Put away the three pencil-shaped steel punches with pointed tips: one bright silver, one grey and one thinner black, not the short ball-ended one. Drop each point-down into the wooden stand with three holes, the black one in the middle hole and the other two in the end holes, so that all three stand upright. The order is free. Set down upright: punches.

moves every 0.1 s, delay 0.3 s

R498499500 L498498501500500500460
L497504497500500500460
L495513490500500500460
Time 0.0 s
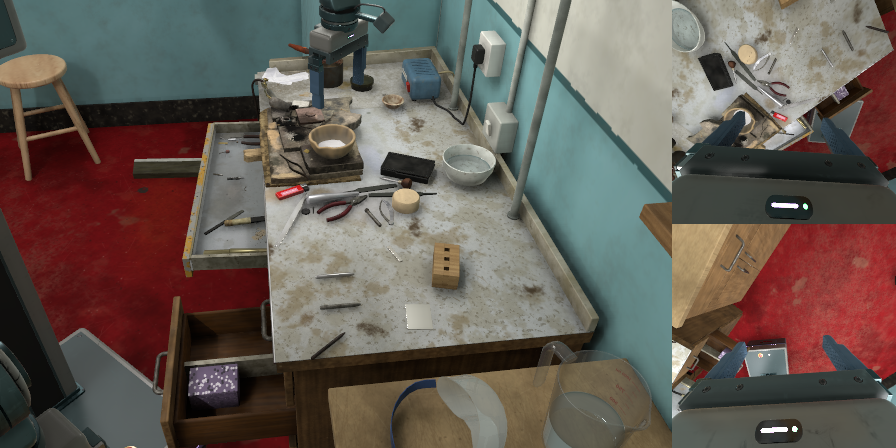C540 R443641309500600500439500421110e376619360 L505635507500600500439500421110e450581580

L493526479499505497500
L491537470499513493500
L491543466499525488460
L492543466501537482460
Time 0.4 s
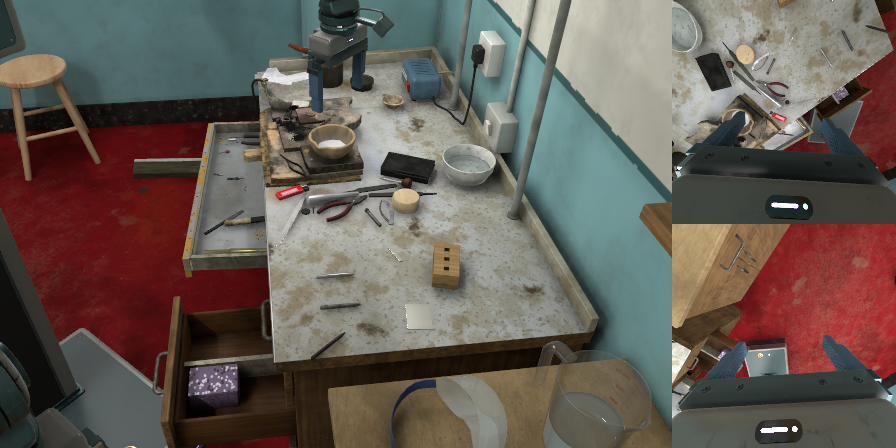C540 R443641309500600500439500421110e376619360 L504639505500600500438500422100e449591577

L493540469504545479460
R498498500 L494537472507549477479
L495535474512549477500
L496533474516549478500
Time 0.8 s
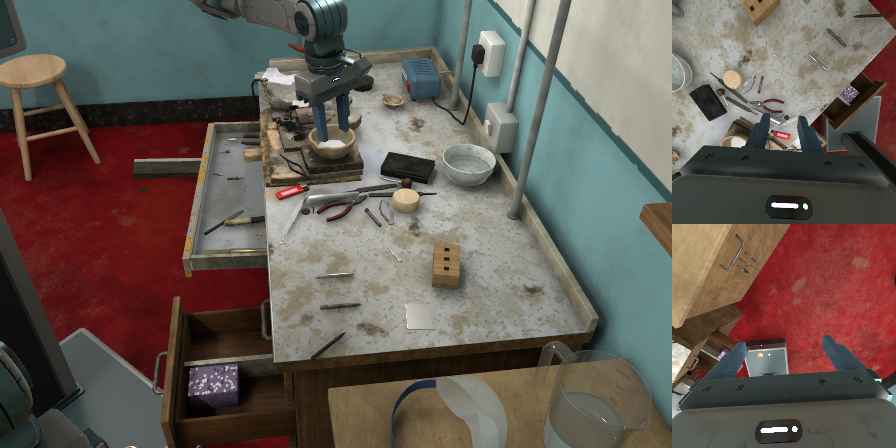C540 R443641309500600500439500421110e376619360 L502653494516599497416512448020e441614568

L496533473521548479500
L496532472525547480500
L495531473528546482500
L495530473531544483500
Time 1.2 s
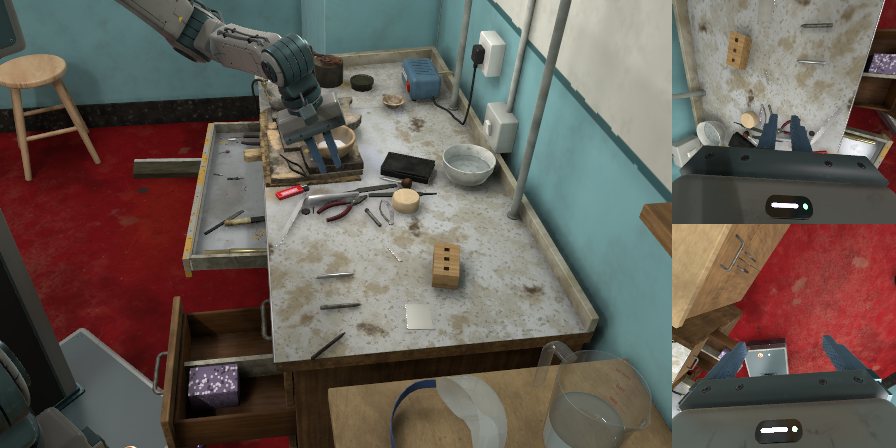C540 R443640309500600500439500421110e376619360 L501665486538593497407538502018e426633557

L495530474533543485500
L495530474535542486500
L495532474537542488500
L494533474538541490500
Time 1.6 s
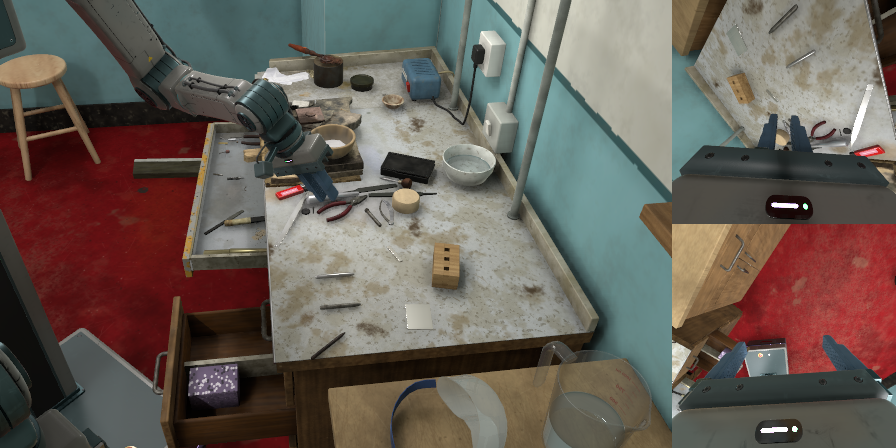C540 R443641309500600500439500421110e376619360 L501675477555584503431543558018e408648538

L494537474535536492500
L493541475529528494500
L494540479519519496500
L496534485510510497500
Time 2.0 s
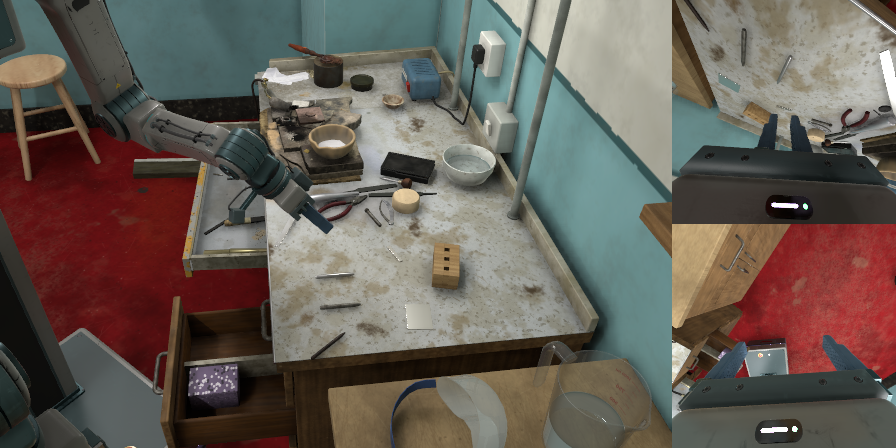C540 R443641309500600500439500421110e376619360 L499686468566575508471516594018e394655522

L498523492
hold
L499504500500501500500
hold
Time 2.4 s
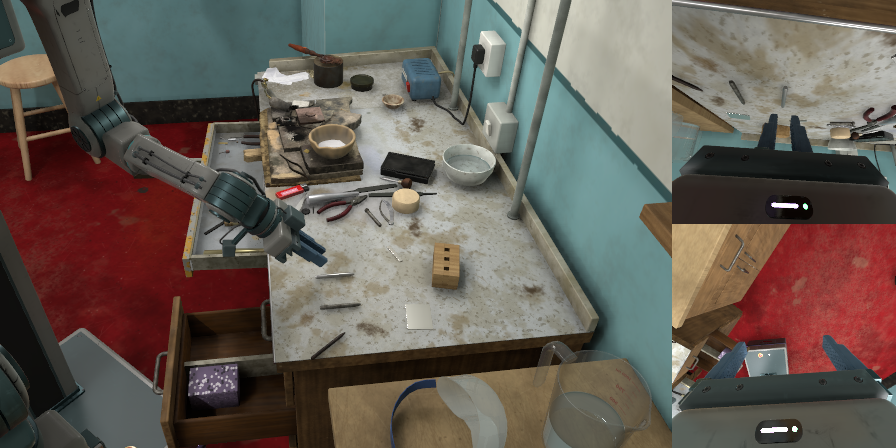C540 R443641309500600500439500421110e376619360 L498698462570571509487500599018e388656513

hold
hold
hold
hold
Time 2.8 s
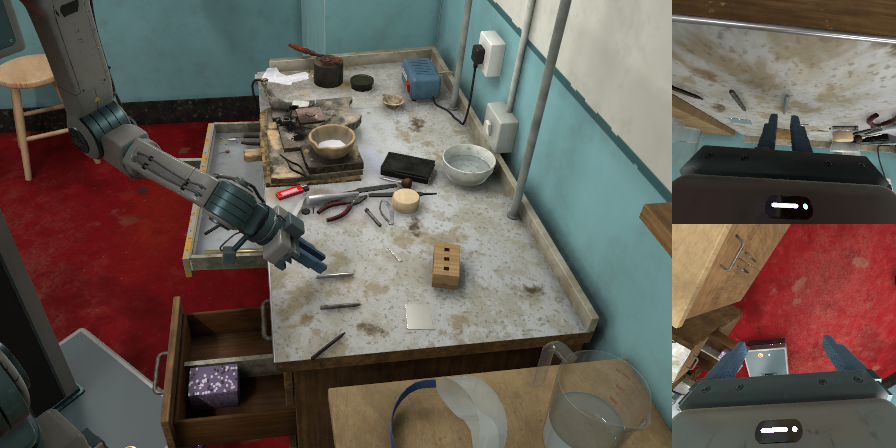C540 R443641309500600500439500421110e376619360 L498699462570571509488500599018e388656513

hold
hold
hold
L499498501
hold
L498498501
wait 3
L500500500
L503507501500499500500
L506514502
L507518502
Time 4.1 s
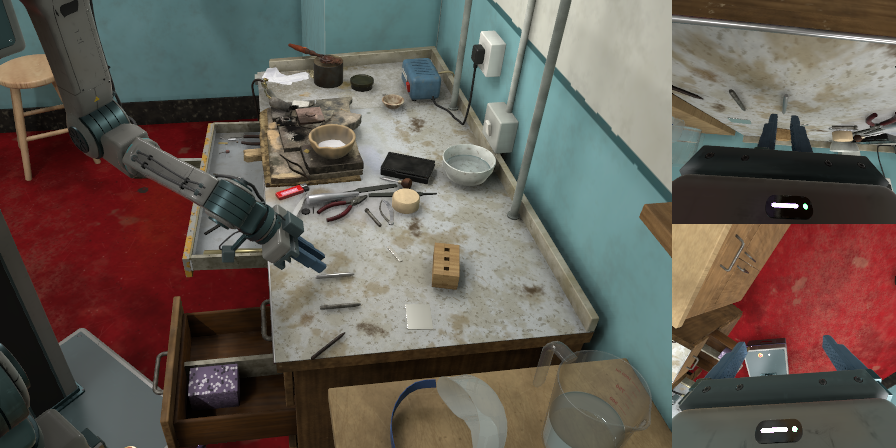C540 R443641309500600500439500421110e376619360 L498699462570571509488500599018e387656513

L506517502
L503513501
L501509501
hold
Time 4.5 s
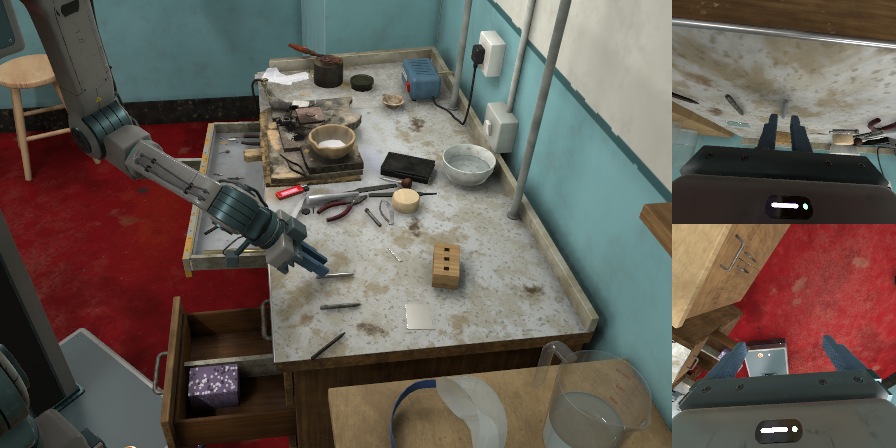C540 R443641309500600500439500421110e376619360 L500704463570571509487500599018e390656513

hold
hold
L499499500500500500497
hold
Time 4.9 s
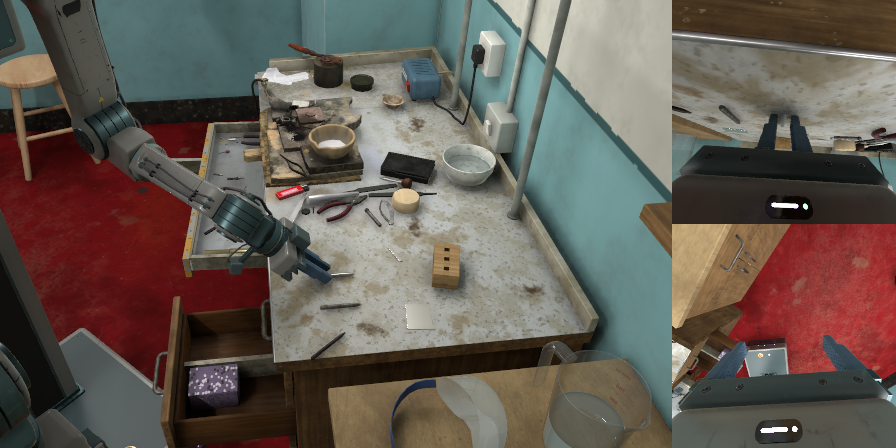C540 R443641309500600500439500421110e376619360 L500707463570571509487500599018e390656512

hold
hold
L499499501500500500497
hold
L499499501500500500497
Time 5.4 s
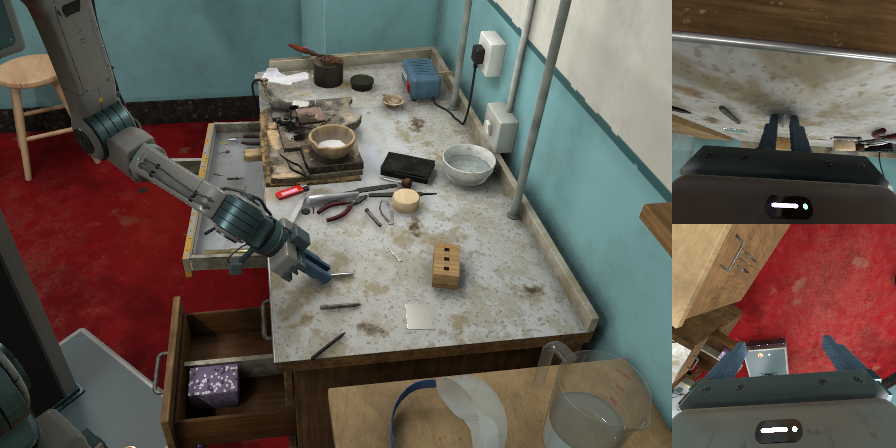C540 R443641309500600500439500421110e376619360 L500707463570571509487500599015e390656512

hold
L500499501500500500497
hold
hold
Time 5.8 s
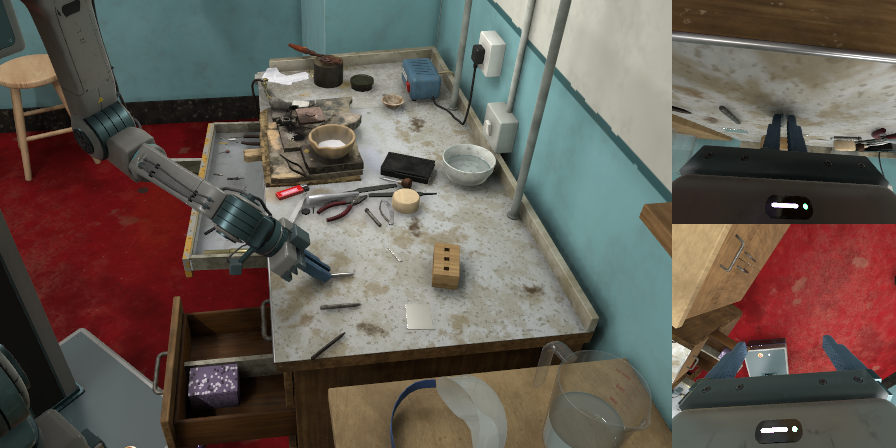C540 R443641309500600500439500421110e376619360 L500707463570571509487500599009e390656512

hold
L499499500
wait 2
L500487501
L502474501497498500500
L508460503489490499500
L514454506478481499500
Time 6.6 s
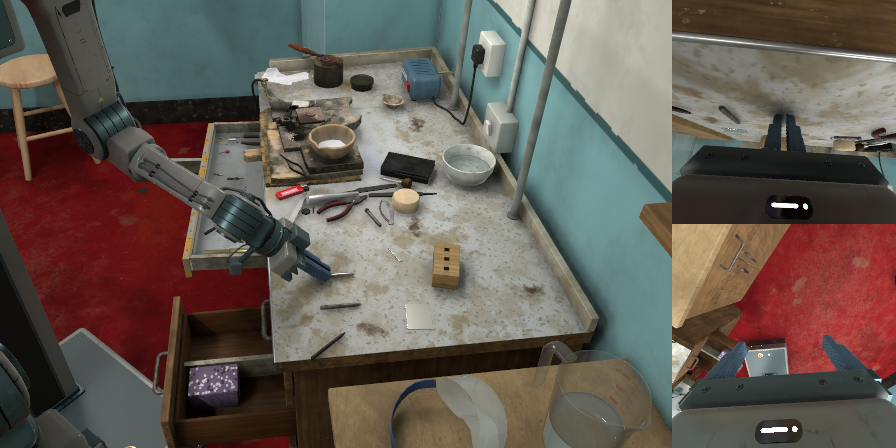C540 R443641309500600500439500421110e376619360 L500707463570571509487500599007e390656512

L519457508468472498500
L522463510462467498500
L524471510459463498500
L526476510458462499500
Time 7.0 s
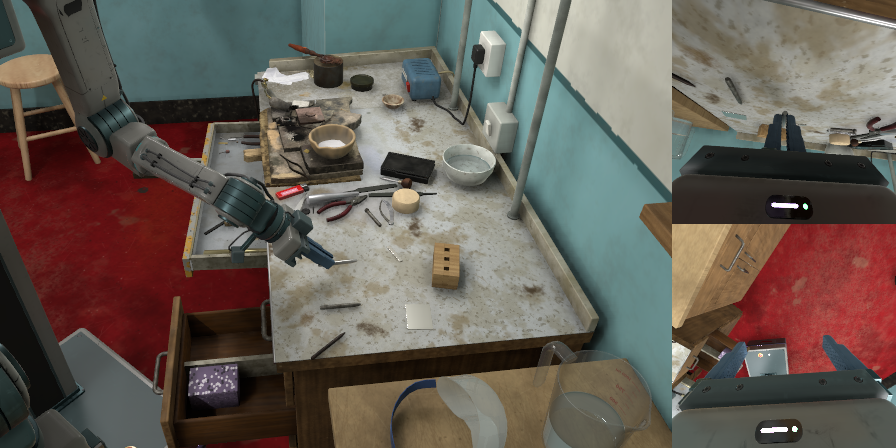C540 R443641309500600500439500421110e376619360 L503695464570571508475514596007e395656517

L527481510458461499500
L528484510458461499500
L528487509458461500500
L529489509457461500500
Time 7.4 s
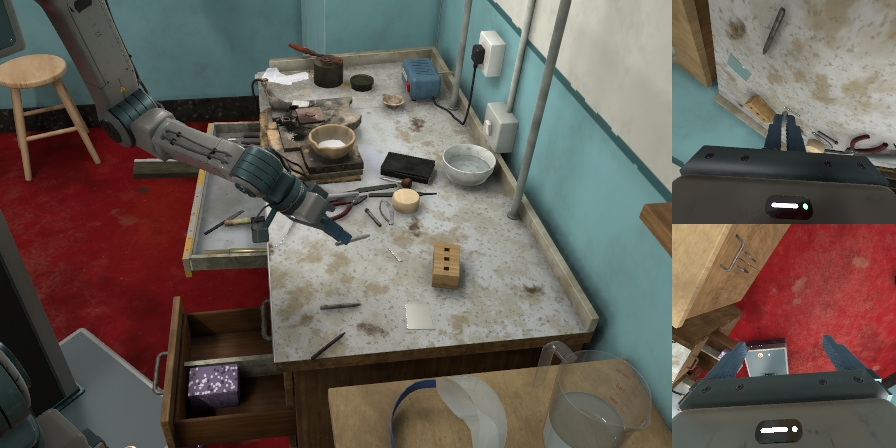C540 R443641309500600500439500421110e376619360 L511686467569572504442552563007e404653523

L530491508457461501500
L530493507458461501500
L530494506458461502500
L530494505458461502500
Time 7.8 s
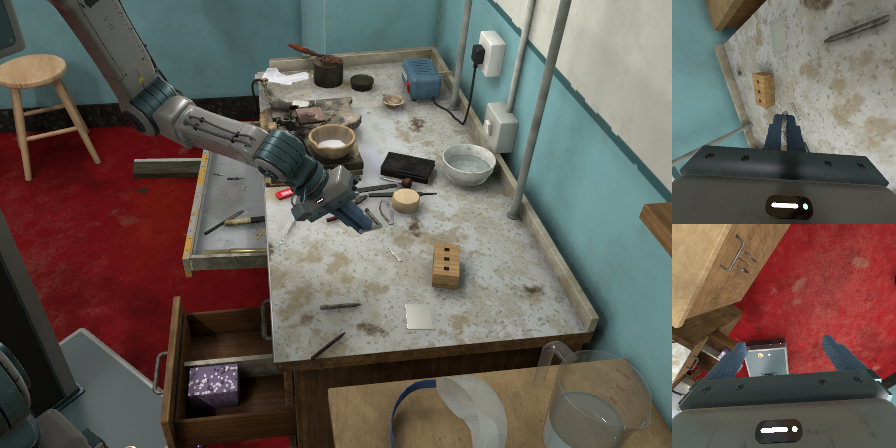C540 R443641309500600500439500421110e376619360 L521682470569572499428569503007e414650528

L530495504458461502500
L531495503458461503500
L534496503458461503500
L538497503459462503500
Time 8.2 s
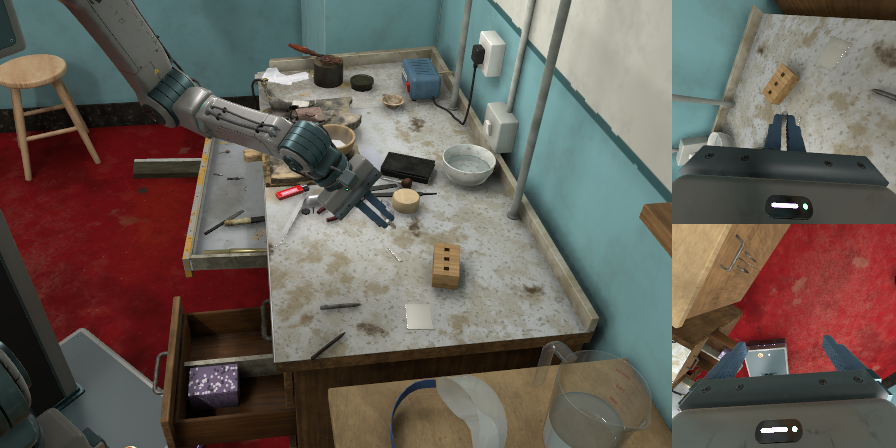C540 R443641309500600500439500421110e376619360 L531681472569572496439555442007e422647530

L543502503466469503500
L547505502476478502500
L541509501486487501500
L531509500
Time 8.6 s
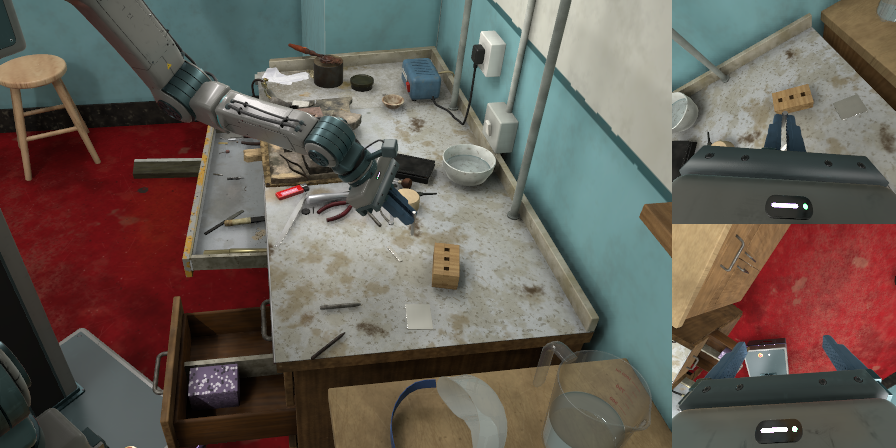C540 R443641309500600500439500421110e376619360 L543681473570571492473517405007e431644528

L516507499
L506502499
hold
hold
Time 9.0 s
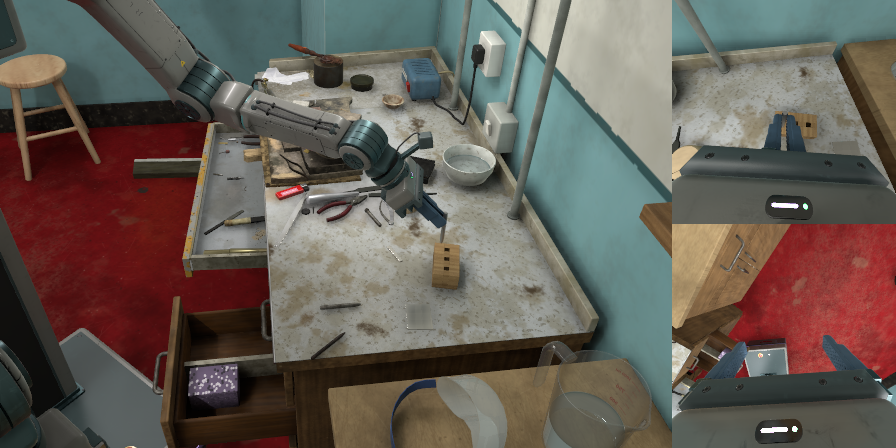C540 R443641309500600500439500421110e376619360 L556684474570571491488500401007e438641523

hold
hold
hold
L499498500
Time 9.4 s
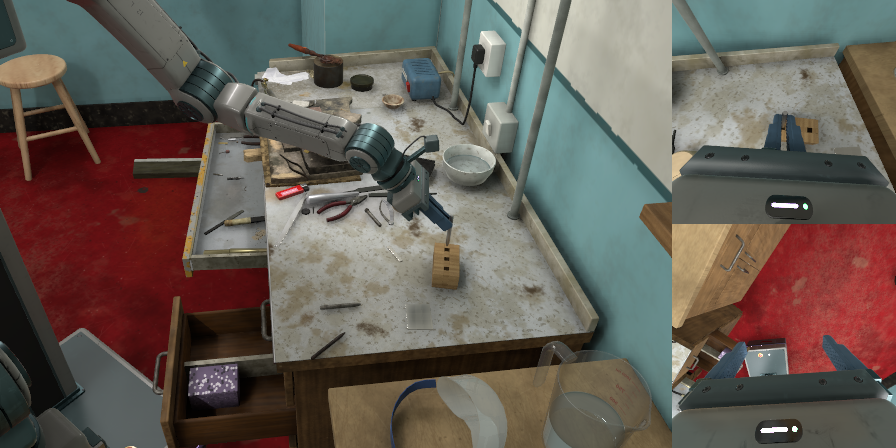C540 R443641309500600500439500421110e376619360 L557685474570571491488500401007e439641522

hold
hold
hold
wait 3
L498501500
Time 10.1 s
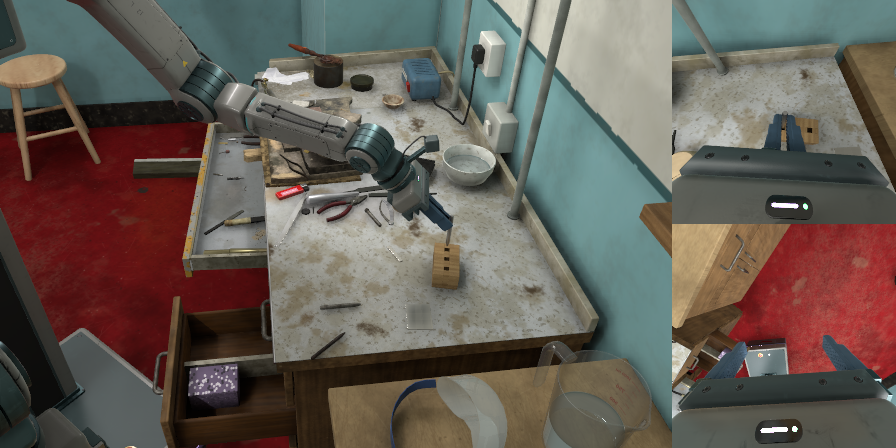C540 R443641309500600500439500421110e376619360 L557685474570571491488500401007e439641522

L499505500
L499510500
L499512499
L499515499
L498516500
L498515500
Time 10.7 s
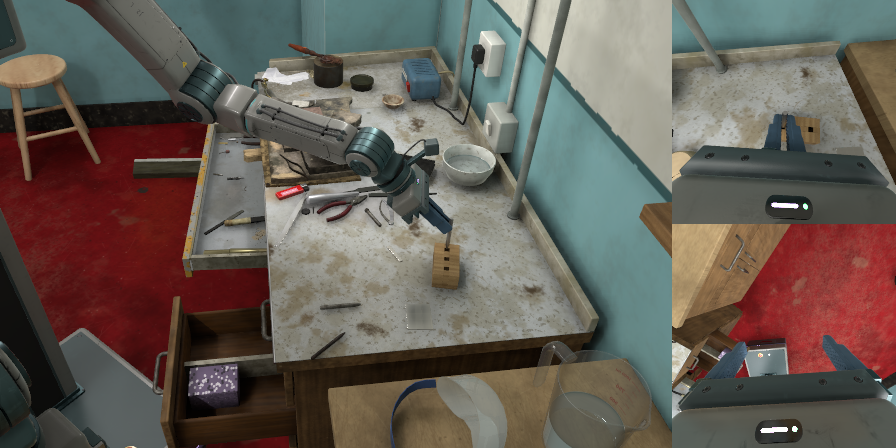C540 R443641309500600500439500421110e376619360 L557688474570571491488500401007e438641521

L498512500500500500511
L498507500
hold
hold
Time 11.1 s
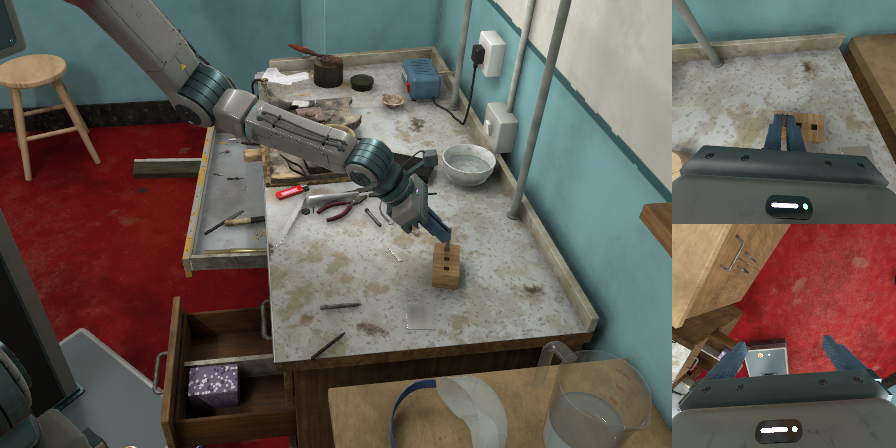C540 R443641309500600500439500421110e376619360 L557693474570571491488500401007e438642519

hold
hold
hold
hold
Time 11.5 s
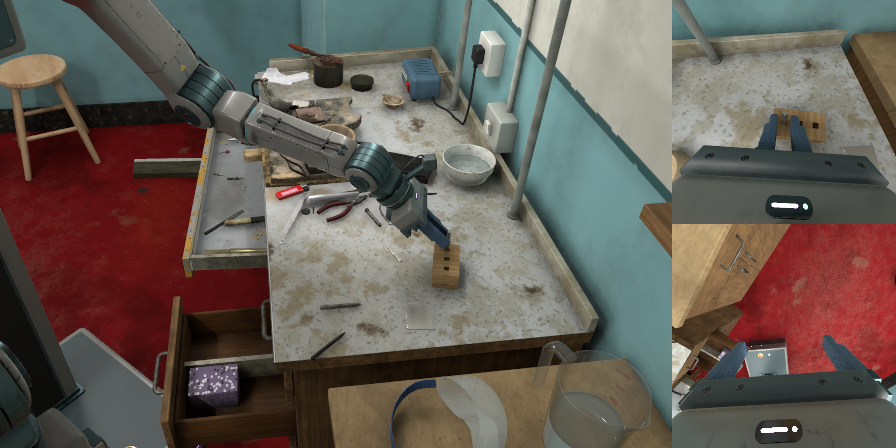C540 R443641309500600500439500421110e376619360 L557694474570571491488500401018e438642519

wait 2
L489492502
L478486502
L467479498503502501500
L462475491508506501500
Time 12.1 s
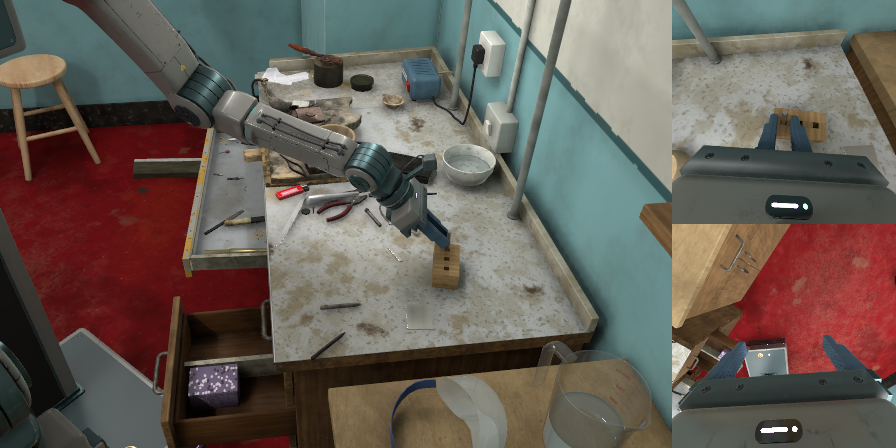C540 R443641309500600500439500421110e376619360 L557694474570571491488500401018e438642519

L460476477520514504500
L460480464532523506500
L463485455540531509500
L467490452543535511500
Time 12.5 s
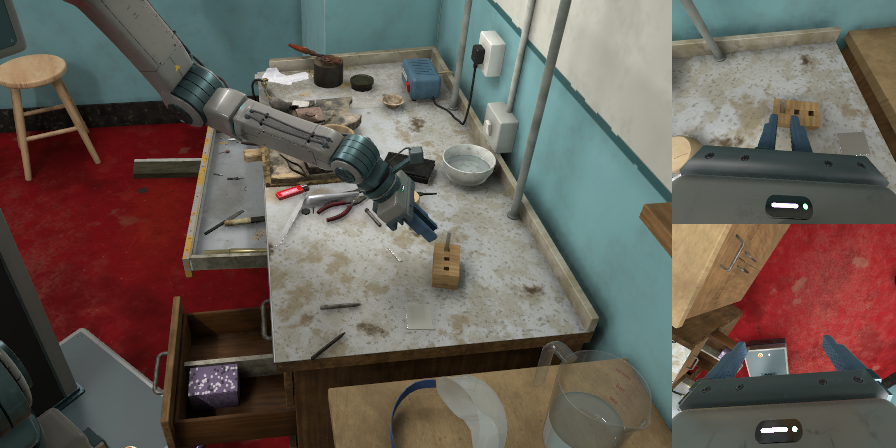C540 R443640309500600500439500421110e376619360 L547688473569572492484505401018e431645524

L469493452544537512500
L469496453543538513500
L468498454541540515500
L467499455540540516500
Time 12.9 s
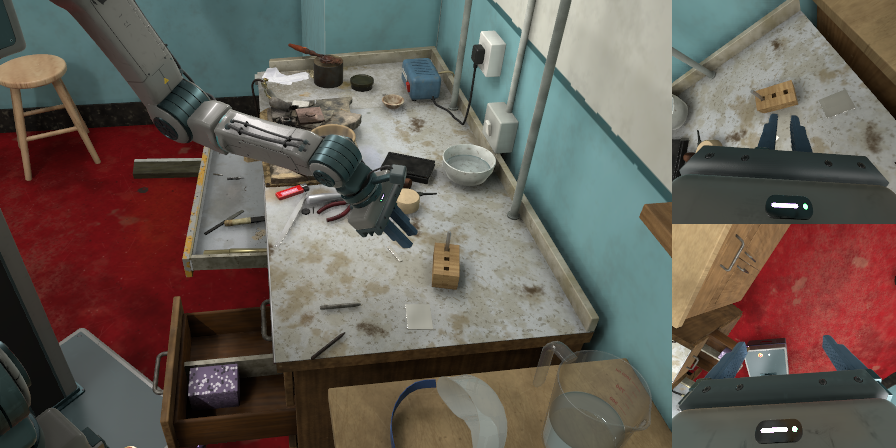C540 R443641309500600500439500421110e376619360 L536684459561579503452540422018e428648506

L465501457539541517500
L463503458538541518500
L460505460537542519500
L458507462537542520500
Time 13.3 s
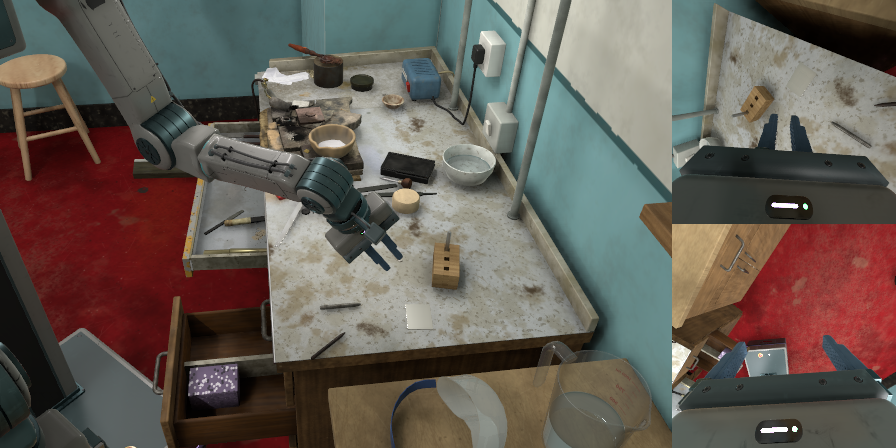C540 R443641309500600500439500421110e376619360 L526684444551584517420554474018e425648486

L454512463536542520500
L452516462534540520500
L454524465526532517500
L460528469518522512500
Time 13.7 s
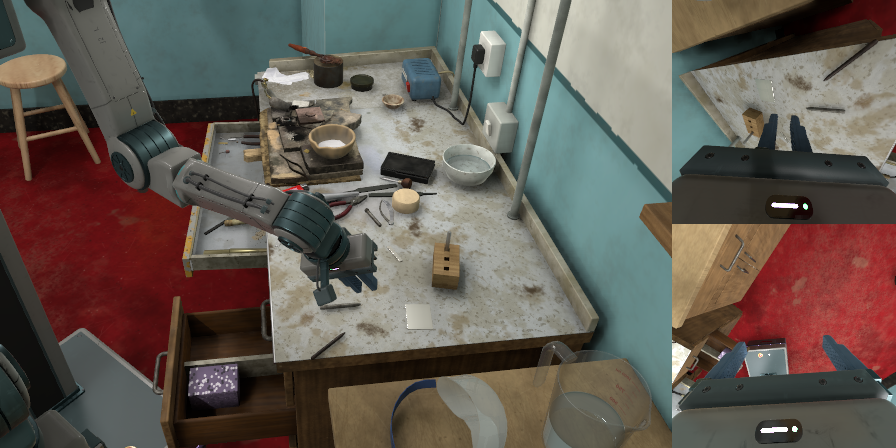C540 R443641309500600500439500421110e376619360 L514686431543585530412533534018e418646469

L472529478510512507500
L483526487
L493517495
hold
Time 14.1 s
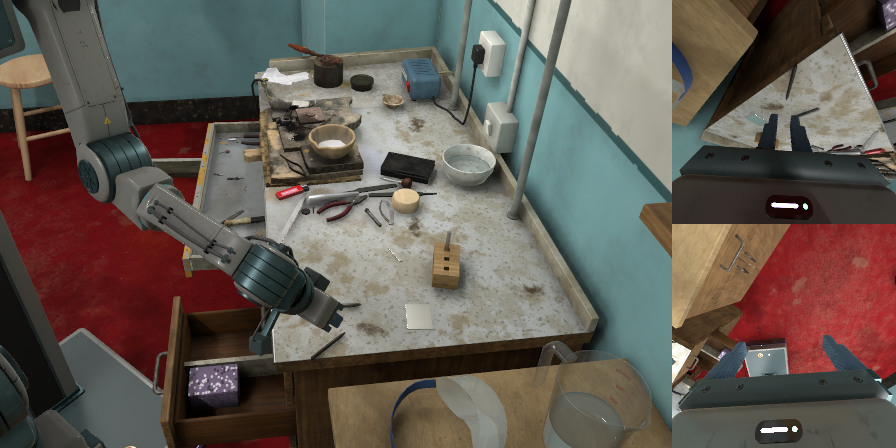C540 R443641308500600500439500421110e376619360 L500694419540582540427502568018e411643458

hold
hold
hold
L499499501
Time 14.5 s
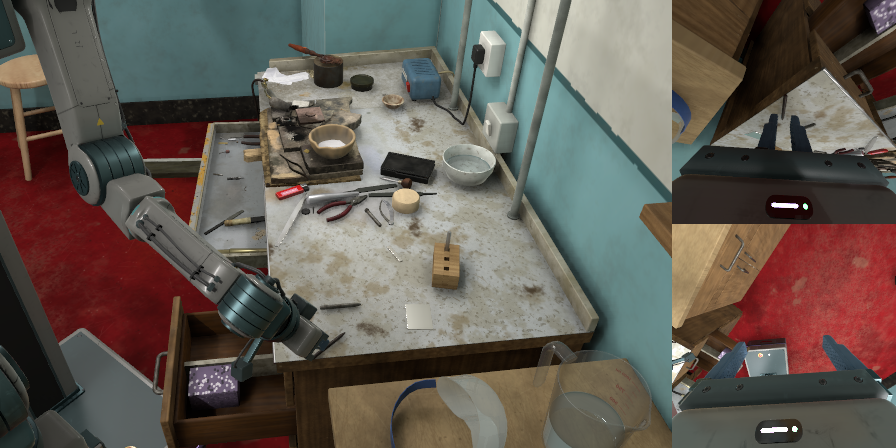C540 R443641309500600500439500421110e376619360 L497700417540582541429499570018e411643457

hold
L500500502
hold
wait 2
L501506502
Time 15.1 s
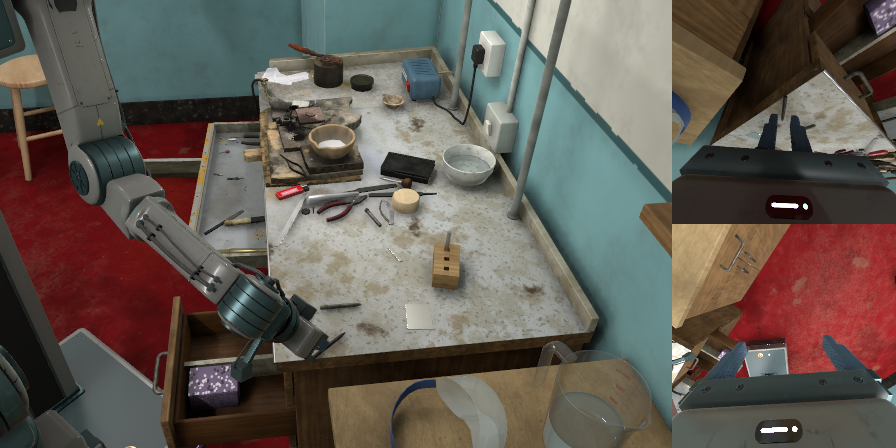C540 R443641309500600500439500421110e376619360 L497700417540582541429500570018e411643457

L503512504
L504517505
L504516505
L502513504
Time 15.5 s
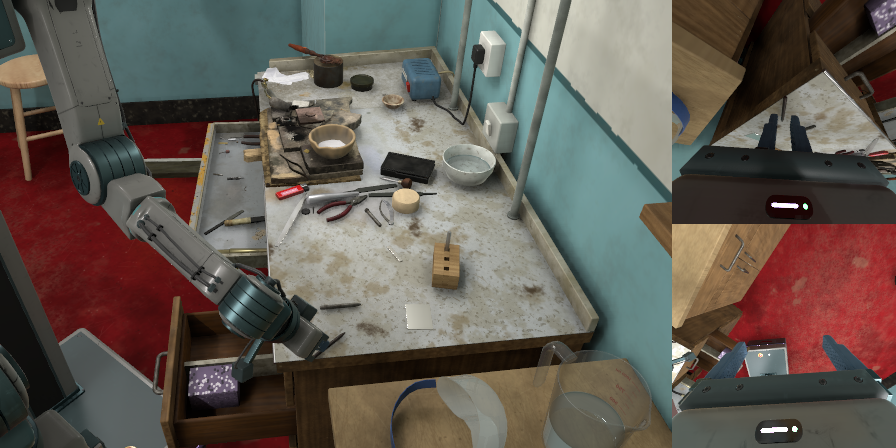C540 R443641309500600500439500421110e376619360 L498702417540582541429500570018e412643458

L501508503
L500504501
hold
hold
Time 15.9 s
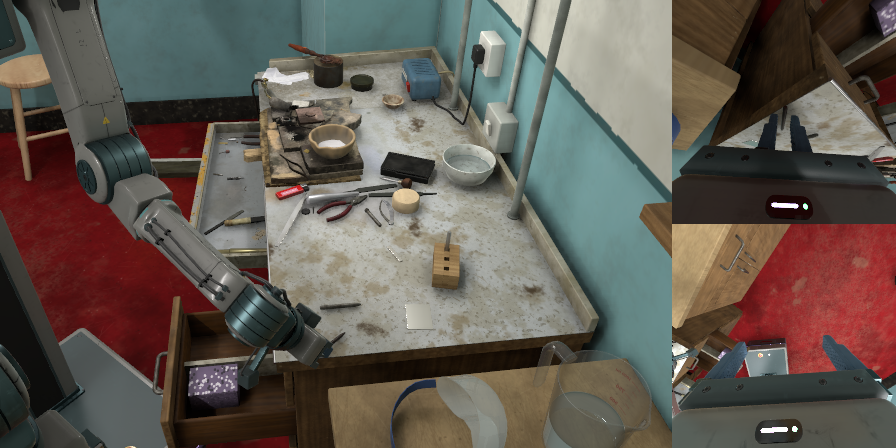C540 R443641309500600500439500421110e376619360 L499707418540582541429499570018e413642458

L499500500500500500497
hold
hold
hold
hold
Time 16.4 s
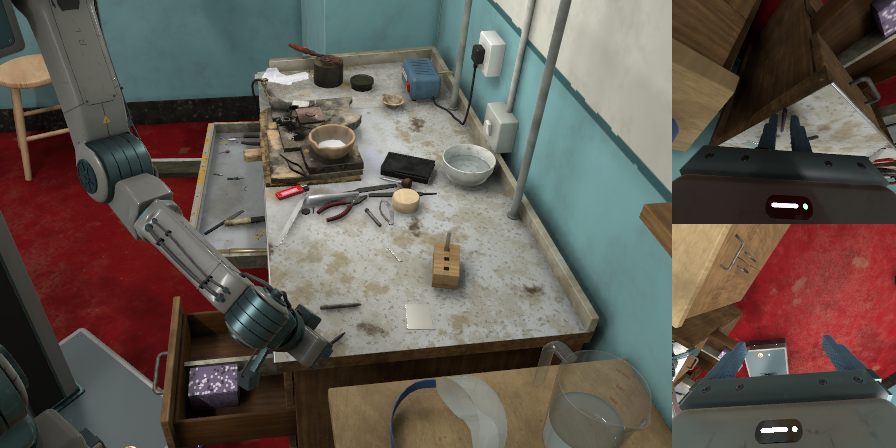C540 R443641309500600500439500421110e376619360 L499707418540582541428500570017e414642458

L499500501499500500497
hold
L499500501500500500497
hold
L500500500500500500497
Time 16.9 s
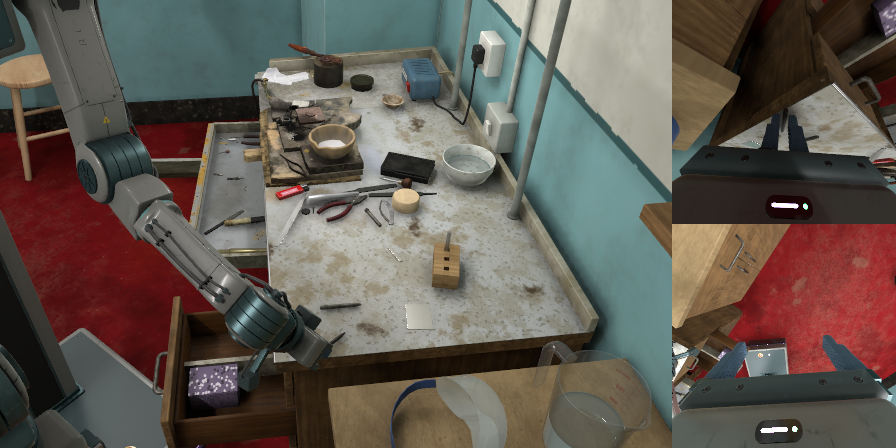C540 R443641309500600500439500421110e376619360 L499707418540582541429500570012e414642458

hold
hold
hold
hold
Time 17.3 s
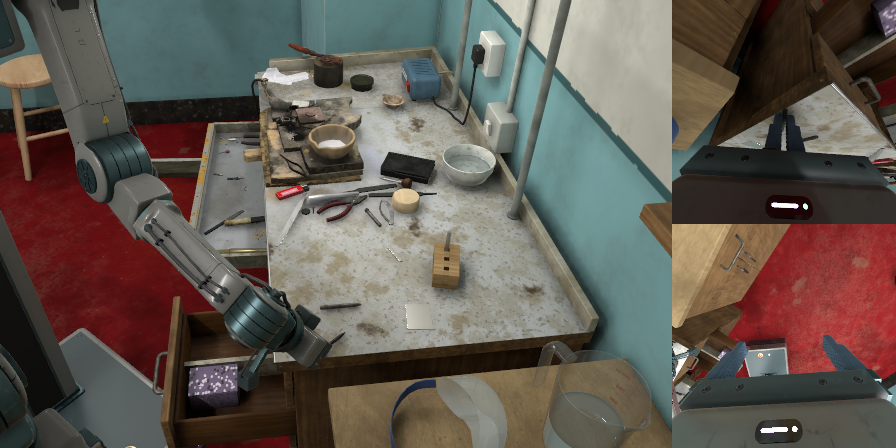C540 R443641309500600500439500421110e376619360 L499707418540582541428500570005e414642458

L501487502499500500507
L503474504499498499500
L510458510495490493500
L517451516490479486500
L523453521484468479500
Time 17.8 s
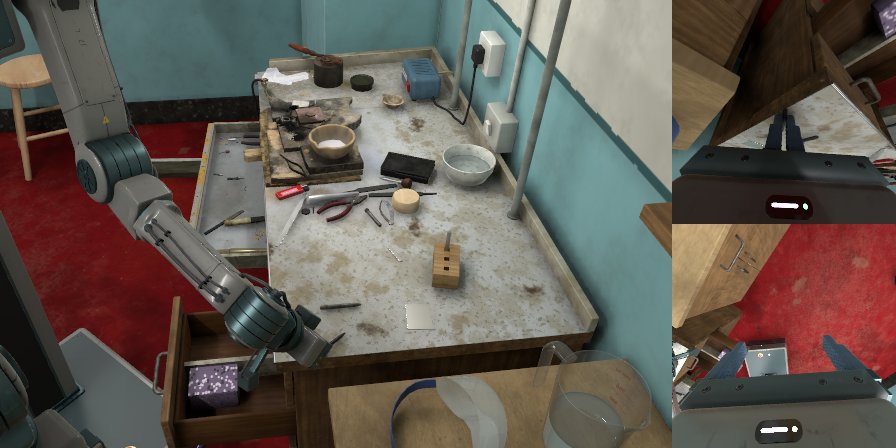C540 R443641309500600500439500421110e376619360 L499706418540582541429500570005e413643459

L527460522479461474500
L530470523476458471500
L532476523475457469500
L532481523474457469500
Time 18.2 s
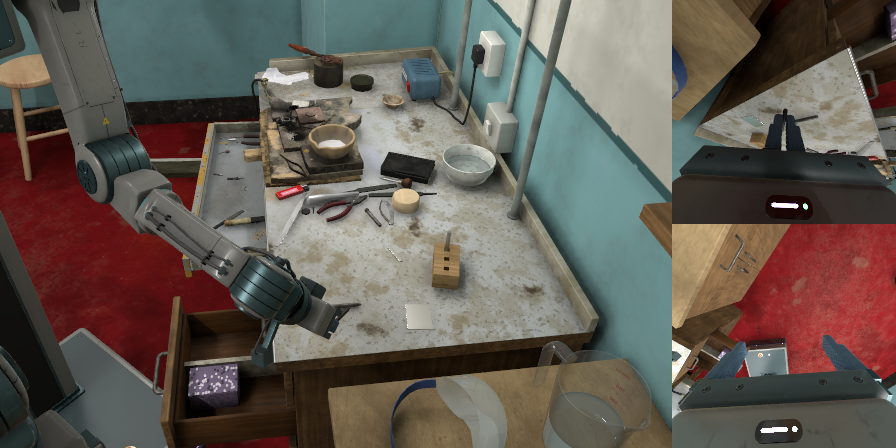C540 R443641309500600500439500421110e376619360 L504692423543580541416520550006e413644462

L533484524473458469500
L533487524471459469500
L534489525470459469500
L533491525469460469500
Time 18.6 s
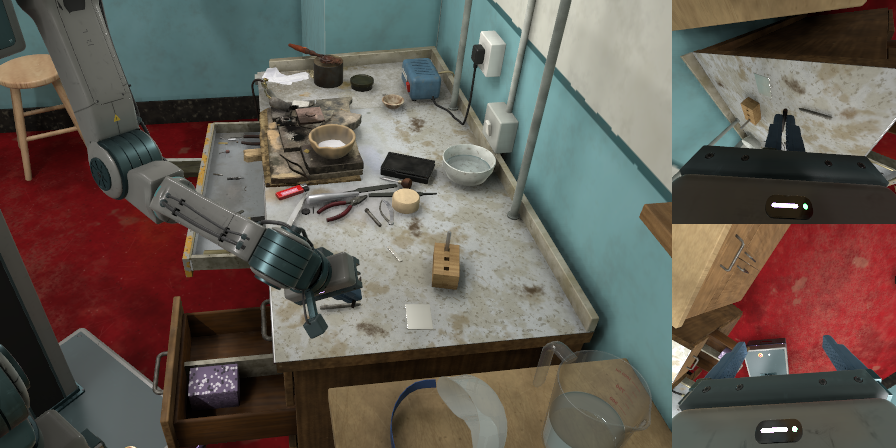C540 R443641309500600500439500421110e376619360 L515684430550576542417556497006e418645466

L533493526469461469500
L532494526468462468500
L532495527467462468500
L532495528466463468500
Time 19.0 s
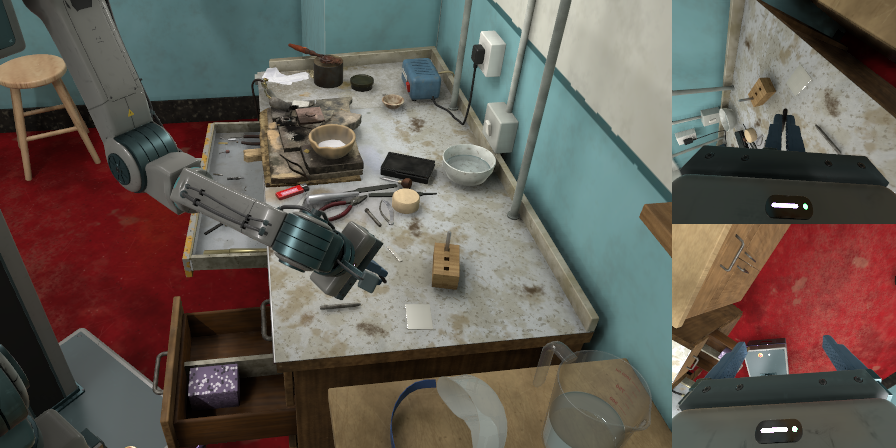C540 R443641309500600500439500421110e376619360 L526681438557571542454570445006e424645472

L532495529465464468500
L534496532464465468500
L537498536465467469500
L539501539471474475500
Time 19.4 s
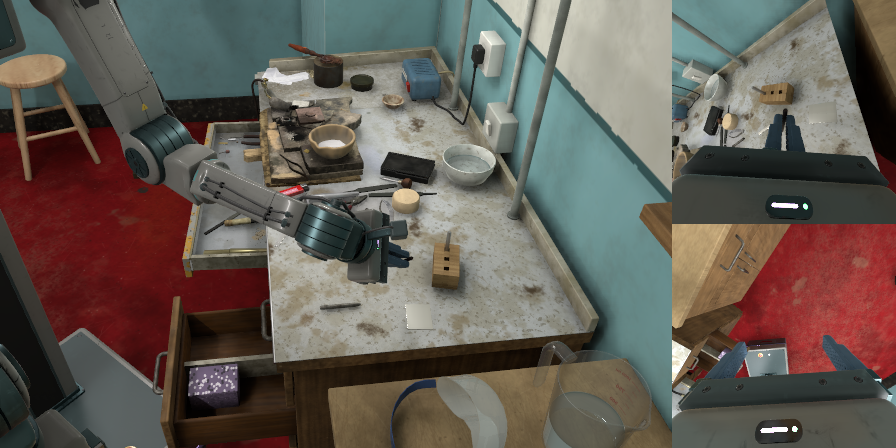C540 R443641309500600500439500421110e376619360 L536680447563564544508550414006e429644478

L538505540480483482500
L532508534489491490500
L524509525
L513507514
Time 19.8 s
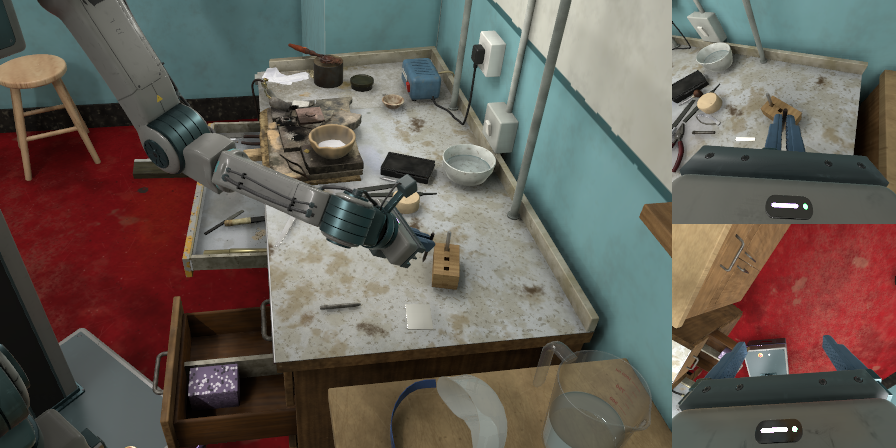C540 R443641309500600500439500421110e376619360 L548680459568559544549509413006e436642486

hold
hold
hold
hold
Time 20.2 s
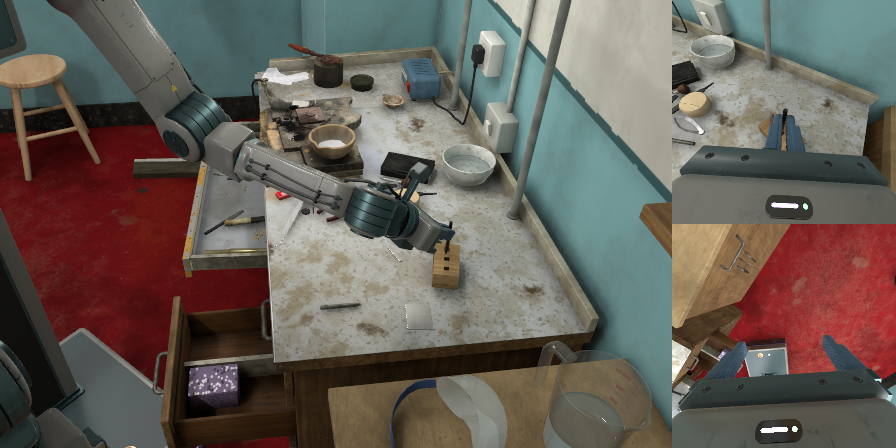C540 R443641309500600500439500421110e376619360 L556683467569557544554500416006e441640489

hold
hold
hold
hold
hold
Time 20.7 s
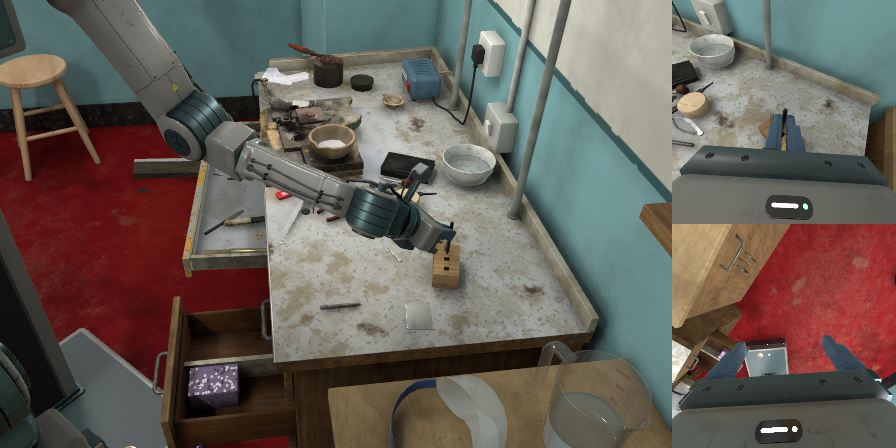C540 R443641309500600500439500421110e376619360 L556684467569557544554500416006e441640489

hold
L499497499
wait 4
L499502500499500500500
L499507500
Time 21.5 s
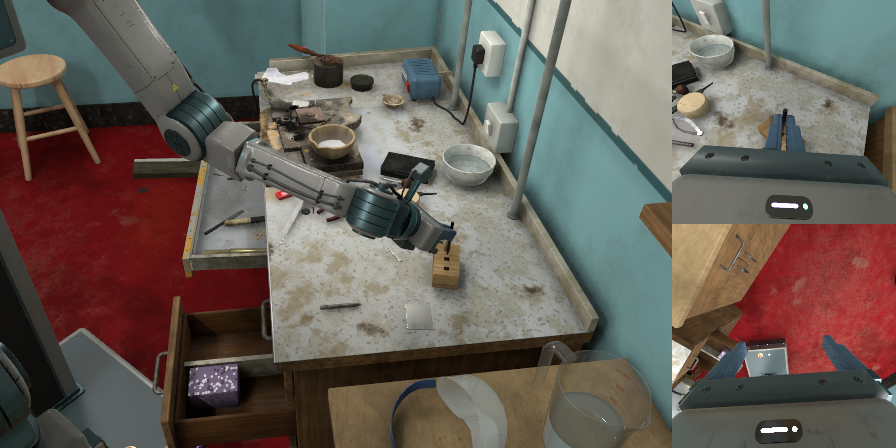C540 R443641309500600500439500421110e376619360 L556683466569557544554500416006e441640488

L499511500
L499513500
L499515500
L499516500
L498515500
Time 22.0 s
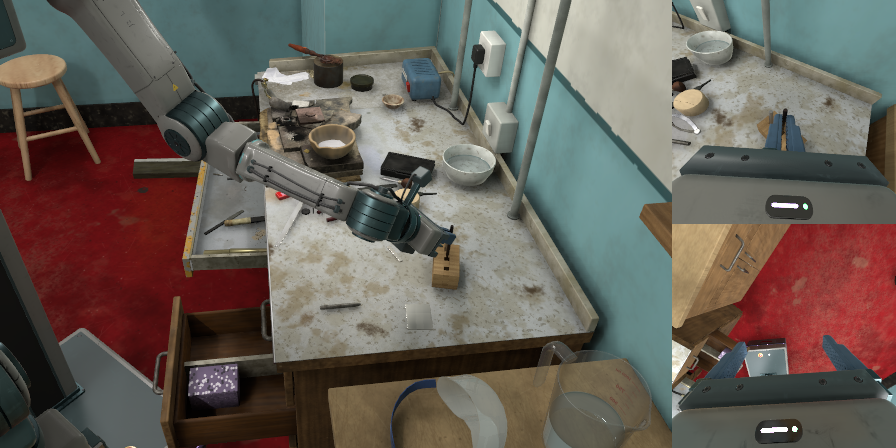C540 R443641309500600500439500421110e376619360 L557687466569558544554499416006e441640488

L498512500500500500514
L498507500499500500512
hold
hold
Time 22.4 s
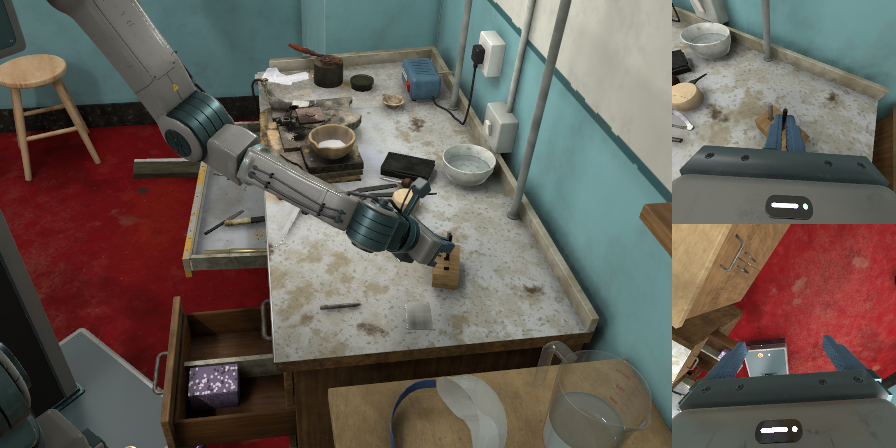C540 R443641309500600500439500421110e376619360 L557692466569558544554499416006e442639486

hold
hold
hold
hold
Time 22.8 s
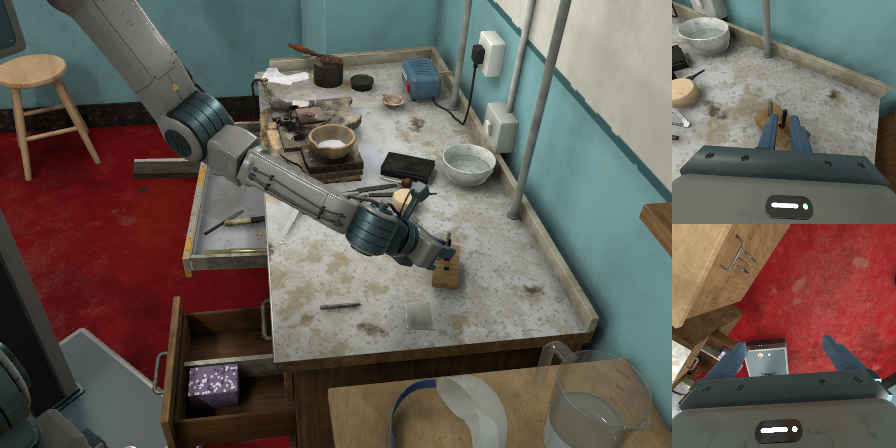C540 R443641309500600500439500421110e376619360 L556693466569558543554499416018e442639486

hold
hold
L490493495
L480487489501501500500
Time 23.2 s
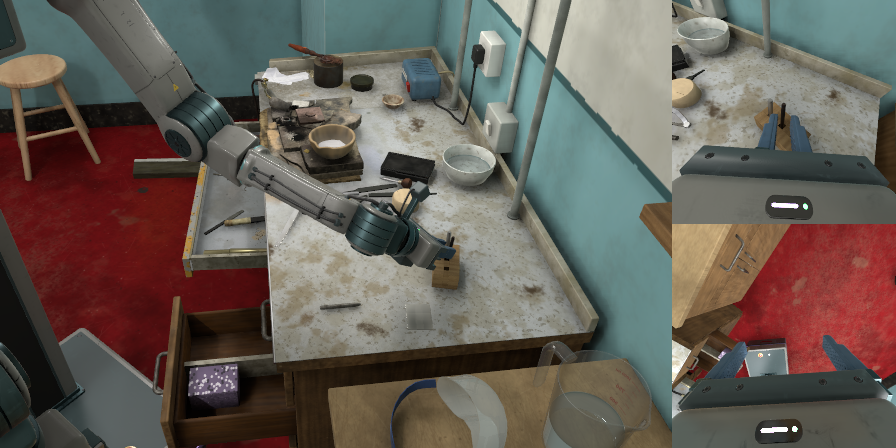C540 R443641309500600500439500421110e376619360 L556693466569558543554499416018e442639486

L470481484505505503500
L465477482511511507500
L463478484520521514500
L463482486529530520500
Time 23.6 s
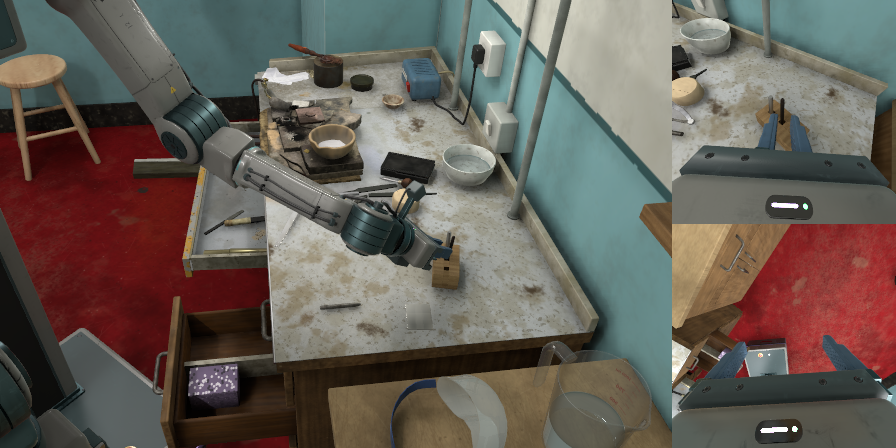C540 R443641309500600500439500421110e376619360 L552690463569558543553500415018e437642487

L466487490535537524500
L469490492537540525500
L471493493538542525500
L471494493538543524500
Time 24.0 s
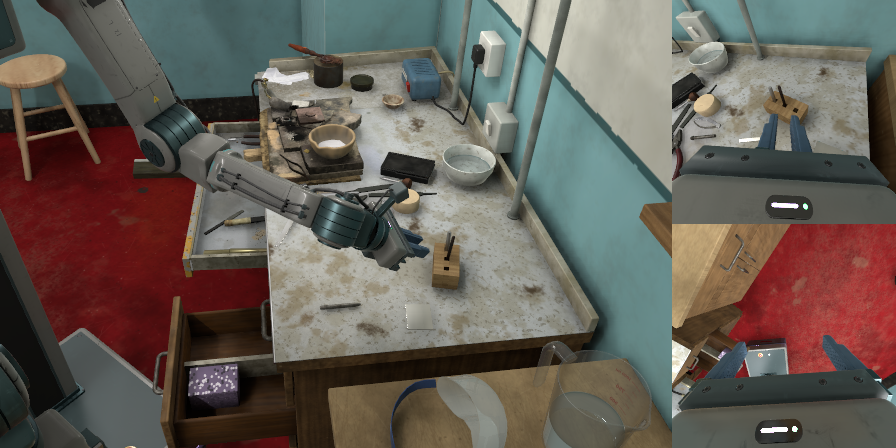C540 R443641309500600500439500421110e376619360 L540684458569560539524532408018e428647489

L472495493538544522500
L472497493537544521500
L473499493537545520500
L473500492537545520500
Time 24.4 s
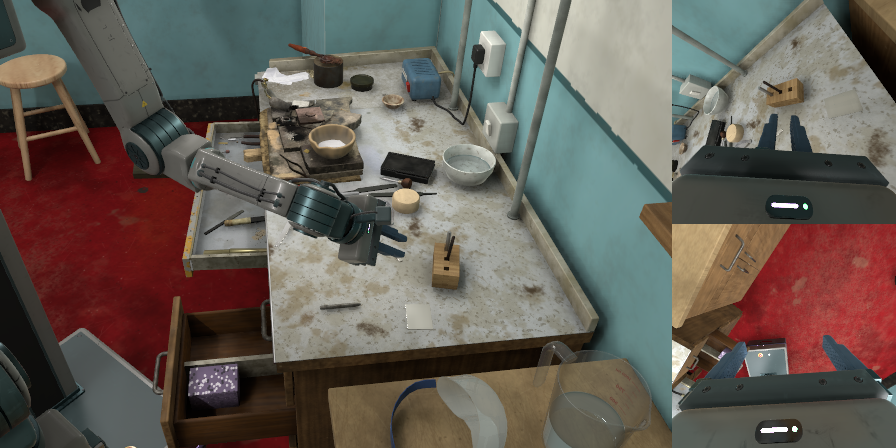C540 R443641309500600500439500421110e376619360 L531683455569565532469566431018e420651492

L474501492538546518500
L474502491537546517500
L475504491537547516500
L475505489536548515500
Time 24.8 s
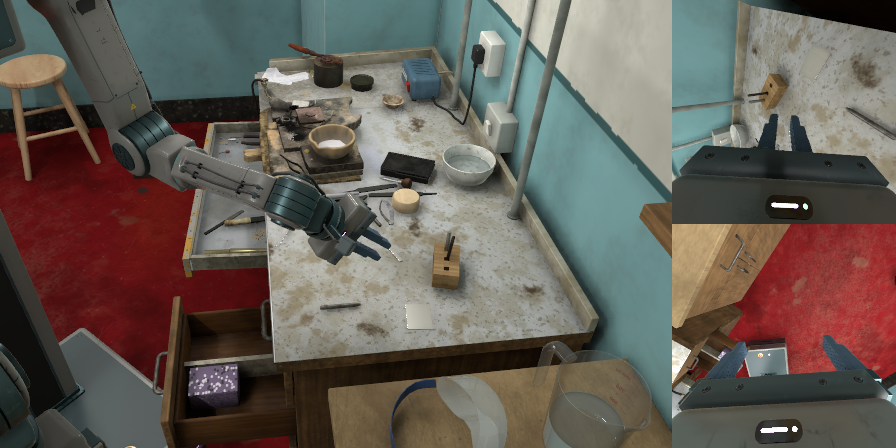C540 R443641309500600500439500421110e376619360 L523683453568569525431572487018e413653494

L475507489536549514500
L475508488536549513500
L474511488536549511500
L474515487535549510500
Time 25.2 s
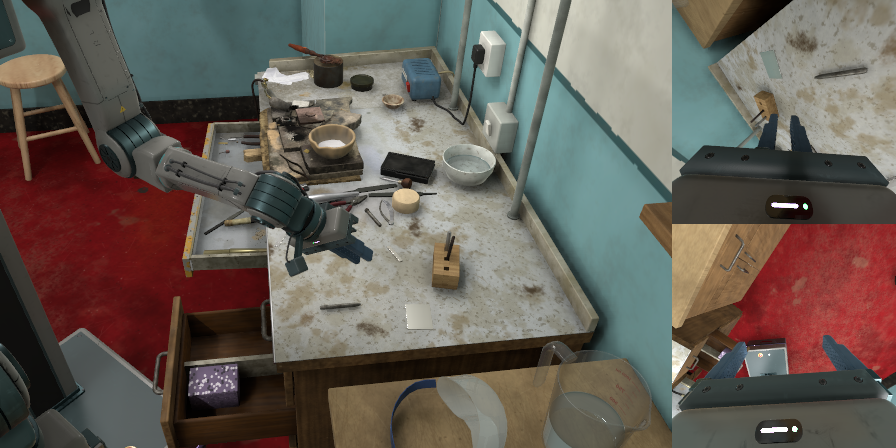C540 R443641309500600500439500421110e376619360 L515685449566573518431551552018e407655494

L473523488530544508500
L474530489524536506500
L479532492516523504500
L486529495
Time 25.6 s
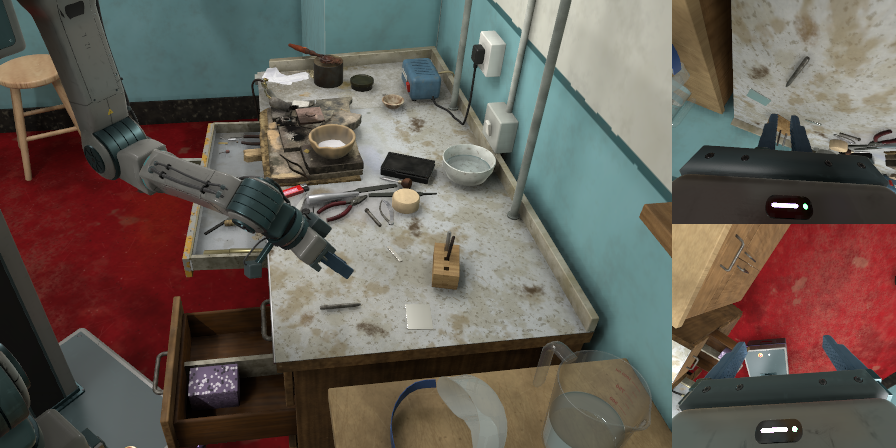C540 R443641309500600500439500421110e376619360 L507689445565575511468514594018e399656494

L493518498
hold
hold
hold
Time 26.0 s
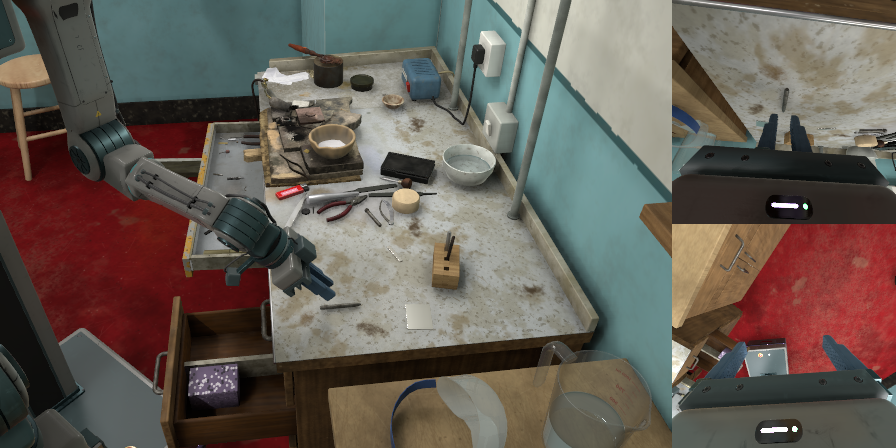C540 R443641309500600500439500421110e376619360 L501699443564576509487500599018e394656493

L499499501
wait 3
L500500501
hold
hold
L500499501
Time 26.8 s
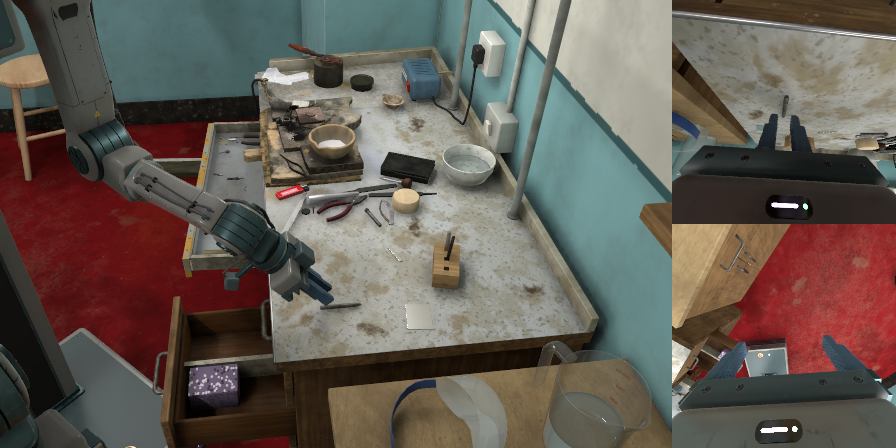C540 R443641309500600500439500421110e376619360 L501700443564576509487500599018e394656494

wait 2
L503505501
L506512502
L508517502
L506516502
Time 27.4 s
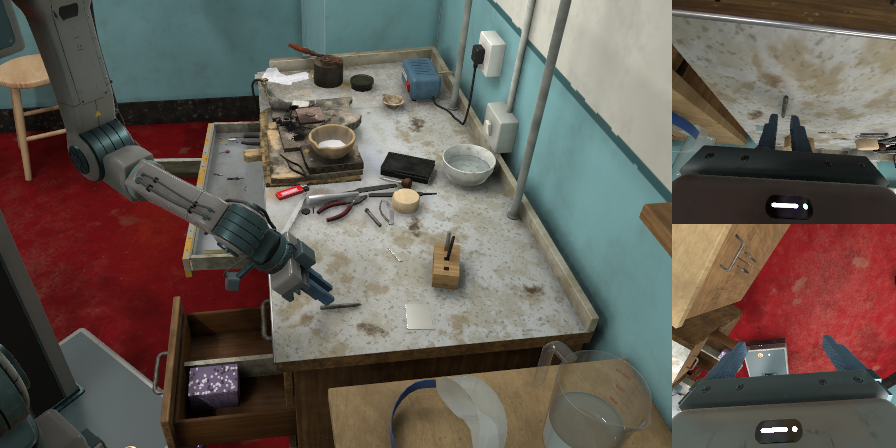C540 R443641309500600500439500421110e376619360 L501700443564576509487500599018e395656494

L504512501
L501508501
hold
hold
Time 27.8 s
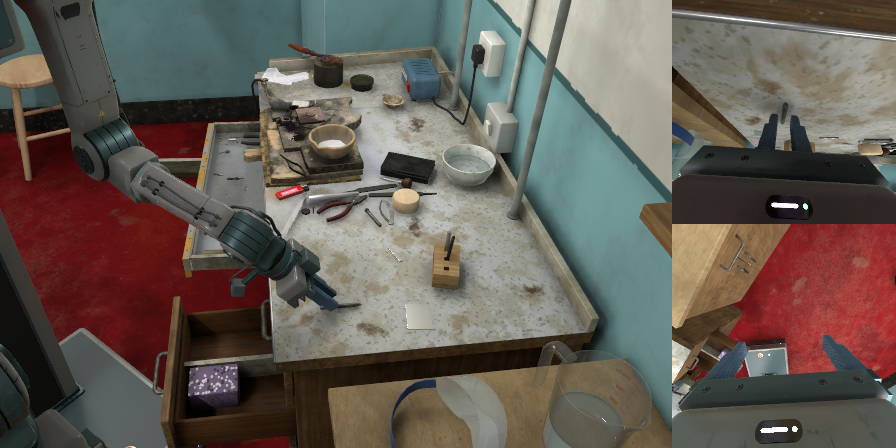C540 R443641309500600500439500421110e376619360 L504706443564576509487500599018e397656494

hold
L499500500500500500497
hold
hold
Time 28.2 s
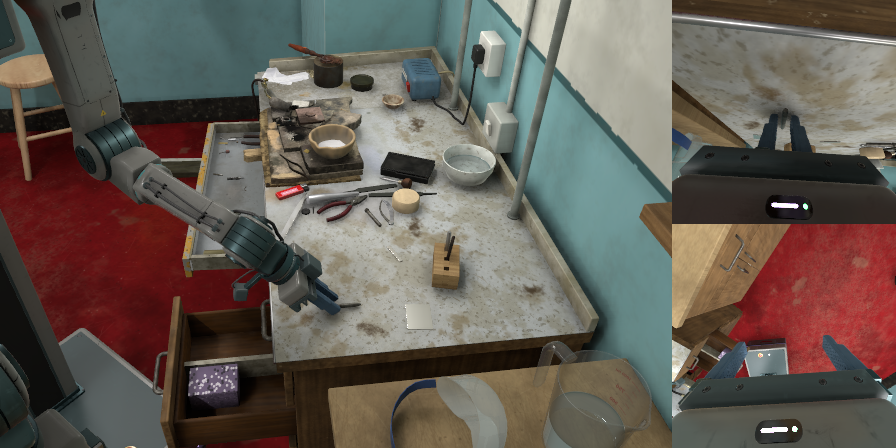C540 R443641309500600500439500421110e376619360 L504707443564576508487500599018e397656494

L499500501500500501497
hold
L500500501500500501497
hold
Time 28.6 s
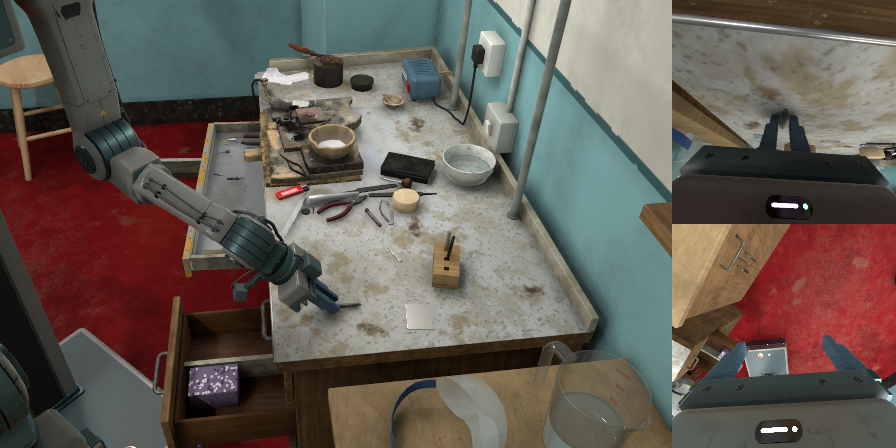C540 R443641309500600500439500421110e376619360 L504707443564576509487500599013e397656494

L500500501500500500497
hold
hold
hold
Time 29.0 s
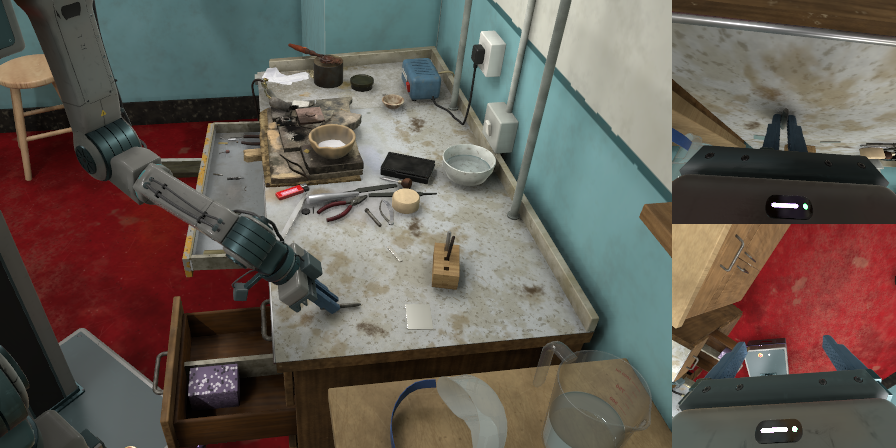C540 R443641309500600500439500421110e376619360 L504707443564577508487500599007e398656494

hold
L500488502
L502475502498497499500
L507461504490488498500
L511456506481476496500
L514459509474465494500
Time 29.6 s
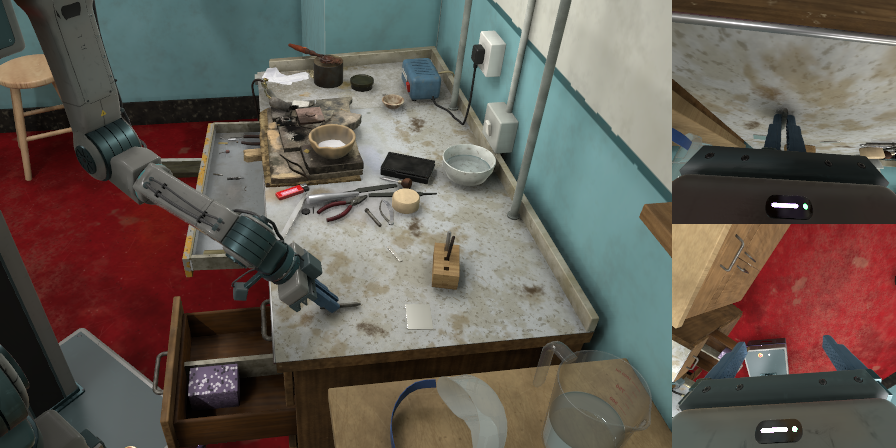C540 R443641309500600500439500421110e376619360 L504705443564577509486500599007e397656494

L515466509469459493500
L516473510466456492500
L518477510465456491500
L520480510465455490500
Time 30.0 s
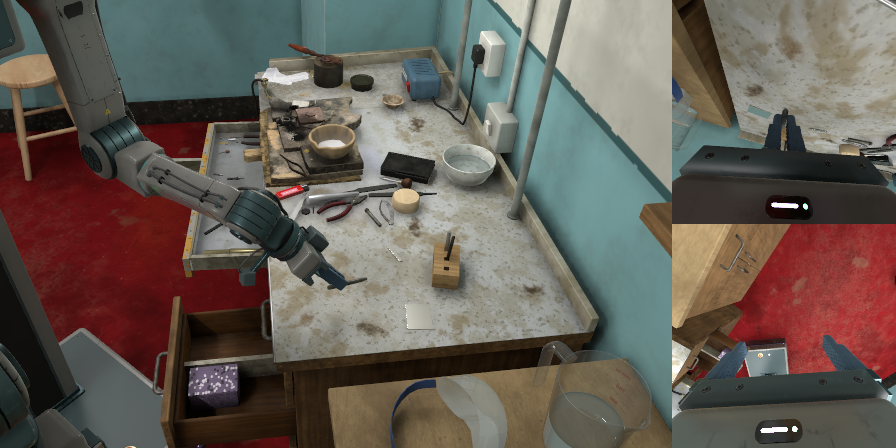C540 R443641309500600500439500421110e376619360 L508692446565575511457525587007e401656495

L521483510464455489500
L521486510464456489500
L522488509464456488500
L523489508464457488500
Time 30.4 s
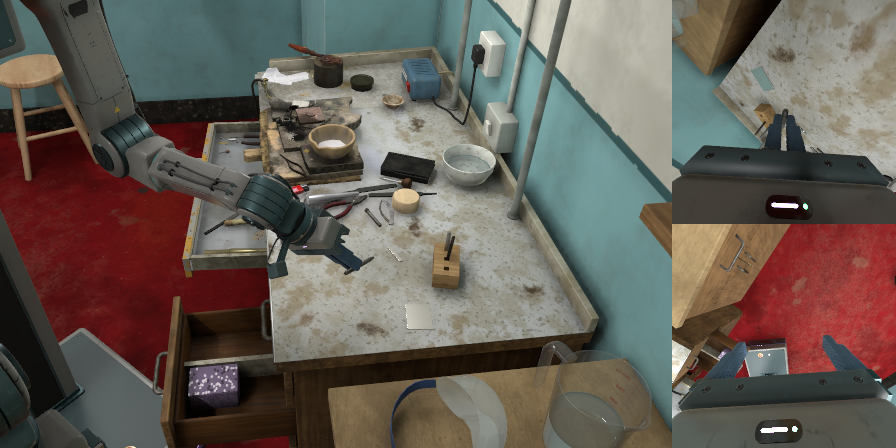C540 R443641309500600500439500421110e376619360 L515686449567573515429558540006e406655496

L523491508463457488500
L525492507463457487500
L525494507463458486500
L525495506463458486500
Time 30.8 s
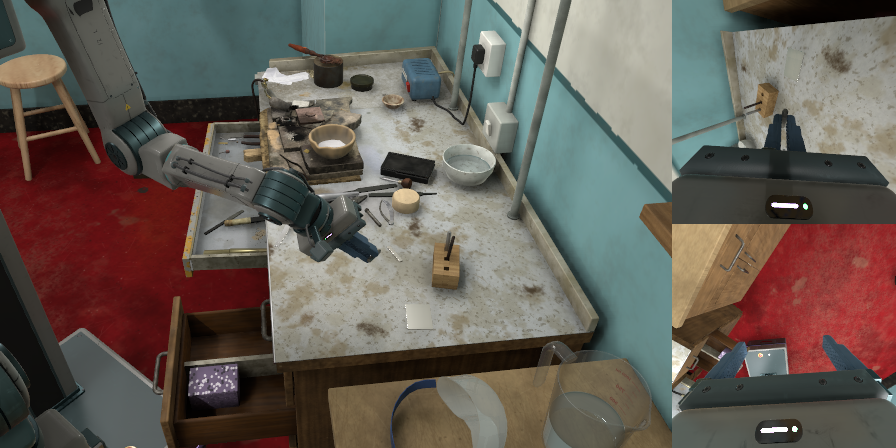C540 R443641309500600500439500421110e376619360 L522682451569570519433571478007e412653496

L525495506462458485500
L526495505462458485500
L528496505462459484500
L531497505462459483500
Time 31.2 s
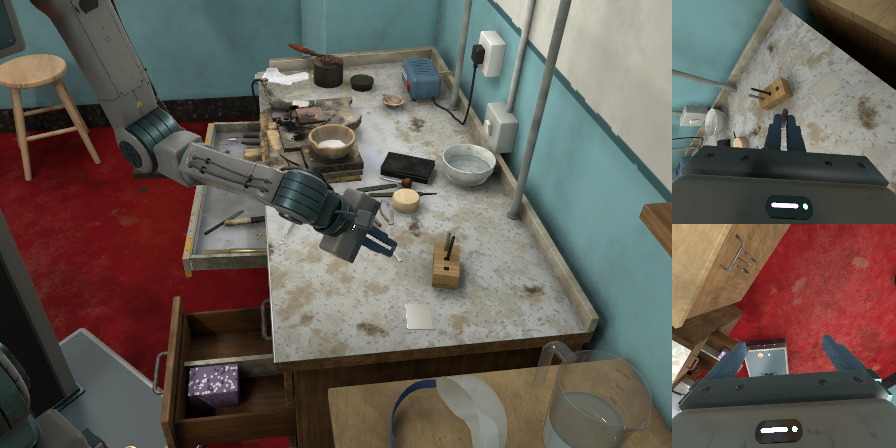C540 R443641309500600500439500421110e376619360 L531681454570568523468558425007e419651495

L534499507463461483500
L540502509469468486500
L543505512477477490500
L539508512487486494500
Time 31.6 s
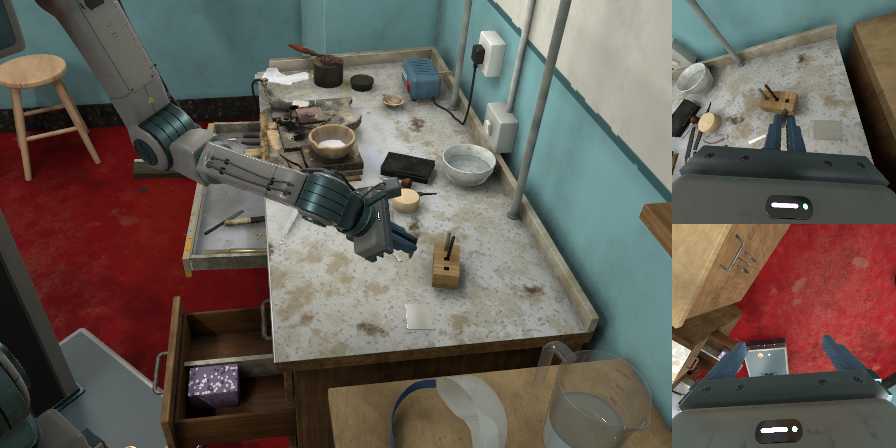C540 R443641309500600500439500421110e376619360 L541681455571565528517522404007e427648492

L529509511
L516507507498498499500
hold
hold
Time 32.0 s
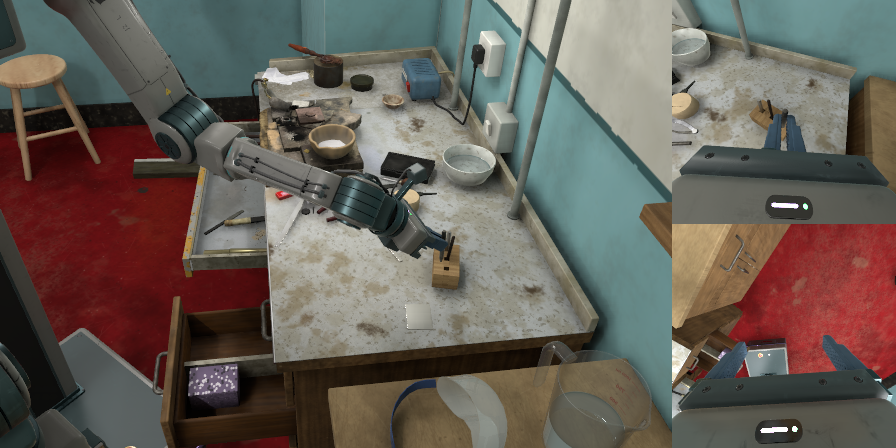C540 R443641309500600500439500421110e376619360 L554683459571564530538501408007e438642491

hold
hold
hold
hold
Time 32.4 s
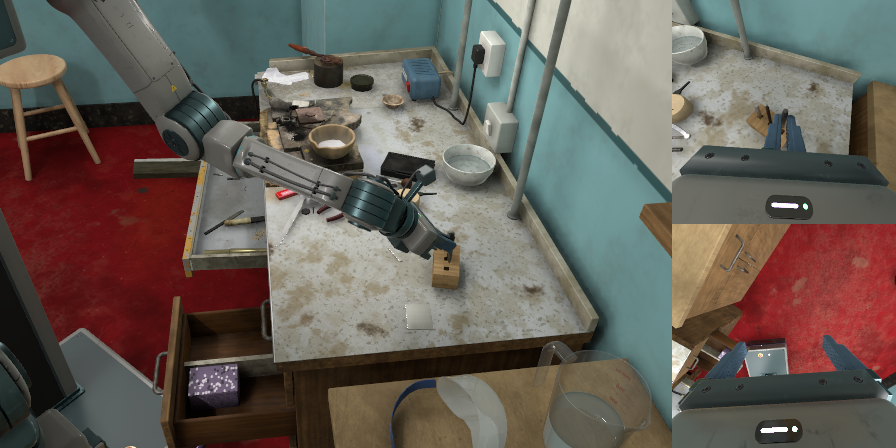C540 R443641309500600500439500421110e376619360 L556684460571564530538500408007e439642491

hold
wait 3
L498498500
L498498499
hold
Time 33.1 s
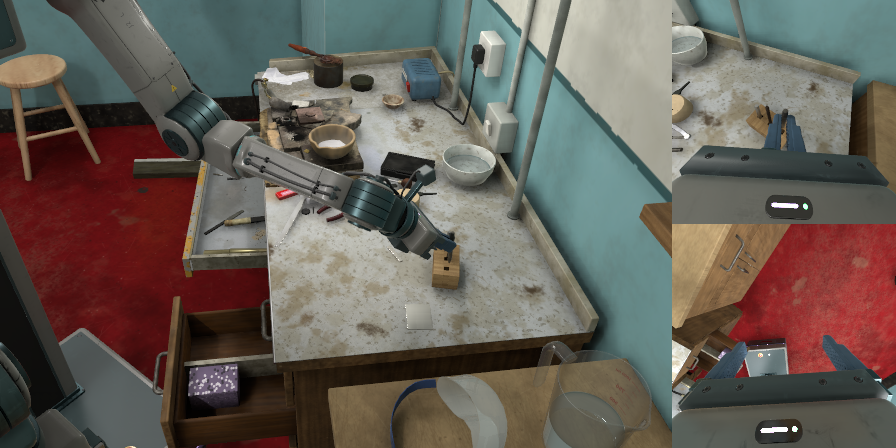C540 R443641309500600500439500421110e376619360 L556685460571564530538500408007e439642491

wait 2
L498502501
L498507501499500500500
L498512501
L498514500
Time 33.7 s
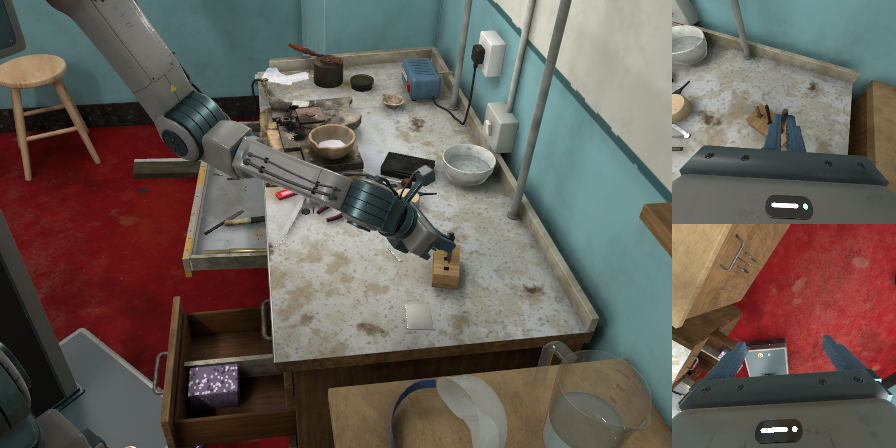C540 R443641309500600500439500421110e376619360 L555685460571564530538500408007e439642491

L499515500
L499516500
L499515501
L499512500500500500511
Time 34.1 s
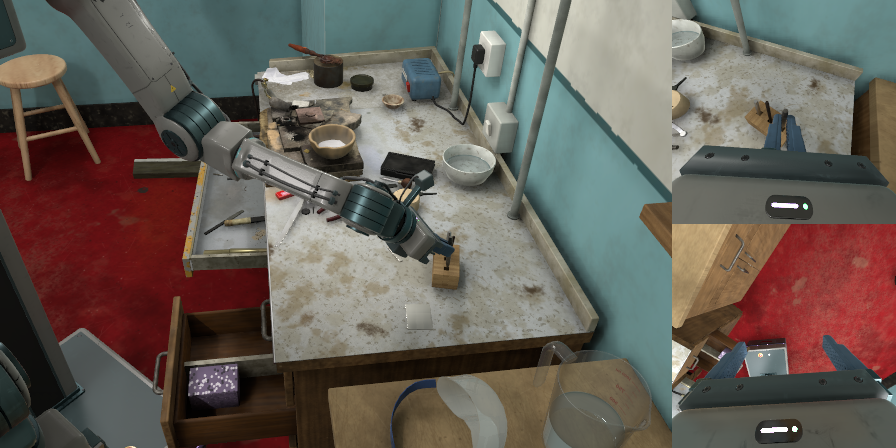C540 R443641309500600500439500421110e376619360 L555689460571565529538500408007e439642490

L498507500
hold
hold
hold
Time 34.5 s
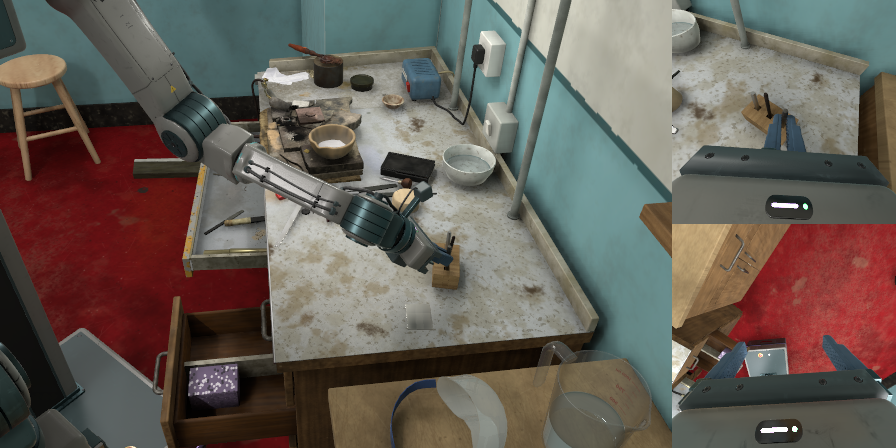C540 R443641309500600500439500421110e376619360 L555694460571565529538500408007e439641489

hold
hold
hold
L489493497
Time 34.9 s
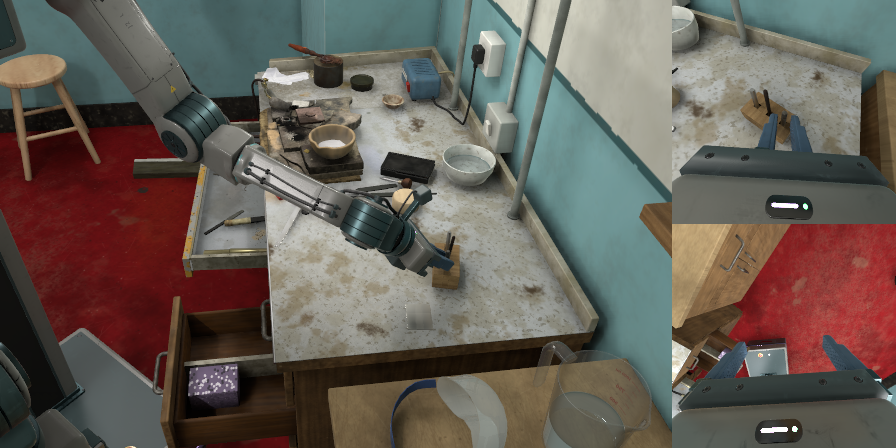C540 R443641309500600500439500421110e376619360 L555694460570565529538500408018e439641489

L479485492
L467473488
L461463485
L460458485
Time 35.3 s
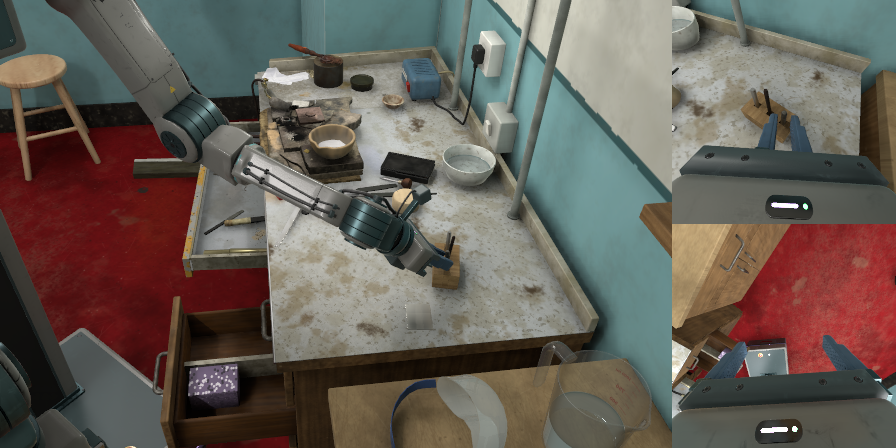C540 R443641309500600500439500421110e376619360 L553693459570565529538500408018e437643489

L462459486
L470467489
L478475492
L487486496
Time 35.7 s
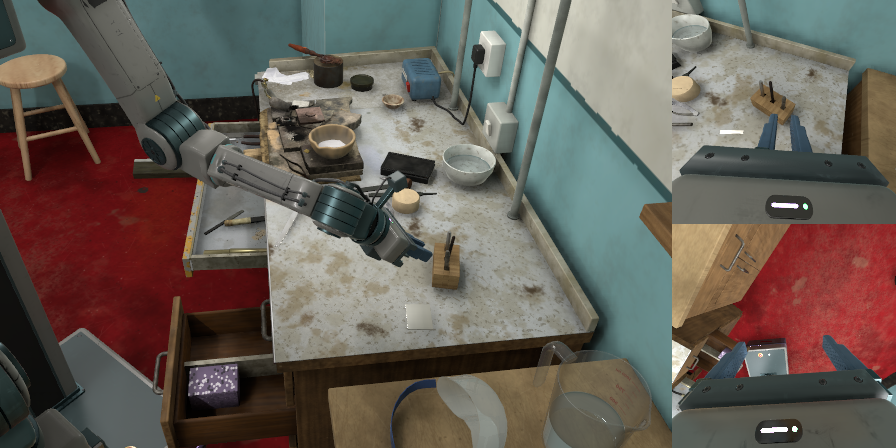C540 R443641309500600500439500421110e376619360 L541681454571565529538499408018e427647490

L494492498
hold
hold
hold
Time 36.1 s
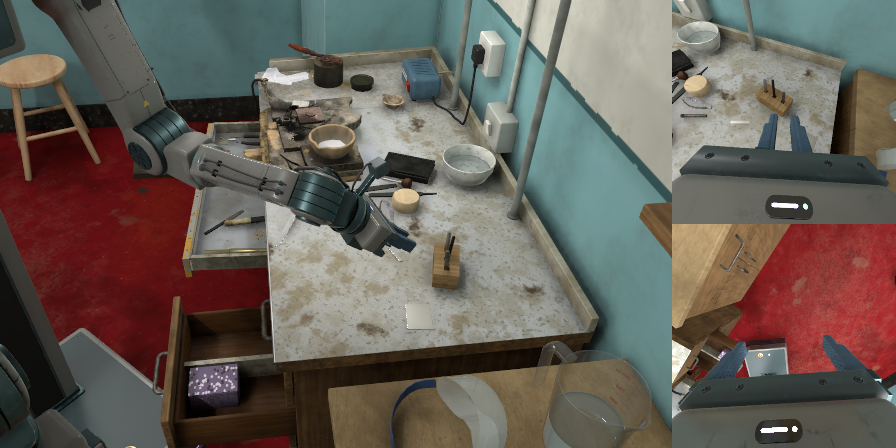C540 R443641309500600500439500421110e376619360 L535675451571565529538500408018e424649489

L506499505497496503500
L513500509494491508500
L524501516490485513500
L531505521488480518500
L536509524485476521500
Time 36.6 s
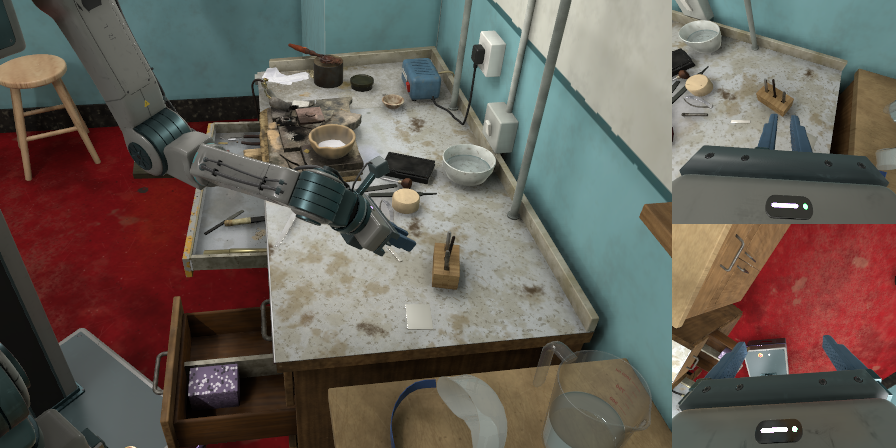C540 R443641309500600500439500421110e376619360 L537675452568567530542498409018e426648489

L537513525484474523500
L534519525483474523500
L530524523484476522500
L522526519488483516500
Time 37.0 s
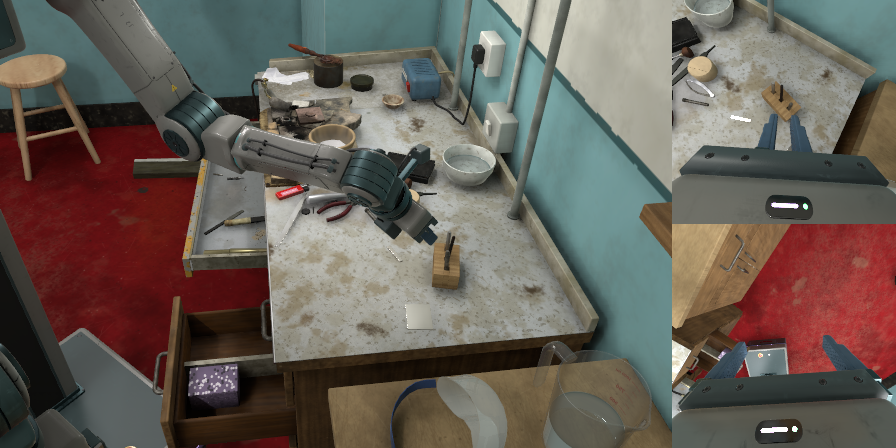C540 R443641309500600500439500421110e376619360 L548679459544584532563497422018e446637489

L515525515493490509500
L507520510
L503513506499499500497
hold
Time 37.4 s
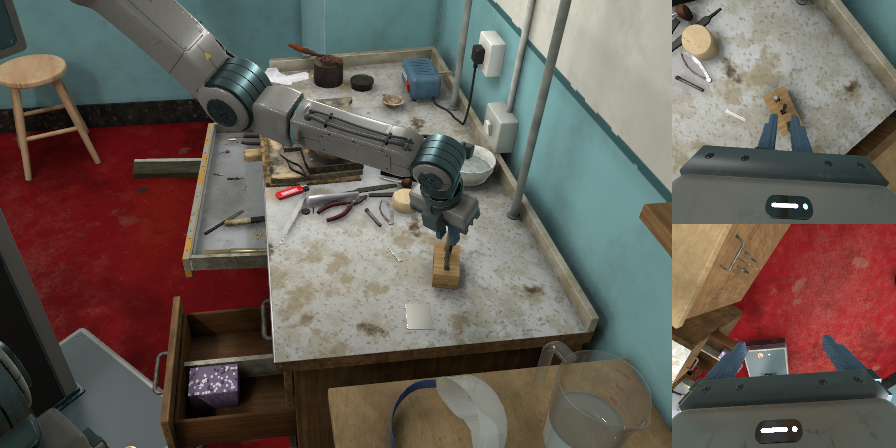C540 R443641309500600500439500421110e376619360 L557688466519595526579501438018e463621486

hold
hold
L498498501500500500497
hold
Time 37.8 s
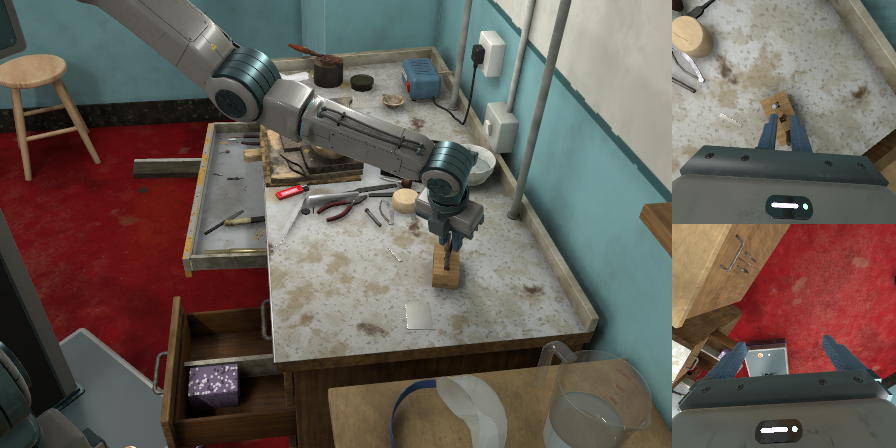C540 R443641309500600500439500421110e376619360 L558691468519595525579501439015e465619486

L498498500500500500497
hold
L498498500500500500497
hold
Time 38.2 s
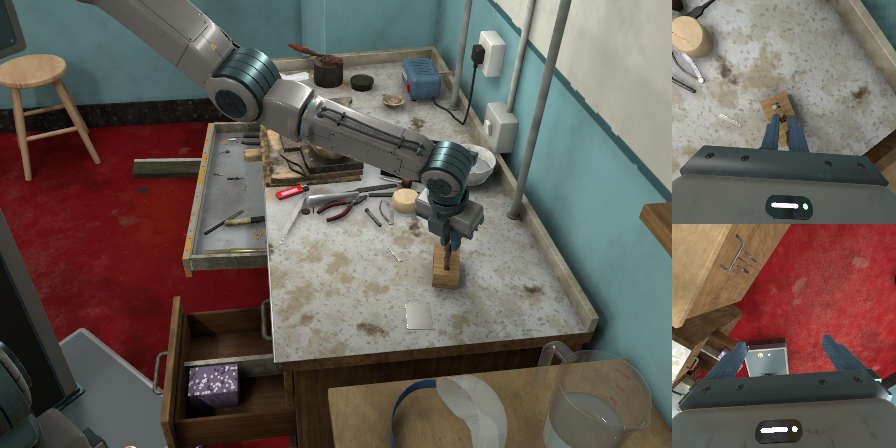C540 R443641309500600500439500421110e376619360 L558691468518595525579501439008e465619486

hold
hold
hold
L498497500502500498507
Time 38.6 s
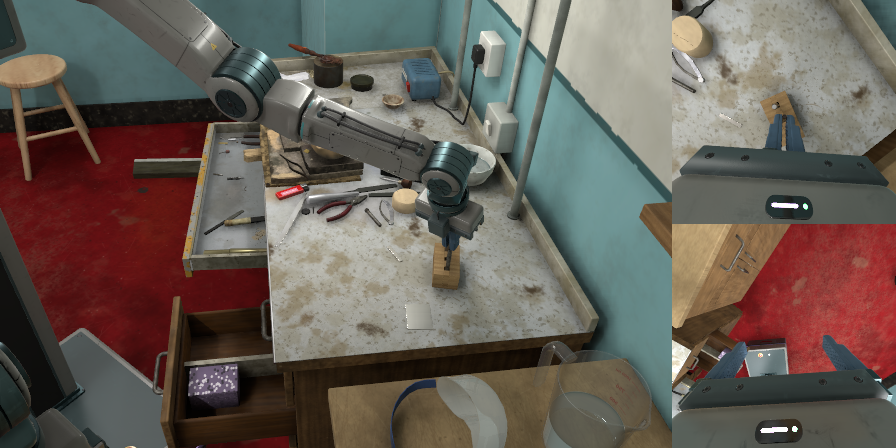C540 R443641309500600500439500421110e376619360 L558691468518595525579501439005e465618485

L498496499504500497500
L497496498506501496500
L497497498507501495500
L496498498507500495500
L497499498506500496500
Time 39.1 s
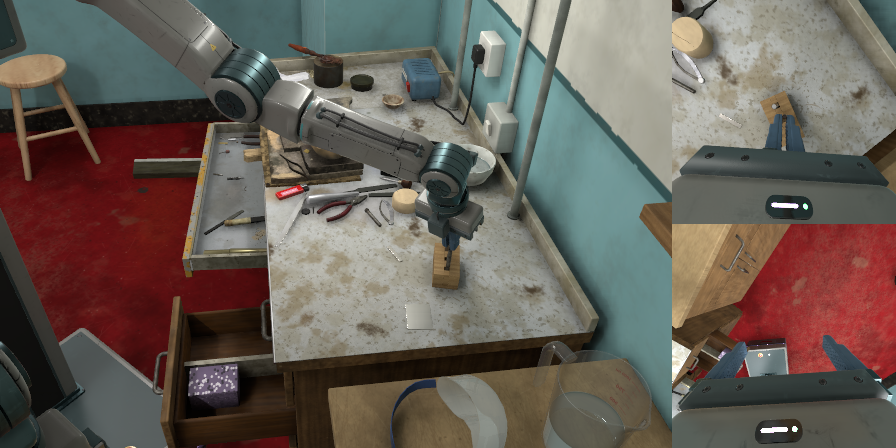C540 R443641309500600500439500421110e376619360 L558691467520594528579501439005e464619485

L498498499504500497500
hold
L498498500501500499500
hold
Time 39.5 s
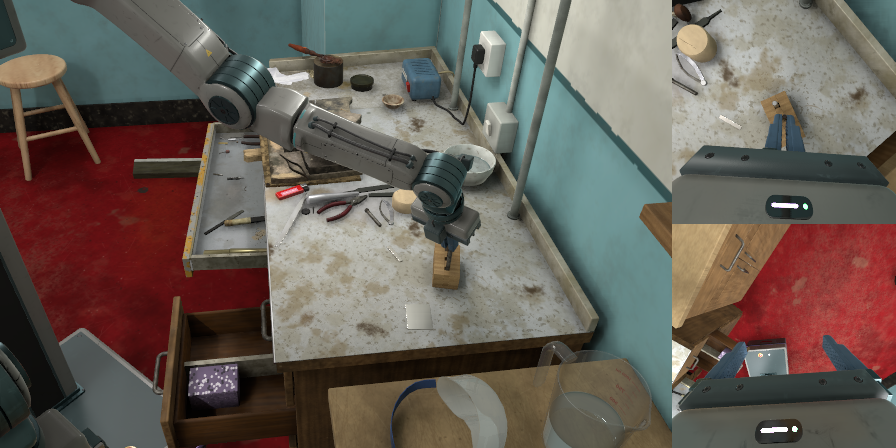C540 R443641309500600500439500421110e376619360 L558691467524591534579502439005e462621483

hold
hold
L498498500500500500514
L498498500500500500513
hold
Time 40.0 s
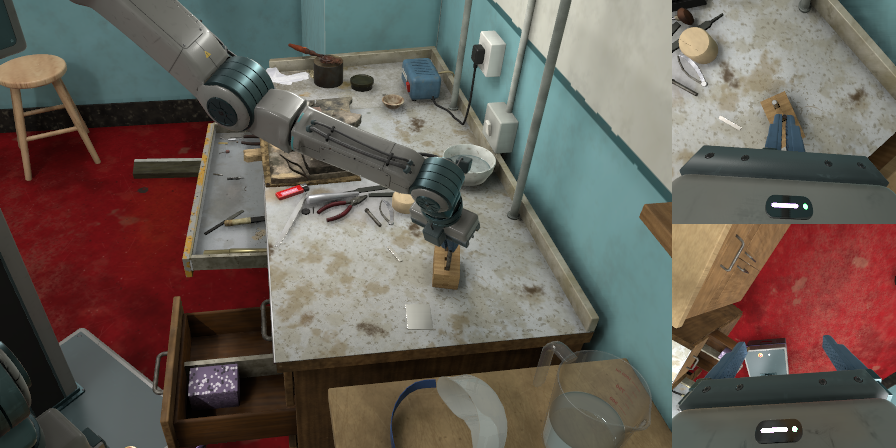C540 R443641309500600500439500421110e376619360 L558691467525590536579502439005e462621482

hold
hold
hold
L498494500
L497488499
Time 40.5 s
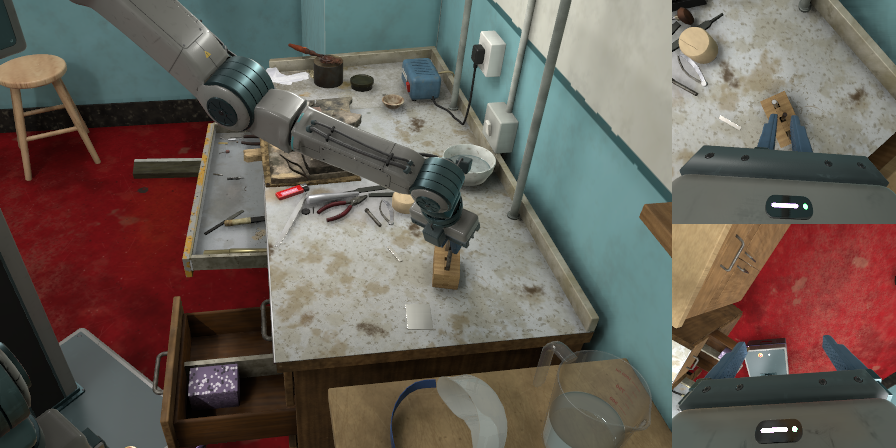C540 R443641309500600500439500421110e376619360 L557691466525590536579502439018e462621482

L495478496
L493467494
L489458488
L484453482
L481455478
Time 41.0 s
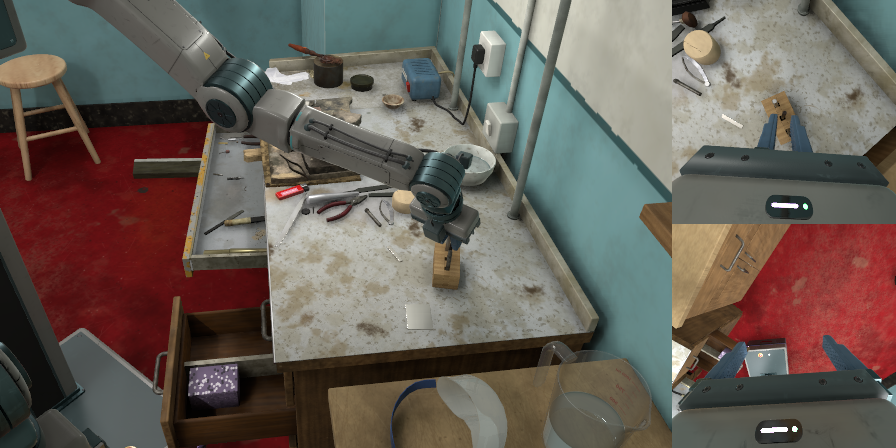C540 R443641309500600500439500421110e376619360 L557686465526590535579502439018e461623483

L481463479
L485475484
L491486491
hold
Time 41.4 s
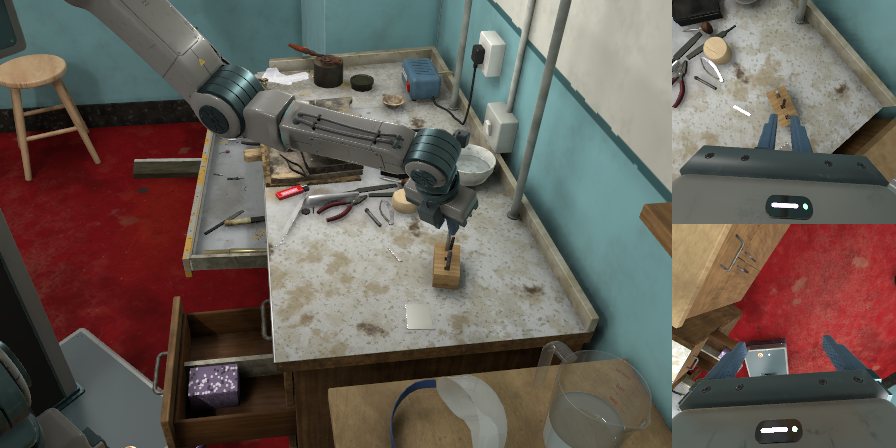C540 R443641309500600500439500421110e376619360 L552672459526590535579502439018e457626483

hold
hold
hold
hold
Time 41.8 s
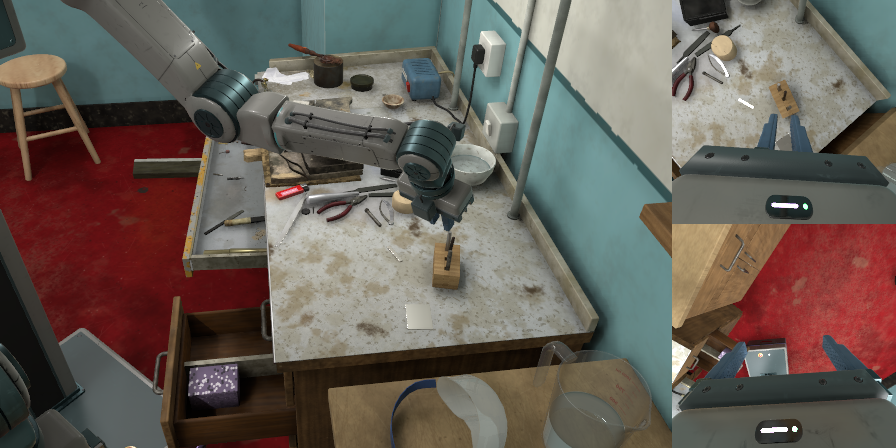C540 R443641309500600500439500421110e376619360 L550669457525590536579502439018e457626481

hold
hold
L499498500
hold
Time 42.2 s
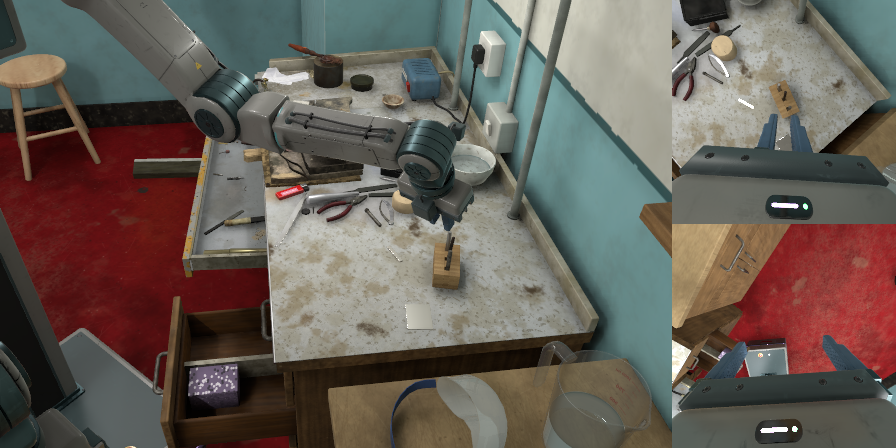C540 R443641309500600500439500421110e376619360 L550669457525590536579502439018e457626481

hold
hold
hold
hold
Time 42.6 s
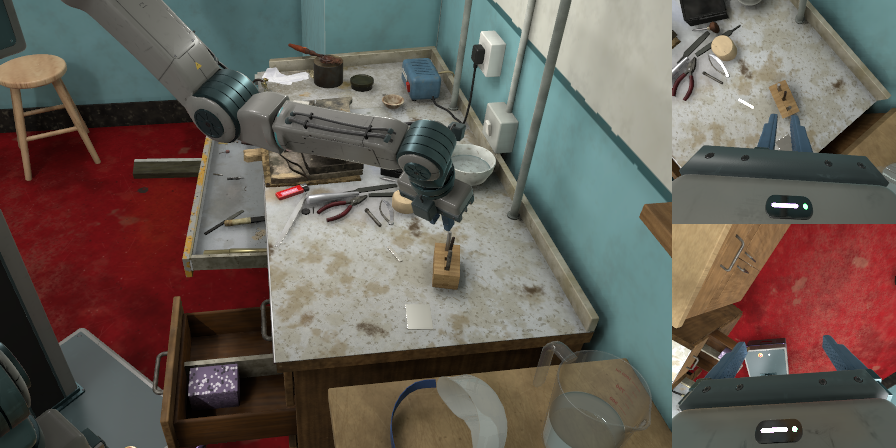C540 R443641309500600500439500421110e376619360 L550669457525590536579502439018e457626481

done
